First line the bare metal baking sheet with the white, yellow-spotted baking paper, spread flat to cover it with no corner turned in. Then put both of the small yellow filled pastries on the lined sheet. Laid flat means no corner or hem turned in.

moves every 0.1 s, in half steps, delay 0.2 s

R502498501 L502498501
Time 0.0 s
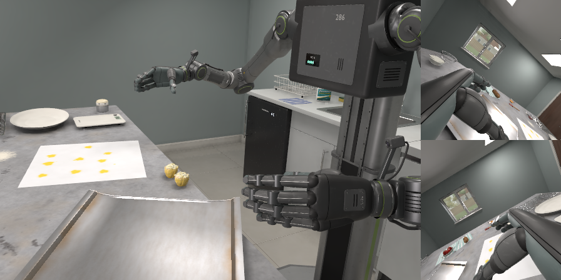C519 R452559571485535408402480508114t518487647i525624648m505625649r485625645l467623622e542569679 L530569393425518563566520572114t518513647i525376648m505376649r485375645l467377622e666572410

hold
Ri501500500r500488501l500497501
Ri502500500m502500500r500451492l502474508
Ri503500500r502430465l507437495
Rm502500500r503441437l509428462
Rr503473445l506453446
Rm501500500r501495470l502487457
Rl499502481
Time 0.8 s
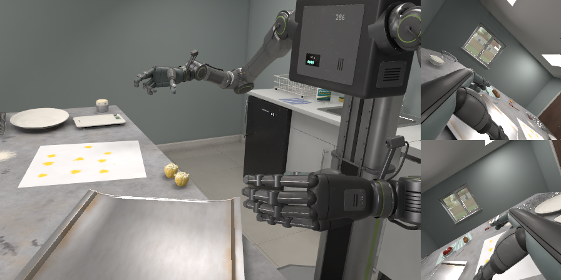C519 R452559571485535408402480508114t518487647i528624648m507625649r488549596l474548603e542569679 L530569393425518563566520572114t518513647i525376648m505376649r485375645l467377622e666572410

Rr500500498l500502494
Rr500500499l501501497
Rl501500498 Li501500500r500513501l500503501
Li502500500m501500500r500549492l502526508
Li503500500m502500500r502570465l507563495
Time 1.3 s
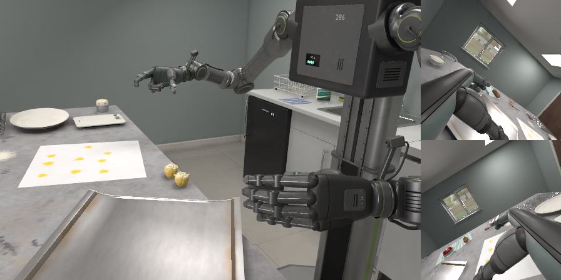C519 R452559571485535408402480508114t518487647i528624648m508625649r488548579l475547572e542569679 L530569393425518563566520572114t518513647i525376648m505376649r485378645l467378623e666572410

Lm503500500r503559437l509572462
Lm502500500r502527445l506547446
Lr501505470l501513457
Ll499498481
Ri500499500 Li500501500r501500498l501499493
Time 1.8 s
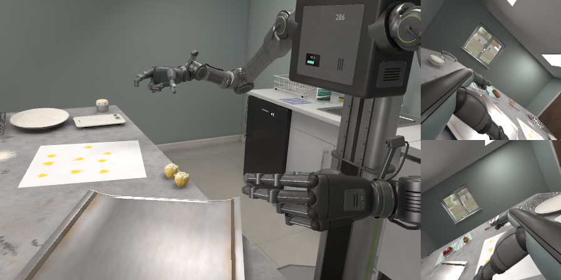C519 R452559571485535408402480508114t518487647i528624648m508625649r488548579l475546571e542569679 L530569393425518563566520572114t518513647i528376648m508376649r487452581l474455578e666572410

R497502497504502505500t500504501i500494501m500496500 L505496505494502500500t500497501i500506501m500504500l501499497
R487508491510502514500t500507501i500491501m500493500 L513492509482506497500t500493501i500509501m500507500
R477516484517504524500t500510501i500489500m500490500 L520488513472510495500t500490501i500511500m500510500
R471522477523506529500t500510500i500489500m500489500 L526486518463514494500t500489500i500511500m500511500
R467524472527508532500t500510500i500490500m500489500 L531486521459518493500t500490500i500510500m500511500
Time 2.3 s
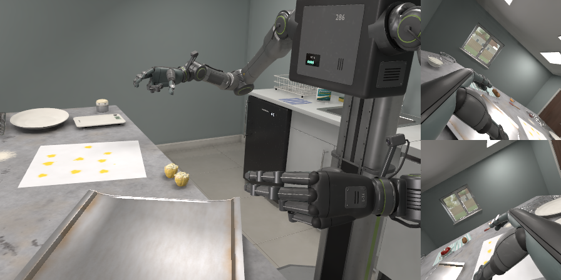C519 R450561570482539410404474508104t518494648i528614650m508618649r488548579l475546571e542572676 L532568394427524564568525569104t518506648i528386650m508382649r488452579l474453571e668570408

R465524470530508533500t500510500i500490500m500489500 L531486521458518491500t500490500i500510500m500511500
R464524468530508533500t500511500i500490500m500489500 L533488520458518491500t500489500i500510500m500511500
R466526466532508533500t500511500i500489500m500489500 L533488522458518491500t500489500i500509500m500511500
R465526464533510530500t500511500i500489500m500489500 L533490522458520491500t500490500i500504500m500505500
R467526462533510528500t500510500i500489500m500489500 L533490522458522491500t500497500i500503500m500505500
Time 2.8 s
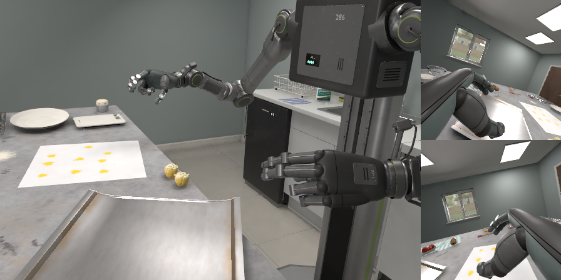C519 R441568563465552422414448504067t518512648i528595649m507598649r488548579l475546571e540584660 L539567398438550560578540548067t518488648i528403649m507402649r488452579l474453571e673560402

R468526459535510528500t500510500i500489500m500489500 L534492520458522491500t500497500
R471526456535508528500t500509500i500495500m500489500 L534494520459522493500i500503500r500500499l500500499
R472522452536508525500t500510500i500495500m500495500 L536496517461522492500t500490499i500506499m500505499r500500497l500500497
R474522451538508525500t500503500i500496500m500495500 L536496519461522492500t499500500i500501500m500501500r499500500l501500500
R475520447537508523500t500504500 L536496517460522490500t500501500i500498500r500500501
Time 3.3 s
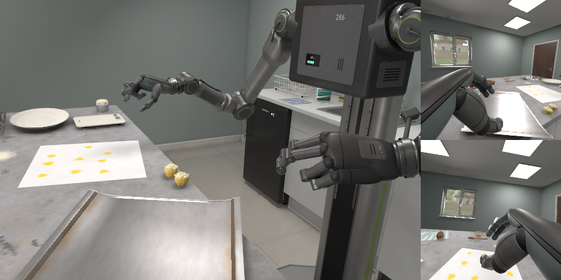C519 R434573556451561438425434494040t518526648i528584649m507584649r488548579l475546571e539594641 L546567401449568552586546524058t518482648i528407649m507406649r489452578l474453570e678548397

R479520446539506522500t500502499 L536496517460524490500
R482518443539506520500t500509498i500496499m500496499r500500497l500500498 L538496517462524490500m500499500
R484516442541506520500t499500500i500500499m500499500r500500499l501500500 L538498517462526490500
R488512449533504516500t500500501i500501500r500500501l500500501 L539498514462526490500
R492506463524502512500m500502500l500500501 L539498514462526490500
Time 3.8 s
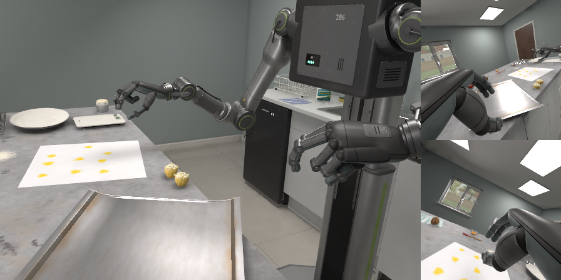C519 R428578544438567459436427477028t518533647i528578649m507579649r488548577l475546570e539599619 L554567403462585537590543496060t518483648i528405649m507406649r489452579l475453571e681536393

R497504482514502506500r500500501 L534496511469522492500
L526496511478516494500
L515496508486510495500
R501498502
hold
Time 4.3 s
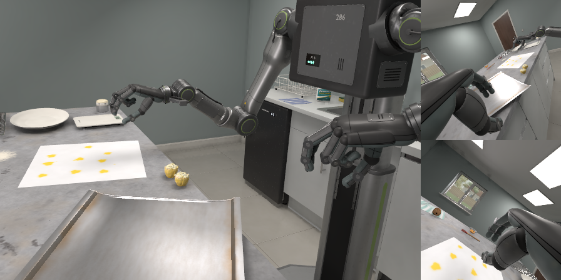C519 R427579540434568468439427470033t518531648i528581649m507581649r488548579l474546571e539600611 L561568404471593523590535475060t518483648i528405649m507406649r489452579l475453571e683525390

hold
hold
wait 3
R502498506 L504496505
R502496508 L504496505
hold
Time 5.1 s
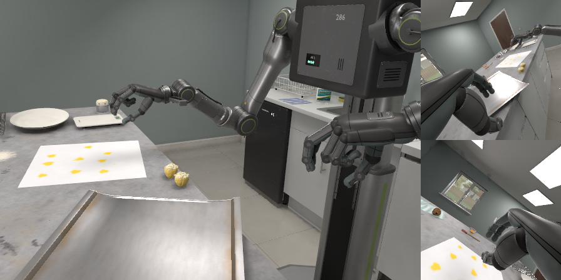C519 R427579540434568468439427470033t518531648i528581649m507581649r488548579l474546571e539600611 L561568404471593523590534474060t518483648i528405649m507406649r489452579l475453571e682525390

L504496505
hold
hold
hold
R503524503499498498500
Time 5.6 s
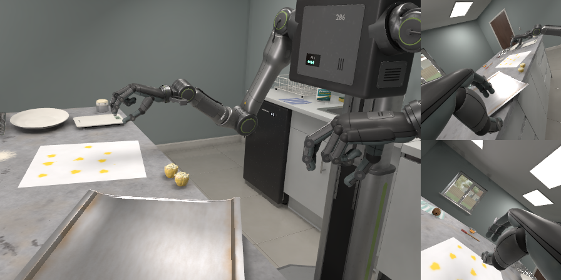C519 R427579540434568468439427470033t518531648i528581649m507581649r488548579l474546571e539600611 L561567405471593523590534474060t518483648i528405649m507406649r489452579l475453571e683524390

R505548505501496498500
R508568506501496496500
R508572506501494498500
R508572506
R507568504501494498500
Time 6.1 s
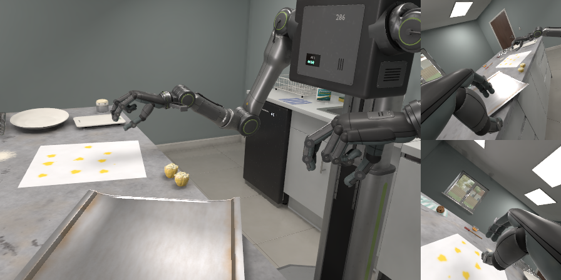C519 R428588540436569467439428468033t518531648i528581649m507581649r488548579l474546571e543602612 L561567405471593523590534474060t518483648i528405649m507406649r489452579l475453571e683524390

R507566504501496496500
R505564505501496496500
R505560505501496496500
R505558505501496498500
R505554505
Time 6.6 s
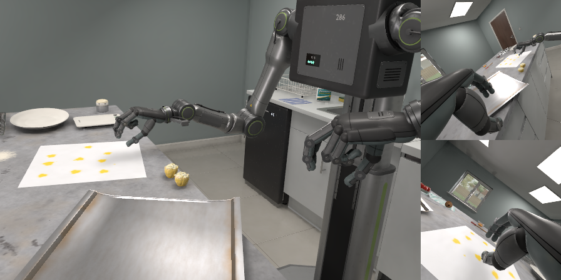C519 R429603541439571466438430465033t518531648i528581649m507581649r488548579l474546571e547603613 L561567405471593523590534474060t518483648i528405649m507406649r489452579l475453571e683524390

R503550503
R501540504
R501532502
R501520504
Rt500497500
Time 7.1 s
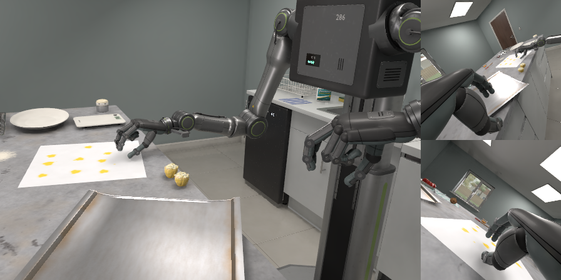C519 R430613541439572465438430464030t518533648i528581649m507581649r488548579l474546571e550604613 L561567405471593523590534474060t518483648i528405649m507406649r489452579l475453571e683524390

hold
Rt499492501 L499498502
Rt499491501
R501506502t499490502
R506506507500498500500t499489502
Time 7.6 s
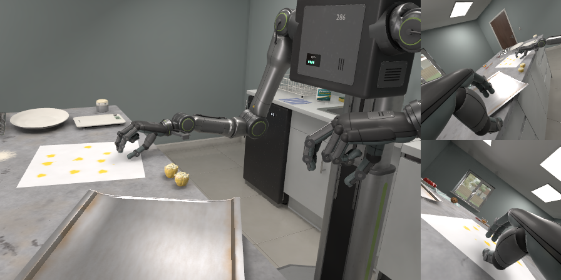C519 R430613541439571465438430464027t518536647i528581649m507581649r488548579l474546571e550604613 L561567405471593523590534474060t518483648i528405649m507406649r489452579l475453571e683525390

R519506517500494500500t499488502
R533508528500490500500t499487502
R545508535500488500500t499486502
R551508542500488500500t499485503
R555508543500486500500t499484503
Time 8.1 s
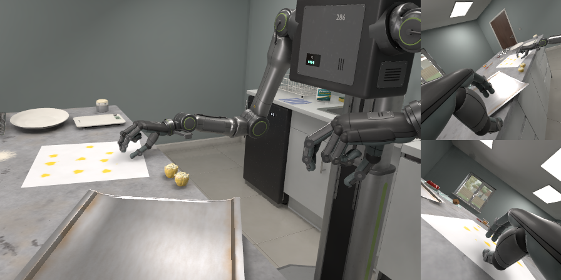C519 R434613543441571462440430461027t518536647i528581649m507581649r488548579l474546571e553604617 L561568405471593523590534474060t518483648i528405649m507406649r489452579l475453571e683525390

R556508545500484500500t499483503
R556508547499484498500t499482502
R556510545498484499500t500481502
R553510543499486498500t500480502
R548510539500486500500t500480502
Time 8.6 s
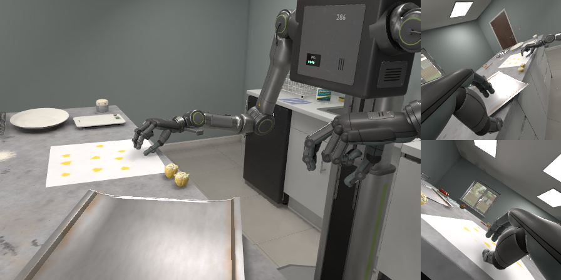C519 R447613552445570455446429456028t518535647i528581649m507581649r488548579l474546571e561604630 L561567405471593523590534474060t518483648i528405649m507406649r489452579l475453571e683525390

R543510536500488500500t499479502
R535510528500490500500t499478502
Rt499478502
Rt499477502
Rt499477502
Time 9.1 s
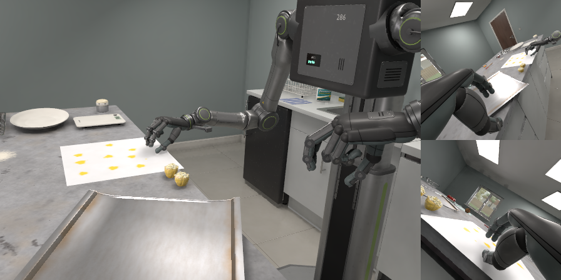C519 R454613557447569451449428453030t518534647i528581649m507581649r488548579l474546571e566602639 L561567405471593523590534474060t518483648i528405649m507406649r489452579l475453571e682525390

Rt499476502
hold
R504510505t499475502
R504494507
R507478509t499474502
R517474518501496498500
R530476527500492500500
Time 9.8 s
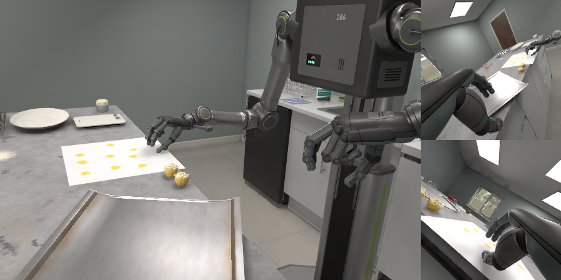C519 R454612557447570451449428452034t518529648i528581649m507581649r488548579l474546571e566602640 L561568405471593523590534474060t518483648i528405649m507406649r489452579l475453571e682525390

R542486538500490500500t499489500
R549492542500488500500t500502500
R555496547500486500500t501517499
R554504545498486501500t501520499
R543518536495490504500
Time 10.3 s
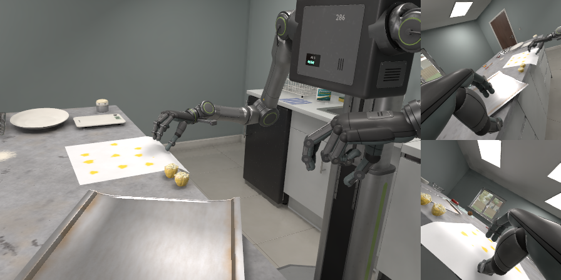C519 R462608564451570448452429449048t517516649i528581649m507581649r488548579l474546571e570598651 L561567405471593523590534474060t518483648i528405649m507406649r489452579l475453571e683525390

R527532524491494507500t500507499
R514544515488498510500
R507548509488500510500
R504550505488502510500
R499548502488502510500
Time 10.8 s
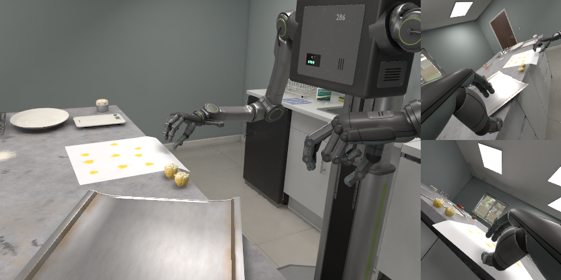C519 R468614569450565442458424451033t518530648i528581649m507581649r488548579l474546571e577597654 L561567405471593523590534474060t518483648i528405649m507406649r489452579l475453571e682525390

R485538498490504509500
R469524492491508507500
R460506490495512505500
R462496492497514503500
R474492497
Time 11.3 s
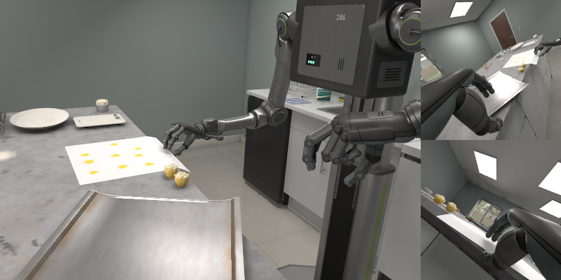C519 R464621567444557440461418458033t518530648i528581649m507581649r488548579l474546571e577600647 L561567405471593523590534474060t518483648i528405649m507406649r489452579l475453571e682525390

hold
hold
hold
hold
hold
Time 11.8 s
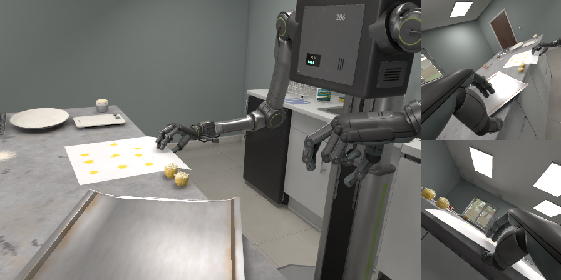C519 R460620567442557442460418460033t518530648i528581649m507581649r488548579l474546571e575601645 L561567405471593523590534474060t518483648i528405649m507406649r489452579l475453571e683525390

hold
hold
hold
R502500501
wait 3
Rt500501500i500498500m500499500
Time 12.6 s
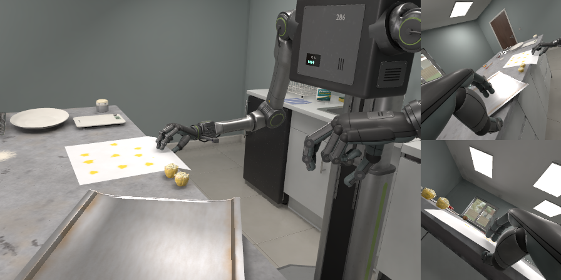C519 R461620566441557442460418460033t518530648i528581649m507581649r488548579l474546571e575601645 L561567405471593523590534474060t518483648i528405649m507406649r489452579l475453571e682525390

Rt500504500i500495500m500496500
Ri500495500
Rt500505500i500495500m500496500
Rt500504500i500495500m500496500
Rt500504500i500495500m500496500
Rt500504500i500495500m500496500
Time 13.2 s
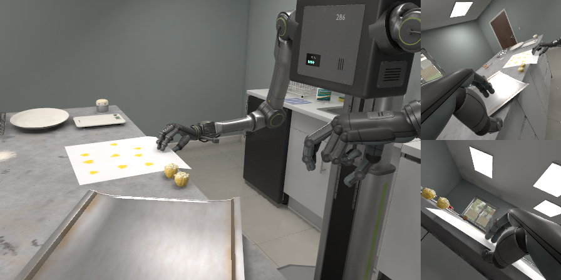C519 R461620566441557442460418460021t518536648i528574649m507576649r488548579l474546571e575601645 L561567405471593523590534474060t518483648i528405649m507406649r489452579l475453571e682525390

Rt500504500i500495500m500496500
Rt500504500i500494500m500496500
Rt500504500i500494499m500495500
Rt499504500i500493499m500495500
R499502502t499505500i500493499m500495500
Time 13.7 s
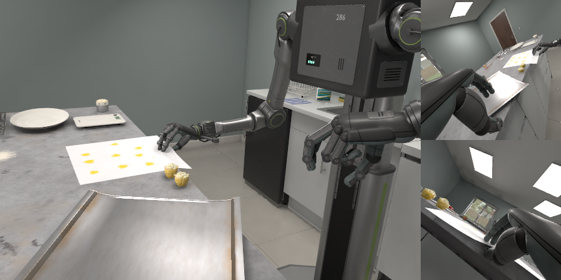C519 R461620566441557442460418460010t518542648i529568650m507571649r488548579l474546571e575601645 L561567405471593523590534474060t518483648i528405649m507406649r489452579l475453571e682525390

Rt500505500i499493500m500494500
Rt500505500i499493499m500499499
Rt500505500i499499499
R499508502500502500500t500506500
Rt500507499
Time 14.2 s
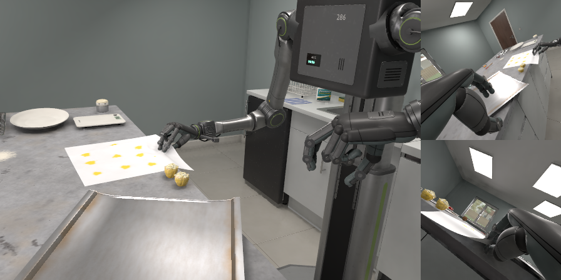C519 R461620566441556442460417460002t517547649i529564650m508570650r488548579l474546571e575601645 L561567405471593523590534474060t518483648i528405649m507406649r489452579l475453571e682525390

R499504502t501505498i499495499m500497499
Rt501510496i498491498m499494498r500500497l501500498
Rt502515494i497489496m499491496r500500496l501500497
R497500503t502517494i497489496m499491496
R496486501t502517494r500500496l501501497
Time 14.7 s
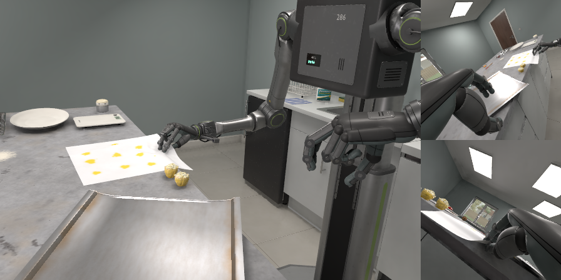C519 R461619566441556442460417461000t517550648i529563650m507569649r488548576l475547569e576601645 L561567405471593523590534474060t518483648i528405649m507406649r489452579l475453571e682525390

R492468500l501501497
R491448498r500500497l501501497
R491434496r500501497l500500497
R488422495t503515494r500501497l500500497
R483416492t503511496i498492497m500495498r500501497
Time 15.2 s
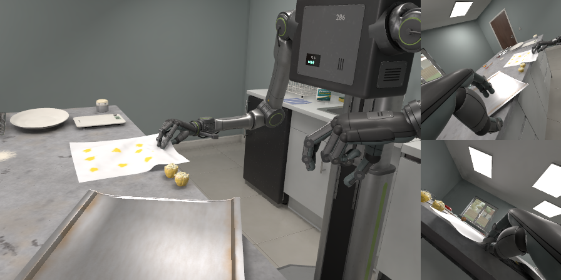C519 R459611566441557442460418460000t516551648i528562650m507568649r488548571l475548564e574600647 L561567405471593523590534474060t518483648i528405649m507406649r489452579l475453571e682525390

R479414491t503509497i498493498r500501497l500501498
R476414490t503507498i499494498m500497499l500501498
R474416489t503506498i499495498r499501498
R472414487498500501500i499495498r499502499l500501499
R469412484
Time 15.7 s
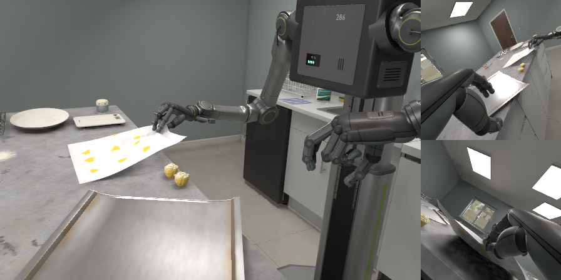C519 R455596564441557442460418460000t516552648i529561650m507567649r488549568l474549561e566597651 L561567405471593523590534474060t518483648i528405649m507406649r489452579l475453571e682525390

R466404480
R462394475
R459386472
R456384469
R456386467
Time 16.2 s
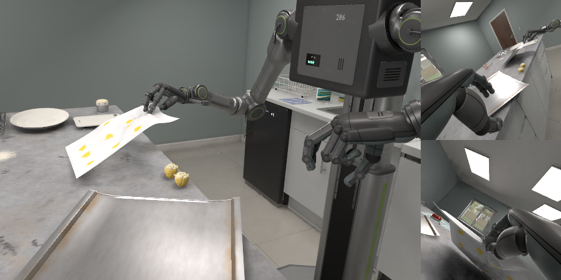C519 R446573558441556442460417460000t516552647i529561650m507567649r488551567l474549561e550593652 L561567405471593523590534474060t518483648i528405649m507406649r489452579l475453571e683525390

R455386465
R457388466
R459388466
R459390466
R462396467
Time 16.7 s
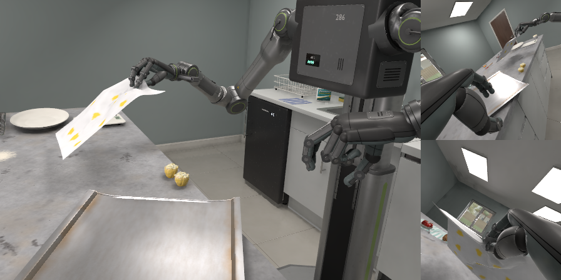C519 R437552551441556442460417461000t516552647i529561650m507567649r488551567l474549561e528585648 L561567405471593523590534474060t518483648i528405649m507406649r489452579l475453571e683525390

R473428478
R487462491
Rt502507498m500497499
hold
hold
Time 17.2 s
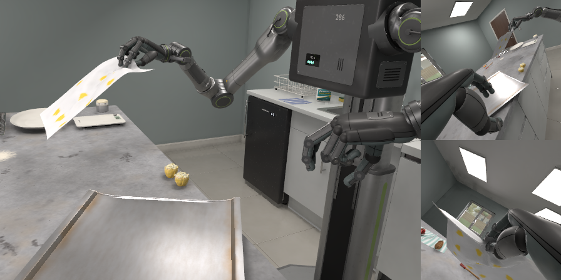C519 R432538546441557442459418461000t516552647i529561650m507567649r488551567l474549561e516578643 L561568405471593523590534474060t518483648i528405649m507406649r489452579l475453571e683525390

hold
hold
R501498502
hold
hold
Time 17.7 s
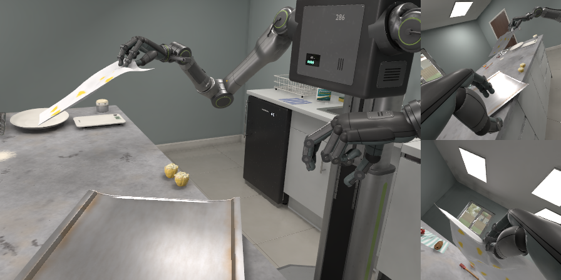C519 R432538546441556442460417461000t516552648i529561650m507567649r488551567l474549561e516579643 L561568405471593523590534474060t518483648i528405649m507406649r489452579l475453571e683525390

hold
hold
hold
hold
hold
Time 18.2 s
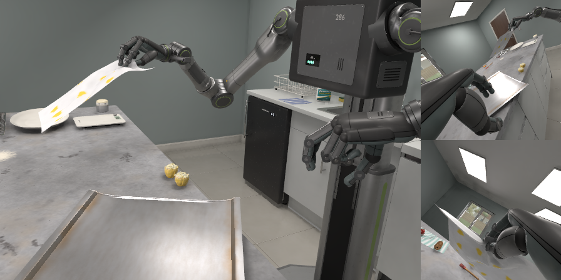C519 R432538546441556442460417461000t516552648i529561650m507567649r488551567l474549561e516578643 L561567405471593523590534474060t518483648i528405649m507406649r489452579l475453571e683525390

hold
hold
R511500472500490500500
R521504440500480500500
R528504413500472500500
R532504404500468500500
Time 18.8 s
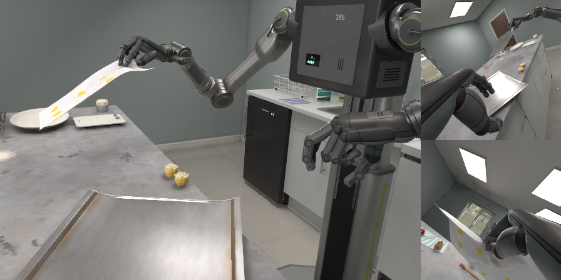C519 R432538544443556441461417460000t516552648i529561650m507567649r488551567l474549561e515580640 L561567405471593522590534474060t518483648i528405649m507406649r489452579l475453571e683525390

R532504400500468500500t503509497i498494498m500496498
R534506399500466500500t503511496i498493497
R534506397498466501500t503512496i497492497m500495498r500501499
R535506395500464500500t503514495m500494497
R536504390500464500500t503515494i497491497
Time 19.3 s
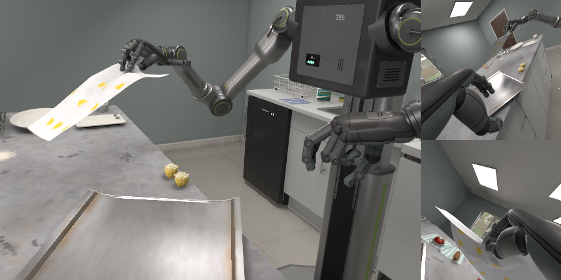C519 R439540522457556430471417452000t516552647i529561650m507567649r488551567l474549561e513584620 L561568405471593523590534474060t518483648i528405649m507406649r489452579l475453571e683525390

R538506388500462500500m499493497
R541508387500464500500
R541508385500464500500
R543508384500466500500
R545508384500466500500
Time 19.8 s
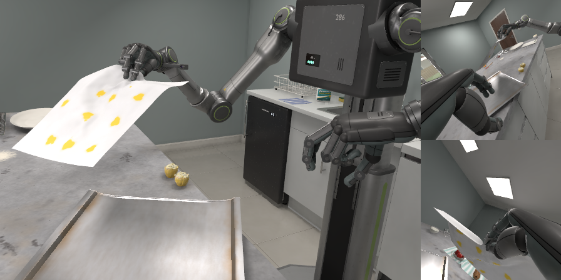C519 R447542498476556421484417446000t515552647i528560650m507566649r488551567l474549561e511584597 L561568405472593523590534474060t518483648i528405649m507406649r489452579l475453571e683524390

R545510386500466500500
R547512385500468500500
R548512387500468500500
R548512387500470500500
R546514390500470500500
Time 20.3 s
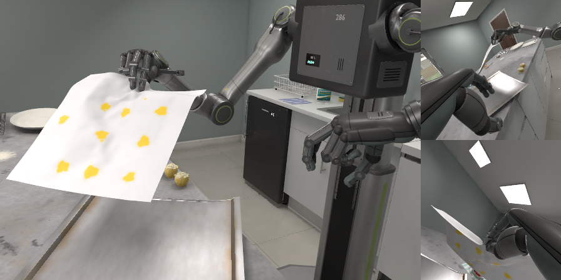C519 R457544472496556417498417444000t515552647i528560650m507566649r488551567l474549561e511579575 L561568405472593523590534474060t518483648i528405649m507406649r489452579l475453571e683524390

R545520392500472500500
R540532398500474500500
R537546407500476500500
R528566428502482499500
R519582449502488499500
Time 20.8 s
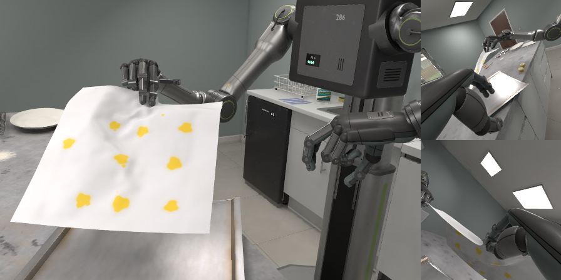C519 R466549449513556418510417445000t515552647i528560650m507566649r488551567l474549561e511571557 L561568405471593523590534474060t518483648i528405649m507406649r489452579l475453571e683524390

R511594474
R506596490504498499500
R502594506506500500500t504513495i498493497m500495497
R502590516506500500500t504508498i499496498m500497499
R503584526508500500500t503506498m500498499
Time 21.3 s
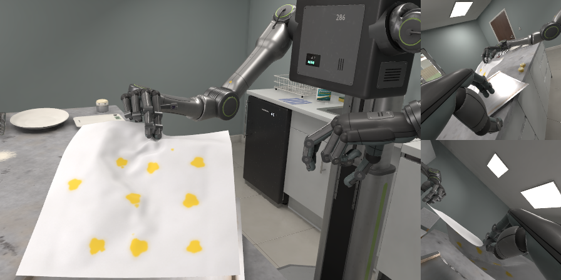C519 R470567439520557420513418444000t515552647i528560649m507566649r488551567l474549561e513569552 L561567405471593523590534474060t518483648i528405649m507406649r489452579l475453571e683524390

R503580534510500499500
R503574541513500501500
R503572543513500501500r500500501
R503570543512500499500
R502568539512500499500
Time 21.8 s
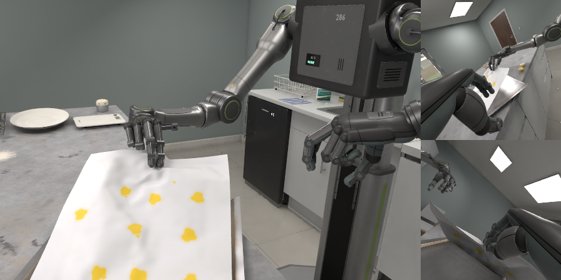C519 R470585445520562424513422439000t515552647i529560649m507567649r488551567l474549561e515574556 L561568405471593523590534474060t518483648i528405649m507406649r489452579l475453571e683524390

R502566537510500499500
R503564532510500499500
R504558530508500500500
R503556526508500500500
R503552526508500500500
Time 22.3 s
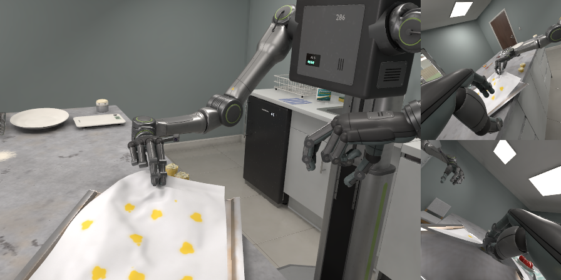C519 R470600452520568429512427433000t515552647i529560649m507567649r488551568l474549561e517578560 L561568405471593523590534474060t518483648i528405649m507406649r489452579l475453571e683524390

R502546522506500500500
R502532516
hold
R502502506
hold
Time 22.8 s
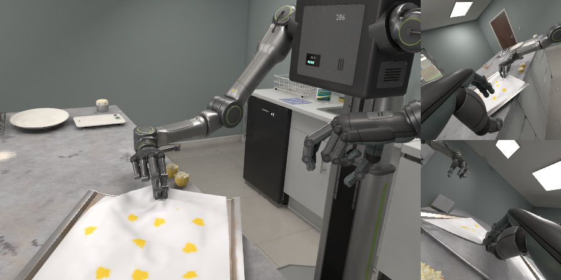C519 R471611457520571432512430430000t515552647i529560649m507567649r488551568l474549561e517579562 L561567405471593523590534474060t518483648i528405649m507406649r489452579l475453571e683524390

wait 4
R501496504
hold
hold
hold
Ri499496499l500500501
Rt503501499i499500499m500500499r500499502l501499502
Rt503492501i500510501m501504500r500499504l501498506
Rt503486501i500514501m501507500r500498505l501498508
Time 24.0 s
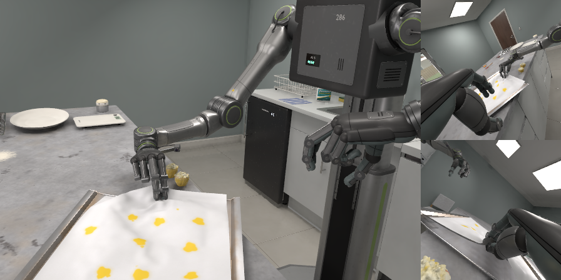C519 R471611457520571433512430430000t515552647i529560649m507567649r488551568l474549561e517579562 L561567405471593523590534474060t518483648i528405649m507406649r489452579l475453571e683524390

Rt502485501i500515501m500507501r500498508
Rt500491500i500507499l500499505
Rr500498504l500500502
Ri500499499r500500502
R502496506r500500501l501500500
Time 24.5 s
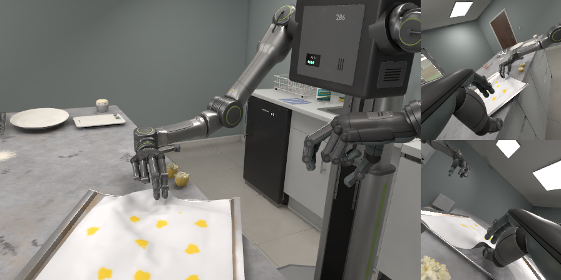C519 R471611457520571433512430430021t518537648i529575649m507575649r488548578l474547571e517579562 L561567405471593523590534474060t518483648i528405649m507406649r489452579l475453571e683524390

R498496521
R490496540
R484494556
R482492563500500500500t500499500i500501500m500501500
R483486565
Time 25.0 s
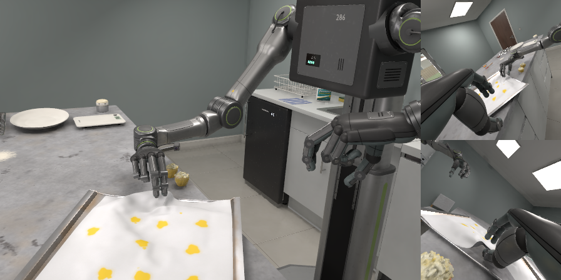C519 R469610462520571433512430430021t518536648i528575649m507575649r488548578l475547571e517581566 L561568405471593523590534474060t518483648i528405649m507406649r489452579l475453571e683524390

R483478565502502499500t500498500i500502500m500502500
R484462561504506501500t500497500i500503500m500504500
R485446558505510503500t500498500i500502500m500502500
R485432558505512505500t500495500i500504500m500505500
R484424562505516505500t500498500i500502500m500501500
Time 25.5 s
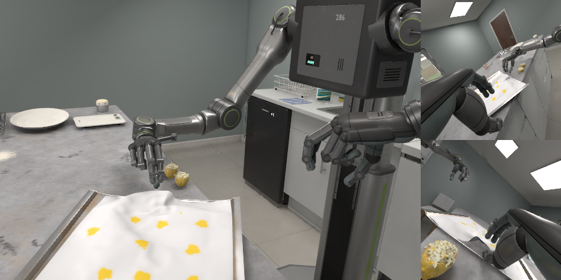C519 R465605474517573434511432428027t518534648i529578649m507578649r488548578l475547571e518585576 L561568405471593523590534474060t518483648i528405649m507406649r489452579l475453571e683524390

R483424573504520505500t500495500i500505500m500504500
R481430582502524506500t500499500i500502500m500501500
R477438591500526506500t500495500i500505500m500505500
R477444589500526506500
R485460564499520504500
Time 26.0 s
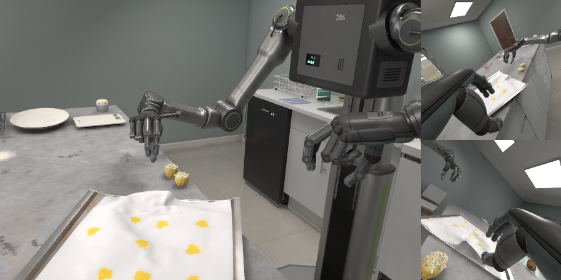C519 R461590490504576435502434425036t518529648i529583649m507582649r488548578l475547571e520590590 L561568405471593523590534474060t518483648i528405649m507406649r489452579l475453571e683524390

R493478533499510502500
hold
R501498502
hold
hold
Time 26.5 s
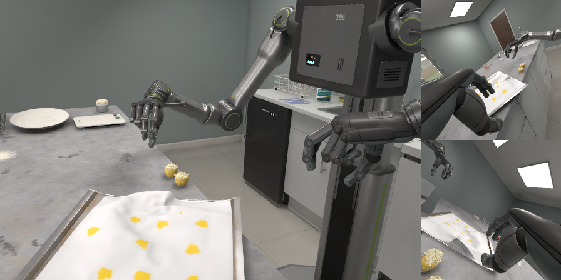C519 R458586497497575434497434425042t517526648i529585649m507585649r488548578l475547571e521591597 L561568405471593523590534474060t518483648i528405649m507406649r489452579l475453571e683525390

hold
R494504485500506500500 L481504520499502504500
R486510464500512500500i500499500 L458514535500502508500
R479514446502516499500 L439522548501502512500
R478514442502516499500t500501500m500499500 L431524550499502513500
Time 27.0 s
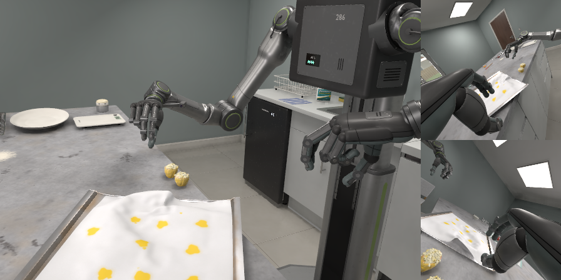C519 R457586495496575434495434425042t517526648i529585649m507585649r488548578l475547571e522592595 L558568407470593523589536473060t518483648i528405649m507406649r489452579l475453571e680531391

R478514442502516499500t501503500m500498499 L428524553499502513500
R479514446502516501500t501508499i499498500m500496499r500500497l500500497 L427522558497502513500
R479512446501518502500t500501500i499500500m500499500r500500501l500499500 L427522560500502515500
R479514446501518502500t500503500i500498500m500498500r500500499l500500499 L425524560500502515500
R478514444500518500500t500497501i500500501m500501501r500500502l500500502 L423526559500502515500
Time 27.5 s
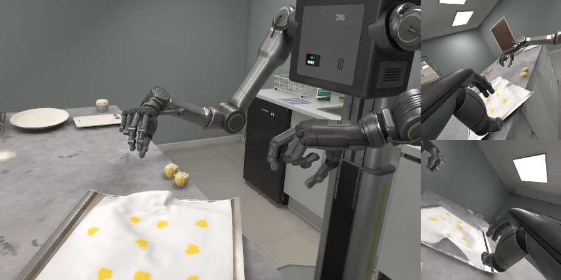C519 R451590481488576437485435425035t518530647i528584649m507583649r488548578l475546570e523591583 L541575419461589524585545472060t518483648i528405649m507406649r489452579l475453571e665560399

R478514442502518499500i500499500 L421528559500502515500
R478514442502518501500t500498500 L419528560500502515500
R478516444502518501500 L418530562500502515500
R481516445501516502500 L416530565500502516500
R482520449500516500500 L415530567500502516500
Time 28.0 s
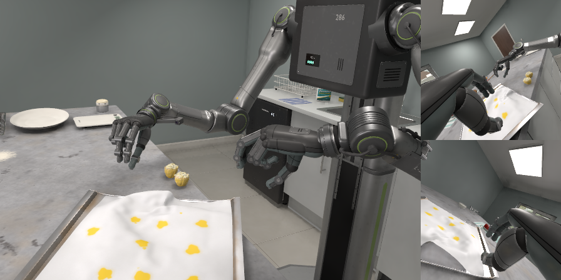C519 R446594469480577440476436427037t518528648i528583649m507583649r488548579l474546571e525588572 L523581431453584525579553470060t518483648i528405649m507406649r489452579l475453571e646583416

R483524453500514500500 L411530568500502516500
R482528457502512501500 L409532569500502516500
R486534464 L407536569500502516500
R488536472501504502500 L408540571500502516500
R493538481 L413546568502502514500
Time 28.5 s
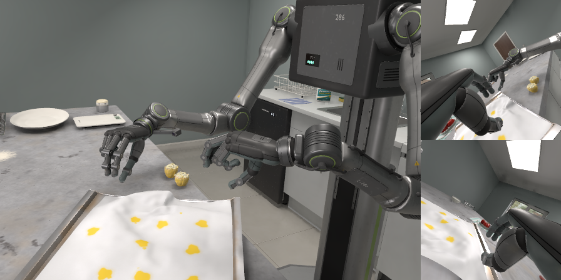C519 R441600459476578442470437428037t518528648i528583649m507583649r488548579l474546571e524584563 L504589445443578527572563470060t518483648i528405649m507406649r489452579l475453571e627597438

R494536487 L420554564501500510500
R498532492500502500500 L436562553500500506500
R498528494 L452566542
R501526498 L467564530
R502526499 L479560520
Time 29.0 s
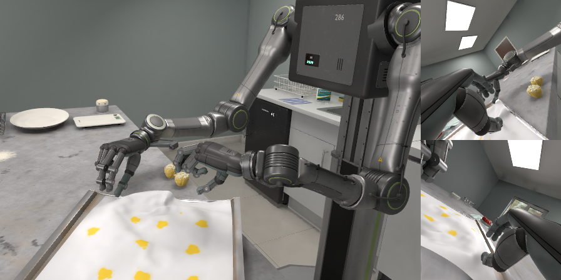C519 R440608456475578442469437429037t518528648i528583649m507583649r488548579l474546571e523583561 L489600456439574527568567469060t518483648i528405649m507406649r489452579l475453571e614602457

R502524501 L489552511
R501520502 L495542505
R493512504 L501526504
R485506506 L502512501
R479504508t499497501 Lt500503500
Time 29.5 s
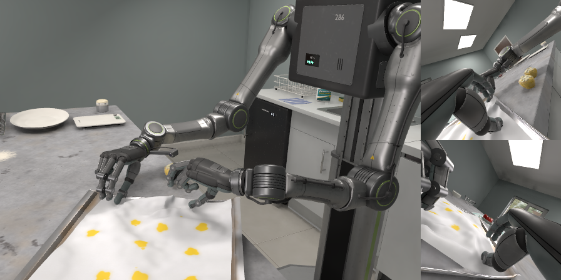C519 R440612456475578442469437429034t519531647i528583649m507583649r488548579l474546571e523582560 L486610459439574527567567469057t518481648i528405649m507406649r489452579l475453571e612603462

R475502507 Lt500505500
R473502507t497494501 Lt500506501
R473502507 Lt500508501
R475502509t497492502 L501504502
R475502509t496491502 Lt500509501
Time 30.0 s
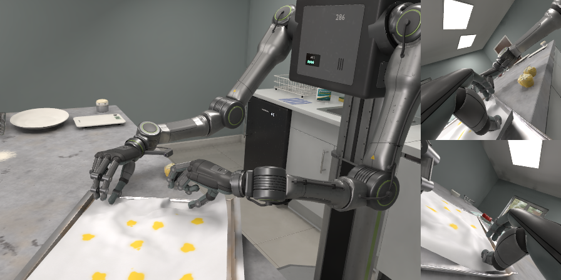C519 R435612456475578442469437429032t520533647i528583649m507583649r488548579l474546571e518578560 L486610459439574527568567469056t518479648i528405649m507406649r489452579l475453571e612603462

Rt496490502 Lt500510500
R489506507t495488501 Lt500511500
Rt495488501
Rt494487501 Lt500512501
Rt494486502 Lt500513501
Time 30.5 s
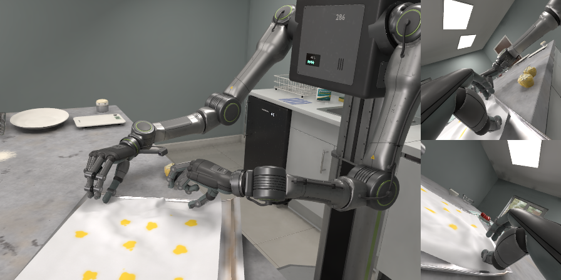C519 R432612457475578442469437429032t520533647i528583649m507583649r488548579l474546571e515576560 L486610459439574527568567469056t518480647i528405649m507406649r489452579l475453571e612603462

Rt494485502
Rt493484502 Lt500514500
hold
Rt493483501 Lt501515500
Rt493483501
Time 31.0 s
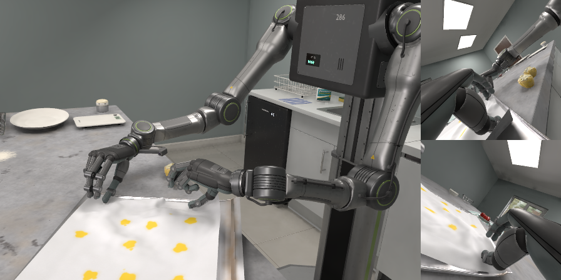C519 R432612457475577442469437429033t519532648i528583649m507583649r488548579l474546571e515576560 L486610459439574527567567469057t518480648i528405649m507406649r489452579l475453571e612603462

R502508506t493482501 L506506500499500498500t501516500
R506510507t492482501 L517506502498500492500
R510510508 L529506500497500488500t501517500
R514510506t493482501 L537506498494500485500
R514510506t495481501 L538506496494500487500
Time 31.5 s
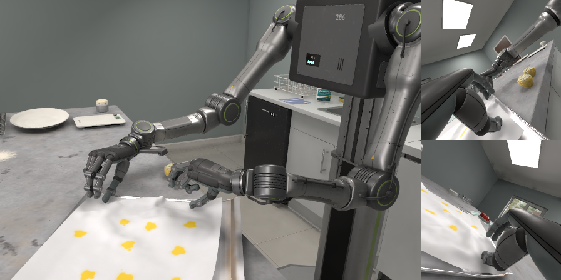C519 R432611457475577442469437429034t517531647i528583649m507583649r488548579l474546571e515576560 L488610459441576526569565469059t518482648i528405649m507406649r489452579l475453571e613603462

R516508506t496480501 L540506493494500487500t500516500
R516508506t499480502 L540508493497500488500
R518510505t500481502 L539508491497500488500
R518510503t502481502 L537510492495500489500t500515500
R519512503t503482502 L537510492495500489500
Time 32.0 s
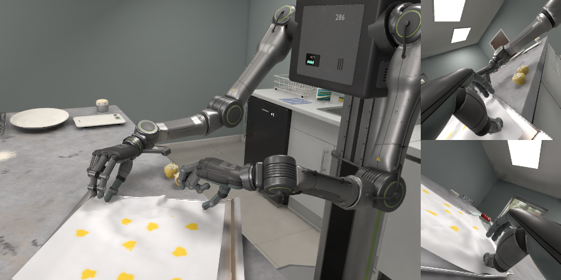C519 R435611457474577442469437429037t512528648i528583649m507583649r488548579l474546571e518579561 L495610458447582523574558466060t518484648i528405649m507406649r489452579l475453571e617604461

R518512503t505482502 L533510493
Rt506483501 L523510494498500494500
Rt507484501
Rt507484501
Rt507485501
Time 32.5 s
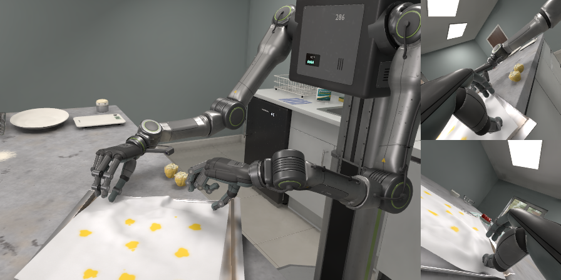C519 R437611457474577442470437429039t515526648i528583649m507583649r488548579l474546571e520580561 L500610457451584521577554465059t518482648i528405649m507406649r489452579l475453571e620604460

Rt506486501 Lt500518500
Rt505486501
R504512501t503487501
hold
Rt501488501 Lt500518500
Rt501489501
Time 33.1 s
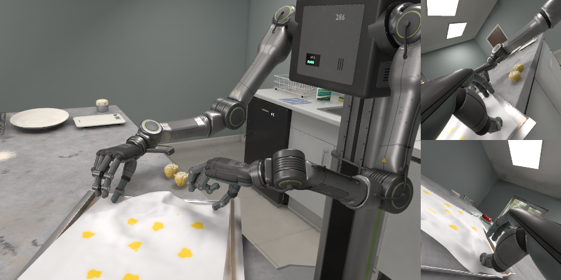C519 R437611457475578442469437429039t520526648i528583649m507583649r488548579l474546571e520580561 L501610457451585521577553465059t518483648i528405649m507406649r489452579l475453571e620604459

Rt500489501 Lt500518500
Rt500490501 L506512498
R499512498t499490501 L507512502t500519499
R496512495t499491501 L508512506
R493510491 L508512508t501519499
R493510491t498492501 L509512510
R492510492t497491501 L509512510t504519500
R493506496t496491501 L509508510t505518500
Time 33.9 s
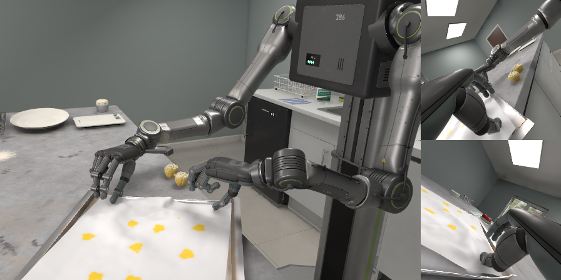C519 R436611455475578442469437429038t521527648i528583649m507583649r488548579l474546571e518578560 L501610458451585521577553465060t515483648i528405649m507406649r489452579l475453571e620605461

R496494499t496491501 L508498508t507518500
R499478502 L508484506
R501458504t496492501 L505464505t508516499
R503440503t497496501 L505446503t505511499
R505426503t500505500 L505430503t502501500
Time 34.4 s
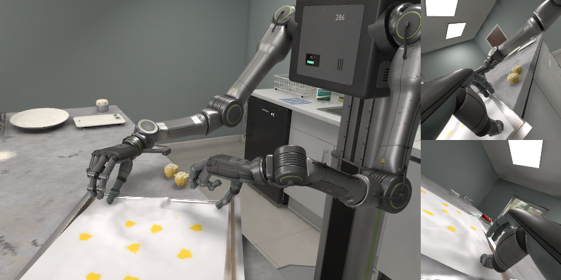C519 R434609454475578443469437428045t517521649i528583649m507583649r488548579l474546571e518578559 L502608459452585521577553465072t520496648i528405649m507406649r489452579l475453571e621605461

R505432503t502508499 L505432503t497488501
R503454503 L502454501t496485500
hold
Lt498494500
Rt500501500
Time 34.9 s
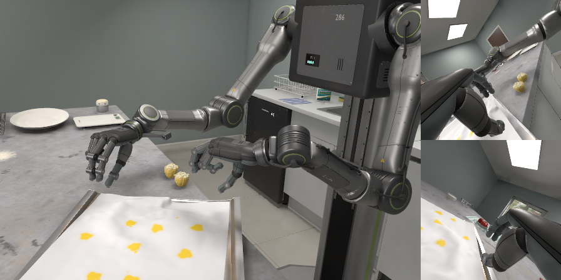C519 R435598454475578442469437429038t518527648i528583649m507583649r488548579l474546571e518578559 L502597459452585521577553465063t519486648i528405649m507406649r489452579l475453571e618603457

hold
L503498503
hold
hold
R504498501 L502500501
hold
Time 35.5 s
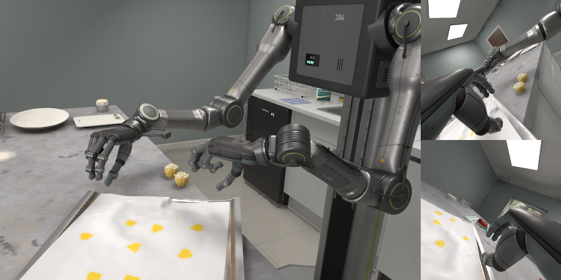C519 R435598454475578442469437429037t518528648i528583649m507583649r488548579l474546571e518578560 L502597459452585522577553465060t518484648i528405649m507406649r489452579l475453571e618603457

hold
hold
R506490529500502500500i500501501 L492496515493514498500
R510484558498504501500t500499500i500502501m500501500 L483496528488528495500
R513478584498506501500i500502500 L473492538484538494500
R515476593498506501500i500500499 L472492541481542493500
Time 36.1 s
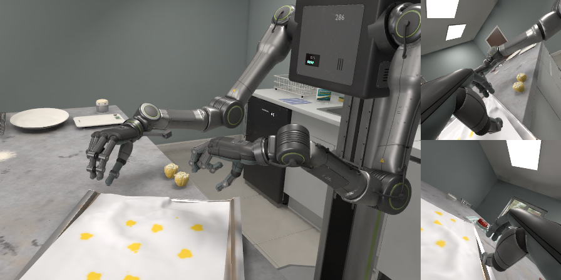C519 R435597458474578443469437429038t518528648i528584650m507583649r488548579l474546571e519580562 L501597460454586522575551459060t518484648i528405649m507406649r489452579l475453571e615602457

R516472597498506501500t500498500i500501500m500502500 L472492541480542495500
R517472599498508501500t500499500m500501500 L476492540478542496500
R518470603500508500500t500497500i500503500m500503500 L476494540479542498500
R517470607500508500500t500499500i500501500m500501500 L476494540479542500500
R515470614500510500500t500497500i500503500m500503500 L476498540480542501500
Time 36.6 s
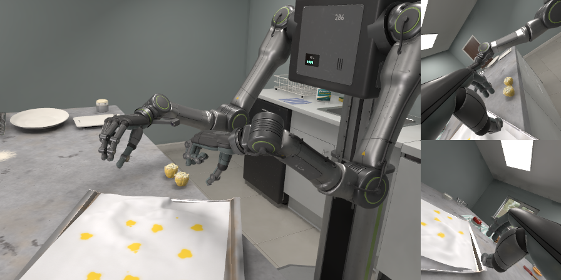C519 R439591480470577443465436432043t517526648i528586649m507586649r488548579l474546571e526590575 L495596469464591521558539429060t518484648i528405649m507406649r489452579l475453571e599597456

R515470616498512499500t500499500i500501500m500501500 L476500540480542503500
R514470619498512501500t501497500i500502500m500503500 L478502539483542505500
R513470621500514500500t501499500i501500500m500500499 L478504541483544507500
R511470622500514500500t500497500i500502500m500502500 L478506541483544507500
R509472622500516500500t500499500i500501500m500501500 L478508539484544509500
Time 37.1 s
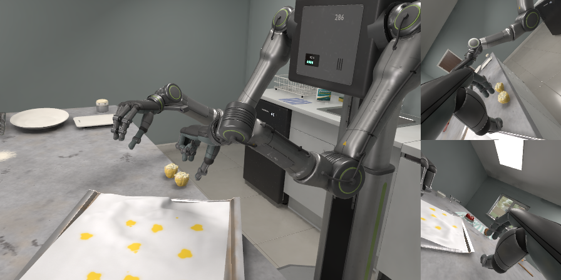C519 R441585502465576445460435435048t518523648i528588649m507589649r488548579l474546571e531596594 L491597477467592519534531411060t518484648i528405649m507406649r489452579l475453571e585592460

R504472621500518500500t500498500i500503500m500503500 L480510539484542511500
R504474621500518500500i500501500m500501500 L480512539485542513500
R504472619500518500500t500498500i500502500m500502500 L482512538487542512500
R505474617500518500500m500501500 L482514538487542512500
R505474615500518500500t500498500i500502500m500502500 L482512538487542514500
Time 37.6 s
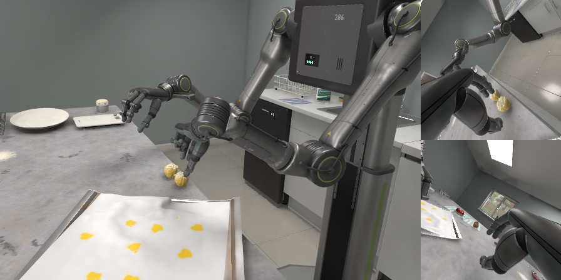C519 R442580528459576450452435441052t518521648i528591649m507591649r488548579l474546571e533597617 L486599485466592519502521402060t518484648i528405649m507406649r489452579l475453571e574587466

R505474615500518500500t500499500i500501500m500501500 L483512536489540513500
R504474613500518500500t500498500i500502500m500501500 L488506524494530510500
R506474610500518500500i500501500 L495504512497516505500
R505474609500518500500t500498500i500502500m500502500
R507474608502518501500i500501500m500501500 L504498499
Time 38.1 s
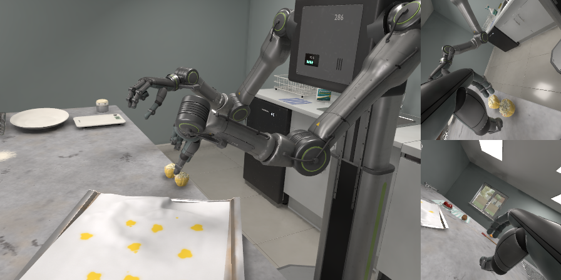C519 R442575553453576455444435448056t518519648i528593649m507593649r488548579l474546571e535591643 L482602492464591522476514404060t518484648i528405649m507406649r489452579l475453571e567582470

R506474606502516501500t500498500i500501500m500502500
R505476600501516502500i500501500m500501500
R503482570500512500500
R504490536
hold
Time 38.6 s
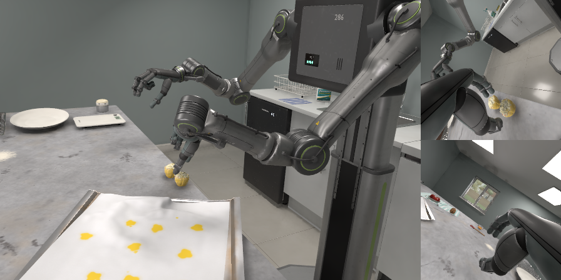C519 R443570576448576462438435455060t517517648i528594649m507595649r488548579l474546571e538576669 L482602492464591522475514404060t518484648i528405649m507406649r489452579l475453571e567582470

hold
hold
hold
hold
hold
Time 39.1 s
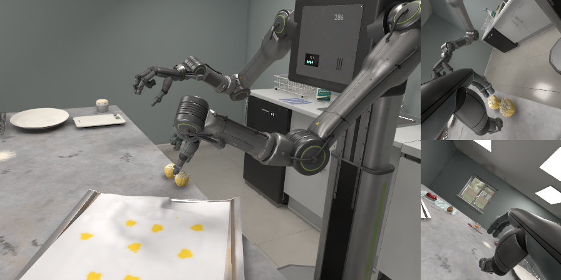C519 R443570576448577462438436456060t517517648i528594649m507595649r488548579l474546571e538575670 L482602492464591522476514404060t518484648i528405649m507406649r489452579l475453571e567582470

L503498497
hold
hold
hold
hold
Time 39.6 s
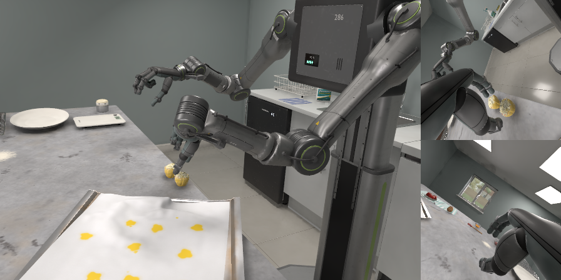C519 R443570576448577462438436456060t517517648i528594649m507595649r488548579l474546571e538575670 L482602491464591522476514404060t518484648i528405649m507406649r489452579l475453571e567582470

L502518501
L503538503
L503552503
L502552501
L502546501
L504542499
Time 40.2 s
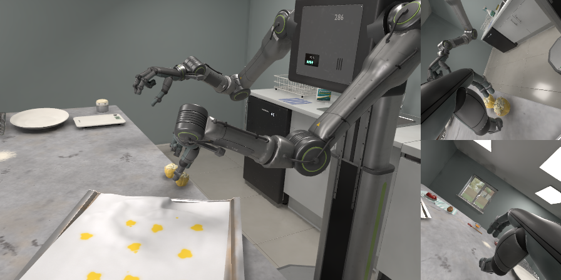C519 R443570576448577462438436456060t517517648i528594649m507595649r488548579l474546571e538575670 L482609492464591523476514404060t518484648i528405649m507406649r489452579l475453571e569583471

L504528499
hold
hold
Lt501499500i500502500m500502500
Lt501496500i500505500m500505500
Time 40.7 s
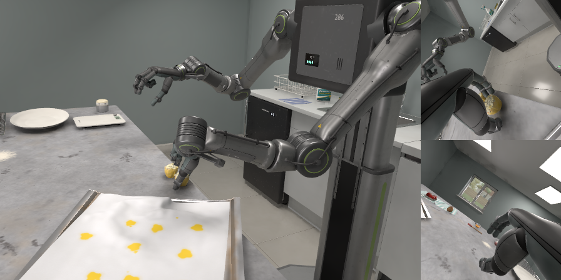C519 R443570576448577462438436456060t517517648i528594649m507595649r488548579l474546571e538575670 L482615492464591522476514404060t516483648i528405649m507406649r489452579l475453571e570584471

Lt501492500i500508500m500508500
Lt501489500i500510500m500510500
Lt502489500i500505500m500505500
Lt502496500i500505500m500505500
Lt502496500
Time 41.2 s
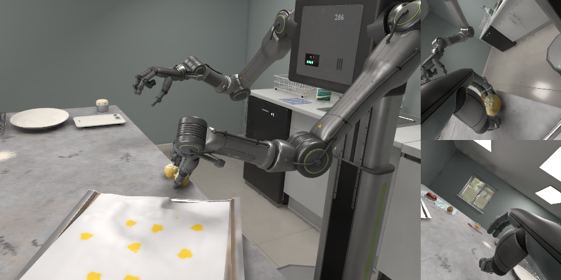C519 R443570576448577462438436456060t517517648i528594649m507595649r488548579l474546571e538575670 L482615492464591522476513404041t516474648i528416649m507416649r489452579l475453571e570584471

Lt502498500i500502500m500502500r500500499l500500499
L504498499t502497500i500501500m500501500r500500497l500500498
L501486498t502497500i500502500m500502500l500500497
L501474496r500499497
L498460494t501497499
L500452494i500502499m500502499
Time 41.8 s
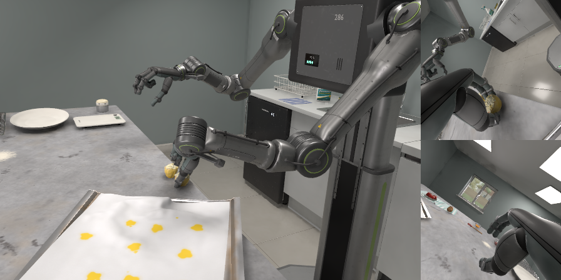C519 R443570576448577462438436456060t517517648i528594649m507595649r488548579l474546571e538575670 L482613492464591522476514404035t518472648i528419649m507419649r489452576l475453568e569584471

L500446494i500502500
L498444492m500501500
L498458494r499501501
Ll500500501
hold
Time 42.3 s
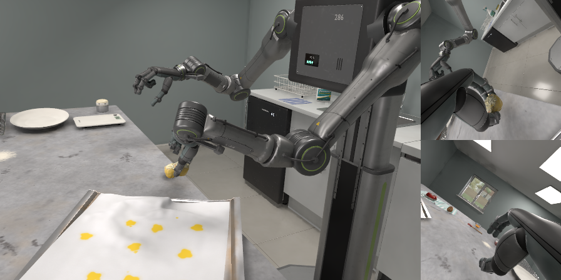C519 R443570576448577462438436456060t517517648i528594649m507595649r488548579l474546571e538575670 L481603491464591522476514404032t518470648i528420650m507420649r488451575l475453568e567581469

L504496499r500500501
hold
Lt500500501
L496490487500492500500r500500501
L482478465500480500500l501500501
L469468442500468500500t500498500m500501500
L461464428501462502500i500502500
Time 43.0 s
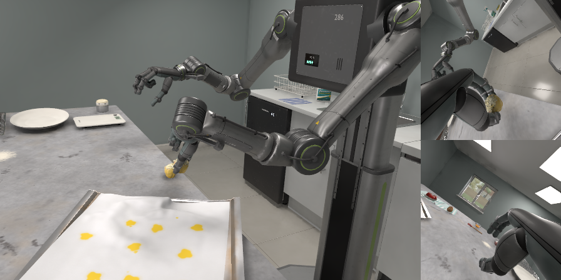C519 R443570576448577462438436456060t517517648i528594649m507595649r488548579l474546571e538575670 L480601489463591521480514403033t518471649i528420649m507420649r488452577l475453569e567581467

L455468421501458502500
L455474419501456502500m500501500
L455482419499454502500t500498500m500502500
L453488420499454502500
L453492420499454502500i500502500
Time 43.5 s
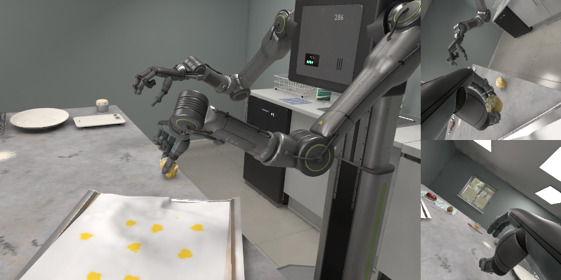C519 R443570576448577462438436456060t517517648i528594649m507595649r488548579l474546571e538575670 L471596474459591511506514401031t518470649i528421650m507421649r488452577l475453570e566578457

L452496418501456502500t500497499
L452498418501454502500
L452498418499454502500i500502499m500502500
L452498418499454502500
L452496418499454502500
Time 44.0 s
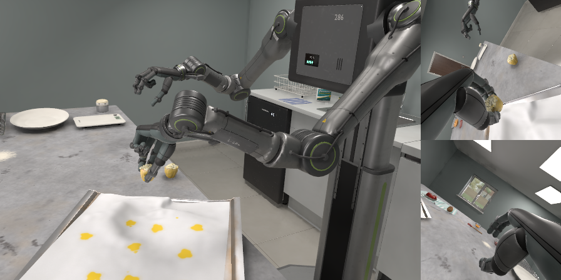C519 R443570576448577462438436456060t517517648i528594649m507595649r488548579l474546571e538575670 L460595456458591497538514409028t518468648i528422650m507423649r488452577l475453570e565574449

L452500418498454501500
L452500418498454501500
L451508420499456502500
L453520422499458502500
L458536431499464502500
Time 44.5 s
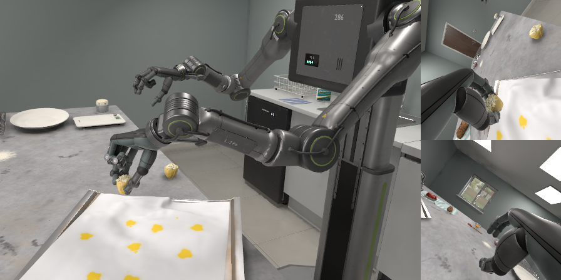C519 R443570576448577462438436456060t517517648i528594649m507595649r488548579l474546571e538575670 L449595438462591483566514426027t518468648i529423649m507424649r488452577l475453570e562569445

L471552446498474501500
L482560465498484501500
L492562479
L499558490
L500552494
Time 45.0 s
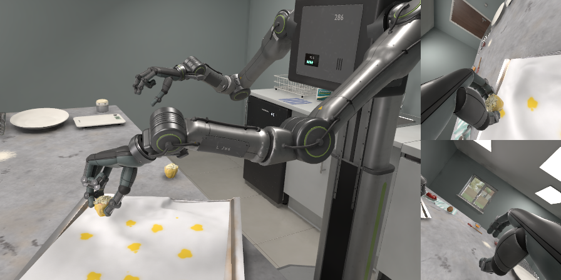C519 R443570576448577462438436456060t517517648i528594649m507595649r488548579l474546571e538575670 L441605426466591476580514441027t518468648i529423649m507424649r488452577l475453570e559564444

L501538498499500502500
hold
L504506499
hold
hold
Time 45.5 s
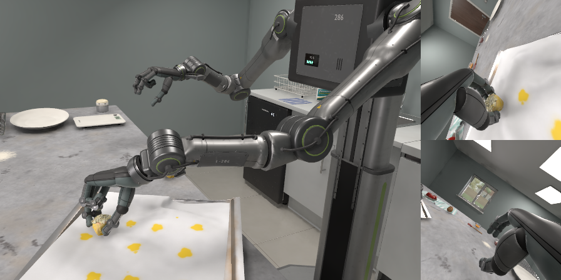C519 R443570576448577462438436456060t517517648i528594649m507595649r488548579l474546571e538575670 L440614425466590475580514442027t518468648i529423649m507424649r488452577l475453570e558564445

hold
hold
hold
hold
hold
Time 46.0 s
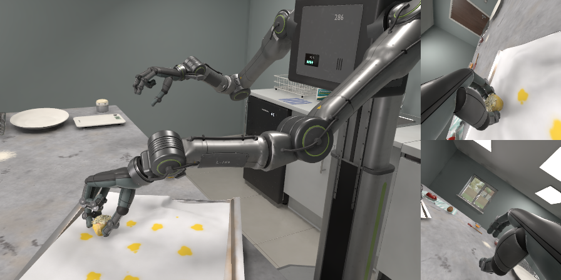C519 R443570576448577462438436456060t517517648i528594649m507595649r488548579l474546571e538575670 L440614425466590475580514442027t518468648i529423649m507424649r488452577l475453570e558564445

hold
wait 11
Lt499500500i500499500m500498500
Lt499506500i500492500m500491500r500500501
Lt500513500i500485500m500484500l500500501
Lt500514500i500485500m500484500r500500501
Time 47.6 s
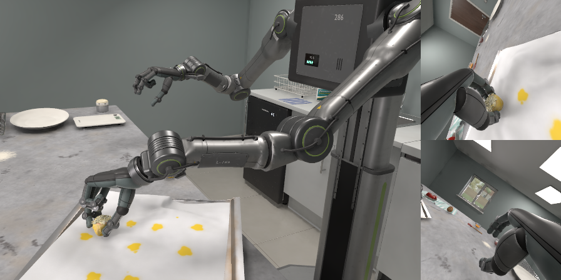C519 R443570576448577462438436456060t517517648i528594649m507595649r488548579l474546571e538575670 L440614425466590475580514442028t518468648i529422649m507423649r488452577l475453570e558564445

hold
hold
hold
hold
hold
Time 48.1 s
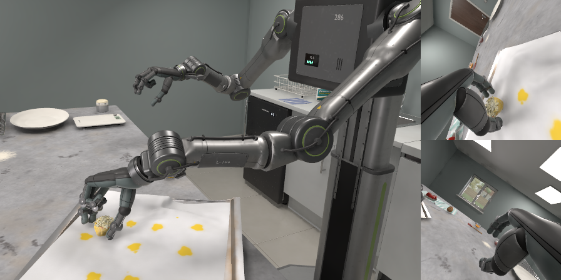C519 R443570576448577462438436456060t517517648i528594649m507595649r488548579l474546571e538575670 L440614425466590475580514442060t518483648i529406649m507405649r488452578l475453571e558564445

hold
L504486501
L504462501
L504438501
L505418503500502500500
L511416518500508500500
L522424542500520500500
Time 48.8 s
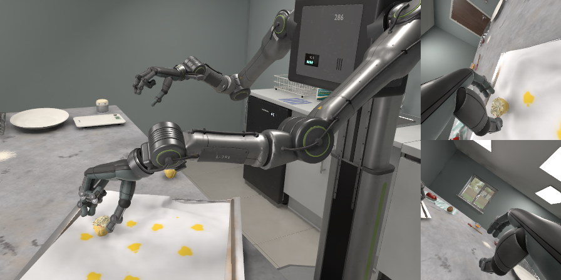C519 R443570576448577462438436456060t517517648i528594649m507595649r488548579l474546571e538575670 L441606425465590475580514441060t518483648i529406649m507405649r488452578l475453571e559564444

L533446566500532500500
L540472584500540500500
L543490594500544500500
L544500598502546499500
L542502600502548499500
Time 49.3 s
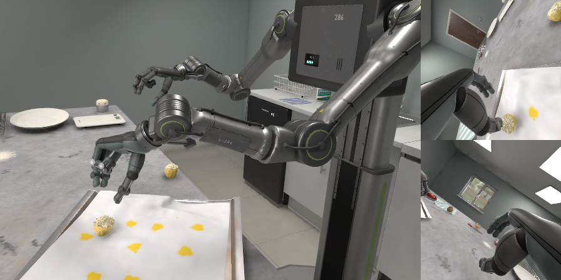C519 R443570576448577462438436456060t517517648i528594649m507595649r488548579l474546571e538575670 L446595438460590482565514426060t518483648i529406649m507405649r488452578l475453571e561568446

L542504600502548499500
L542502600502548499500
L544504600502548499500
L544502600502548499500
L542502600502548499500
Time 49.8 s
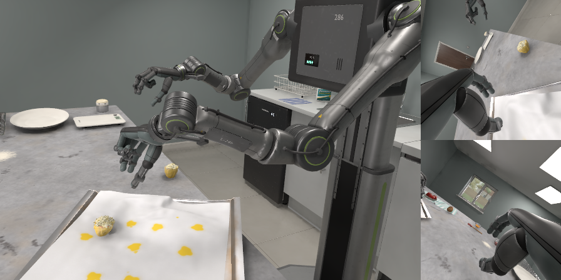C519 R443570576448577462438436456060t517517648i528594649m507595649r488548579l474546571e538575670 L455596460456590496537514408060t518483648i529406649m507405649r488452578l475453571e562573453

L542502600504548499500
L542502600504548499500
L542504598502548499500
L539506597502548499500
L539512595502548499500
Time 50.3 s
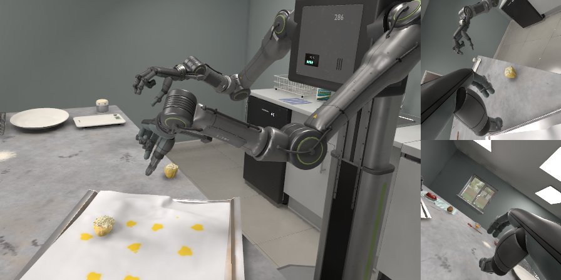C519 R443570576448577462438436456060t517517648i528594649m507595649r488548579l474546571e538575670 L463596481457590512504515401060t518483648i529406649m507405649r488452578l475453571e561575462

L538516591502548499500
L537520589502548499500
L534522586502546499500
L527518569501536498500
L518510543501522498500
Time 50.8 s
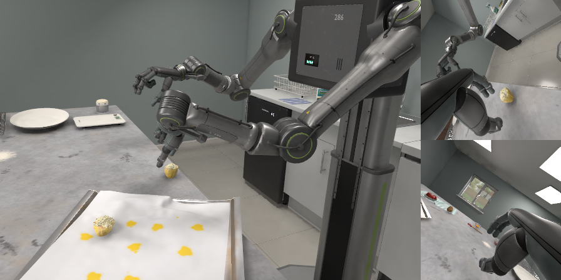C519 R443570576448577462438436456060t517517648i528594649m507595649r488548579l474546571e538575670 L471600501463589526470515406060t518483648i529406649m507405649r488452578l475453571e558574473

hold
hold
hold
hold
hold
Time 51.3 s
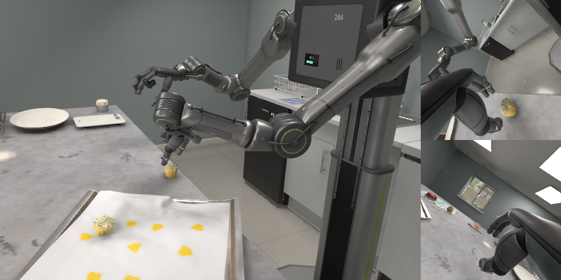C519 R443570576448577462438436455060t517517648i528594649m507595649r488548579l474546571e538576670 L473602507467590530461516409060t518483648i529406649m507405649r488452578l475453571e556573477

hold
L502518501
L503538503
L503552503
L502552501
L504546499
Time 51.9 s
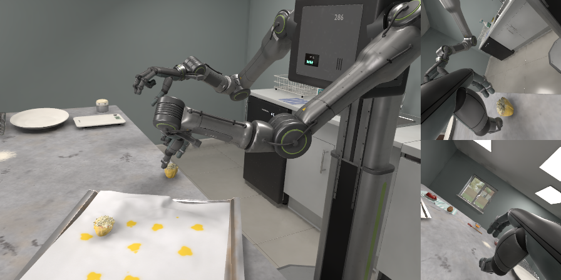C519 R443570576448577462438436456060t517517648i528594649m507595649r488548579l474546571e538575670 L473607507467590530461516409060t518483648i529406649m507405649r488452578l475453571e557574477

L504542499
L504528499
hold
hold
Lt501498500i500502500m500502500
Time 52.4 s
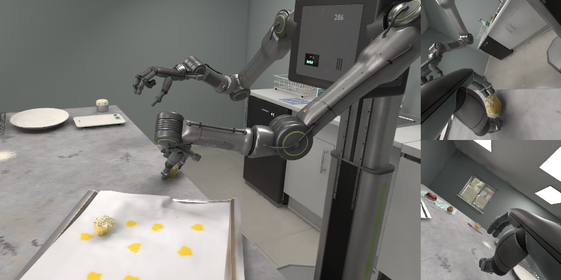C519 R443570576448577462438436456060t517517648i528594649m507595649r488548579l474546571e538575670 L473614507467590530461516409059t517482648i529406649m507405649r488452578l475453571e558574477

L502502499500500500500t501494500i500505500m500506500
Lt501491500i500508500m500509500
Lt501489500i500510500m500506500
Lt501496500i500505500m500505500
Lt502497500i500504500m500504500
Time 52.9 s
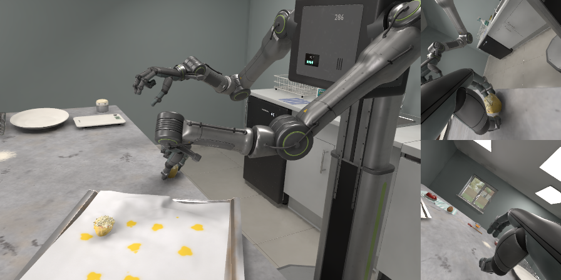C519 R443570576448577462438436456060t517517648i528594649m507595649r488548579l474546571e538575670 L473615507466590529461515409044t516476648i529414649m507413649r488452578l475453571e558575478

Lt501497500m500504500
L504500501t502498500m500501500r500500499
L504498499i499502500m500501500r500500498l500500498
L503486497t502497500i499502500r500500497
L503474495l501499497
L502460493i500502500m500501500r500499498
L502452493t500498500i500503500m500502500
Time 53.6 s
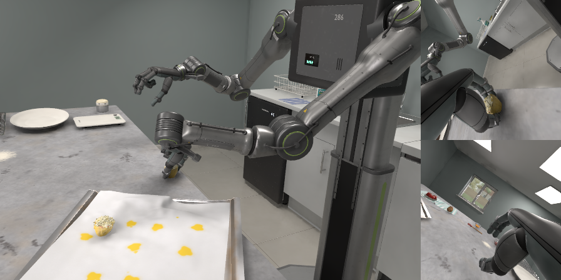C519 R443570576448577462438436456060t517517648i528594649m507595649r488548579l474546571e538575670 L473614507467590529461515409037t518472648i528418649m507418649r488452576l474453569e558574477

L504444491m500502499
L504444491
L502458493t500498500
Lm500501500l500501501
Lr500500501
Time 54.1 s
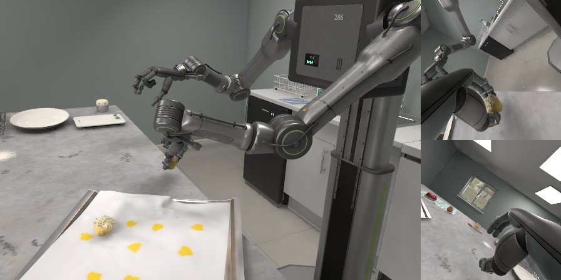C519 R443570576448577462438436456060t517517648i528594649m507595649r488548579l474546571e538575670 L473604505467590529461515409034t518472648i528420650m507420649r488451575l475452567e557573476

hold
Ll500500501
Lr500501501
L504490484500494500500
L501476458500484500500r500500501
L499466428501472502500
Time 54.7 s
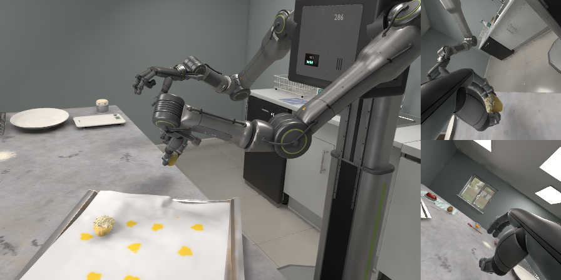C519 R443570576448577462438436456060t517517648i528594649m507595649r488548579l474546571e538575670 L472602505467590529462515409033t518471648i528420650m507420649r488452576l474453569e556573475

L497462405501466502500
L497466391500462500500l501500501
L497474383500460500500
L496484379500460500500
L495492377500462500500
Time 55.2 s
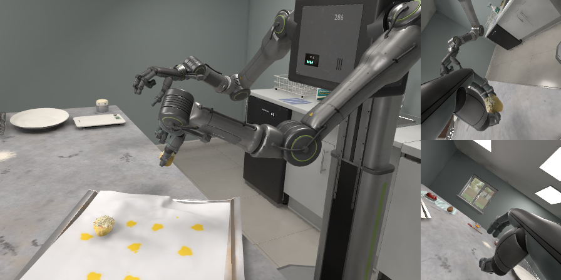C519 R443570576448577462438436456060t517517648i528594649m507595649r488548579l474546571e538575670 L471596486461590520485515402033t518471648i528420650m507420649r488452577l475453570e561575463

L493494375500462500500
L493496375498462501500
L493498377498464501500
L494498379498464501500
L494498379498464501500
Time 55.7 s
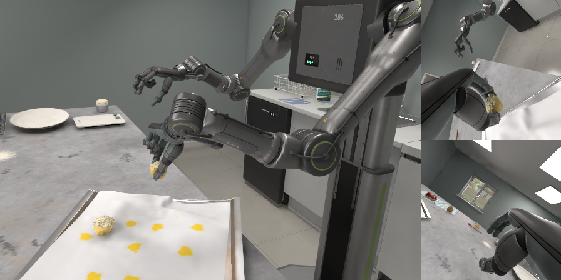C519 R443570576448577462438436456060t517517648i528594649m507595649r488548579l474546571e538575670 L468595459457590509512515402033t518471648i528420650m507420649r488452577l475453570e567574447

L494496379498464501500
L494498381498464501500
L494498381498464501500
L493504386498466501500
L494510390498468501500
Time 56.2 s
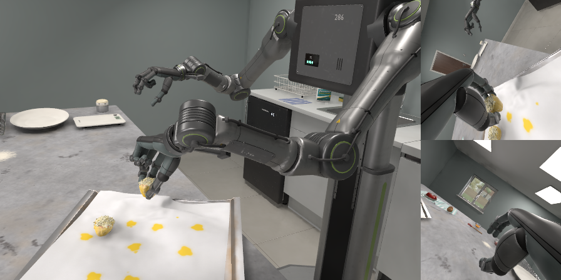C519 R443570576448577462438436456060t517517648i528594649m507595649r488548579l474546571e538575670 L466595431458590496540514409033t518471648i528420650m507420649r488452577l475453570e571570434

L494528402498472501500
L497546420500478500500
L500560446500486500500
L502566468498492501500
L502562483
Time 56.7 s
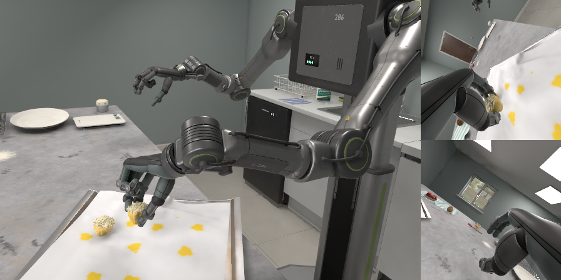C519 R443570576448577462438436456060t517517648i528594649m507595649r488548579l474546571e538575670 L464603413459591489554514417033t518471648i528420650m507420649r488452577l475453570e573567427

L502556491
L503540495
hold
L504508501
hold
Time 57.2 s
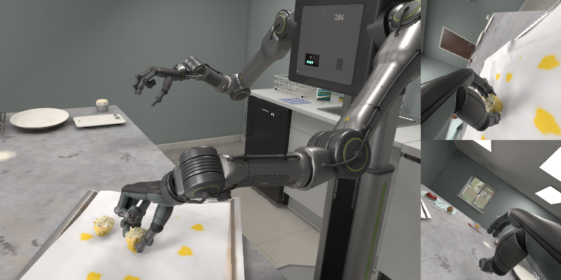C519 R443570576448577462438436456060t517517648i528594649m507595649r488548579l474546571e538575670 L464613411459591488555514418033t518471648i528420650m507420649r488452577l475453570e573567428

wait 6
Li500502500
Lt500501500i500499500m500498501r500500501
Lt500507500i500492500m500491501
Lt500511500i500486500m500487500l500500501
Lt500511500i500487500m500488500r500500501
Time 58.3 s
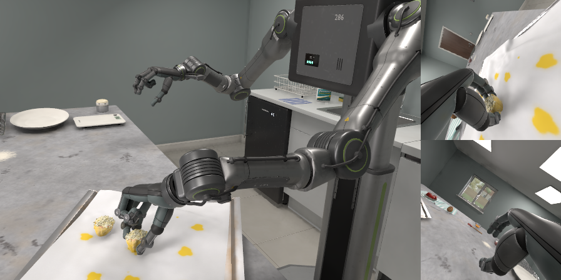C519 R443570576448577462438436456060t517517648i528594649m507595649r488548579l474546571e538575670 L464613411459591488555513418037t518473648i528418650m507417649r488452578l475453570e573568428

hold
Lm500497500
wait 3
L504496499
L504480499
L504456499
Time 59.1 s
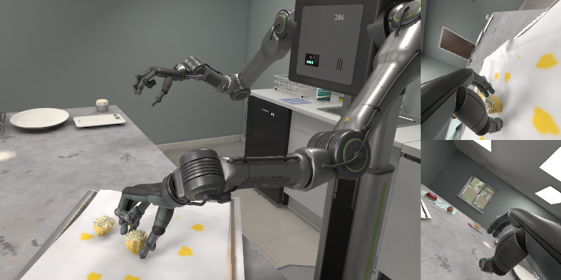C519 R443570576448577462438436456060t517517648i528594649m507595649r488548579l474546571e538575670 L464613411459591488555513418061t518484648i528405650m507405649r488452579l475453571e573568428

L504432499
L506418498
L521412494502496499500i500499500m500499500
L539412489504492499500m500499500
L565426480506486500500t500502500i500498500m500498500
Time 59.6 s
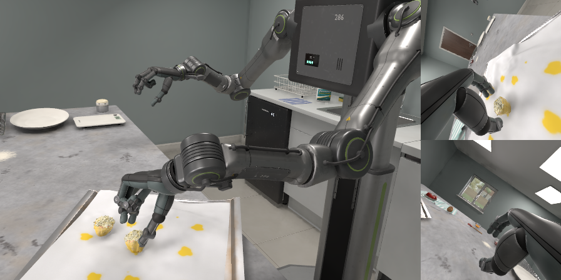C519 R443570576448577462438436456060t517517648i528594649m507595649r488548579l474546571e538575670 L464602411459590487555513418061t518484648i528405650m507405649r488452579l475453571e574566426

L588442474508482500500t500501500i500499500m500499500
L603458467510480499500t500503500i500497500m500497500
L609466466510480497500t500501500i500499500m500499500
L611470465510478497500t500504500i500496500m500497500
L611472465510478497500t500501500i500499500m500499500
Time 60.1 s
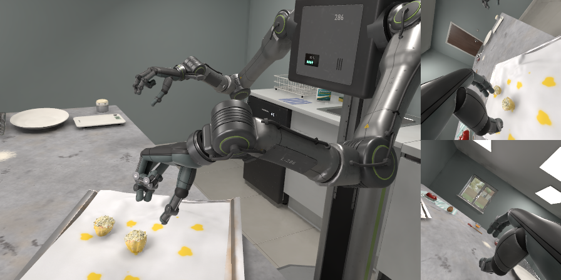C519 R443570576448577462438436456060t517517648i528594649m507595649r488548579l474546571e538575670 L479589406461591487564517425065t518486648i528403650m507402649r488452579l475453571e590571417

L611472465510478499500t500504500i500496500m500496500
L611472467510478499500t500501500i500499500m500499500
L611472467510478499500t500504500i500496500m500496500
L611470467510478499500t500502500i500499500m500499500
L611470465510480499500t500505500i500496500m500496500
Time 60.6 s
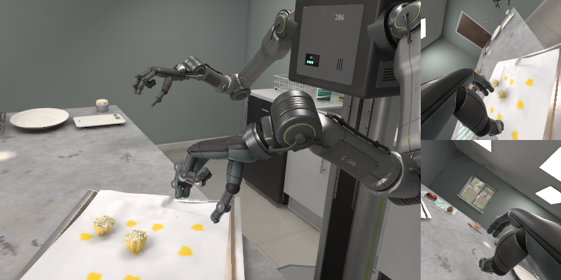C519 R443570576448577462438436455060t517517648i528594649m507595649r488548579l474546571e538575670 L502583399464592487576521438072t518489648i528399650m507399649r488452579l475453571e615572406

L611470465509480502500t500502500i500499500m500498500
L609472468509478502500t500504500i500496500m500496500
L607472468509478502500
L581478478506484500500
L546486487
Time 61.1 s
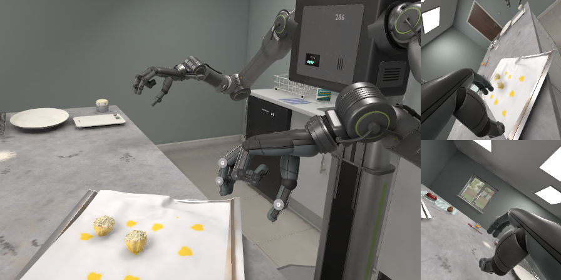C519 R443570576448577462438436455060t517517648i528594649m507595649r488548579l474546571e538575670 L525577391465593487584525452081t518494648i528395650m508395649r488452579l475453571e644562396

L516496498502498499500
hold
hold
hold
hold
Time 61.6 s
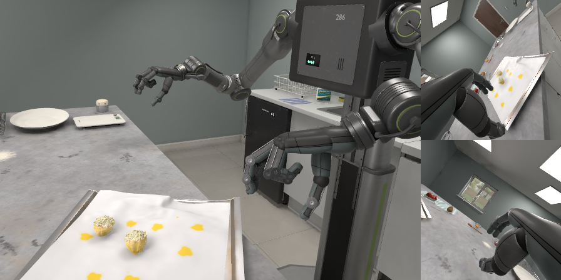C519 R443570576448577462438436455060t517517648i528594649m507595649r488548579l474546571e538575670 L533575389466593488587526457083t518495648i528394650m508394649r488452579l475453571e651557394

hold
hold
hold
hold
hold
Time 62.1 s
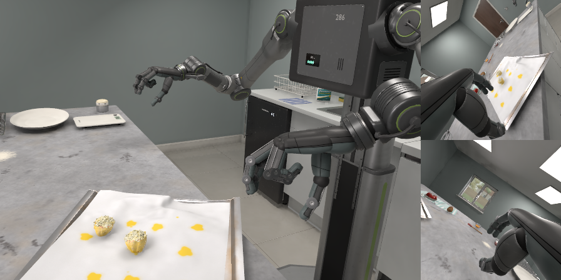C519 R443570576448577462438436455060t518517648i528594649m507595649r488548579l474546571e538575670 L533575389466593488587526457083t518495648i528394650m508394649r488452579l475453571e651557394

hold
hold
hold
hold
hold
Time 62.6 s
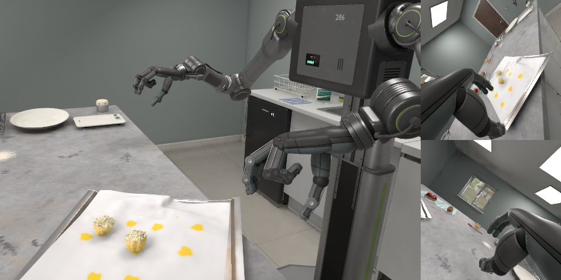C519 R443570576448577462438436455060t517517648i528594649m507595649r488548579l474546571e538575670 L533575389466593488587526457083t518495648i528394650m508394649r488452579l475453571e651557394

hold
hold
hold
hold
hold
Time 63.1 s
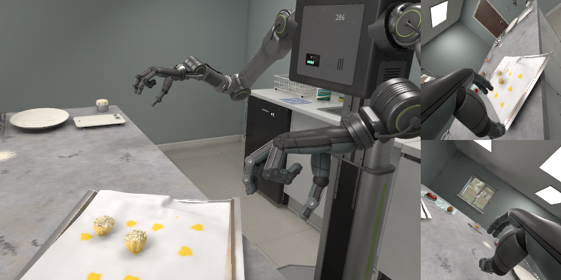C519 R443570576448577462438436455060t517517648i528594649m507595649r488548579l474546571e538575670 L533575389466593488587526457083t518495648i528394650m508394649r488452579l475453571e651557394

done
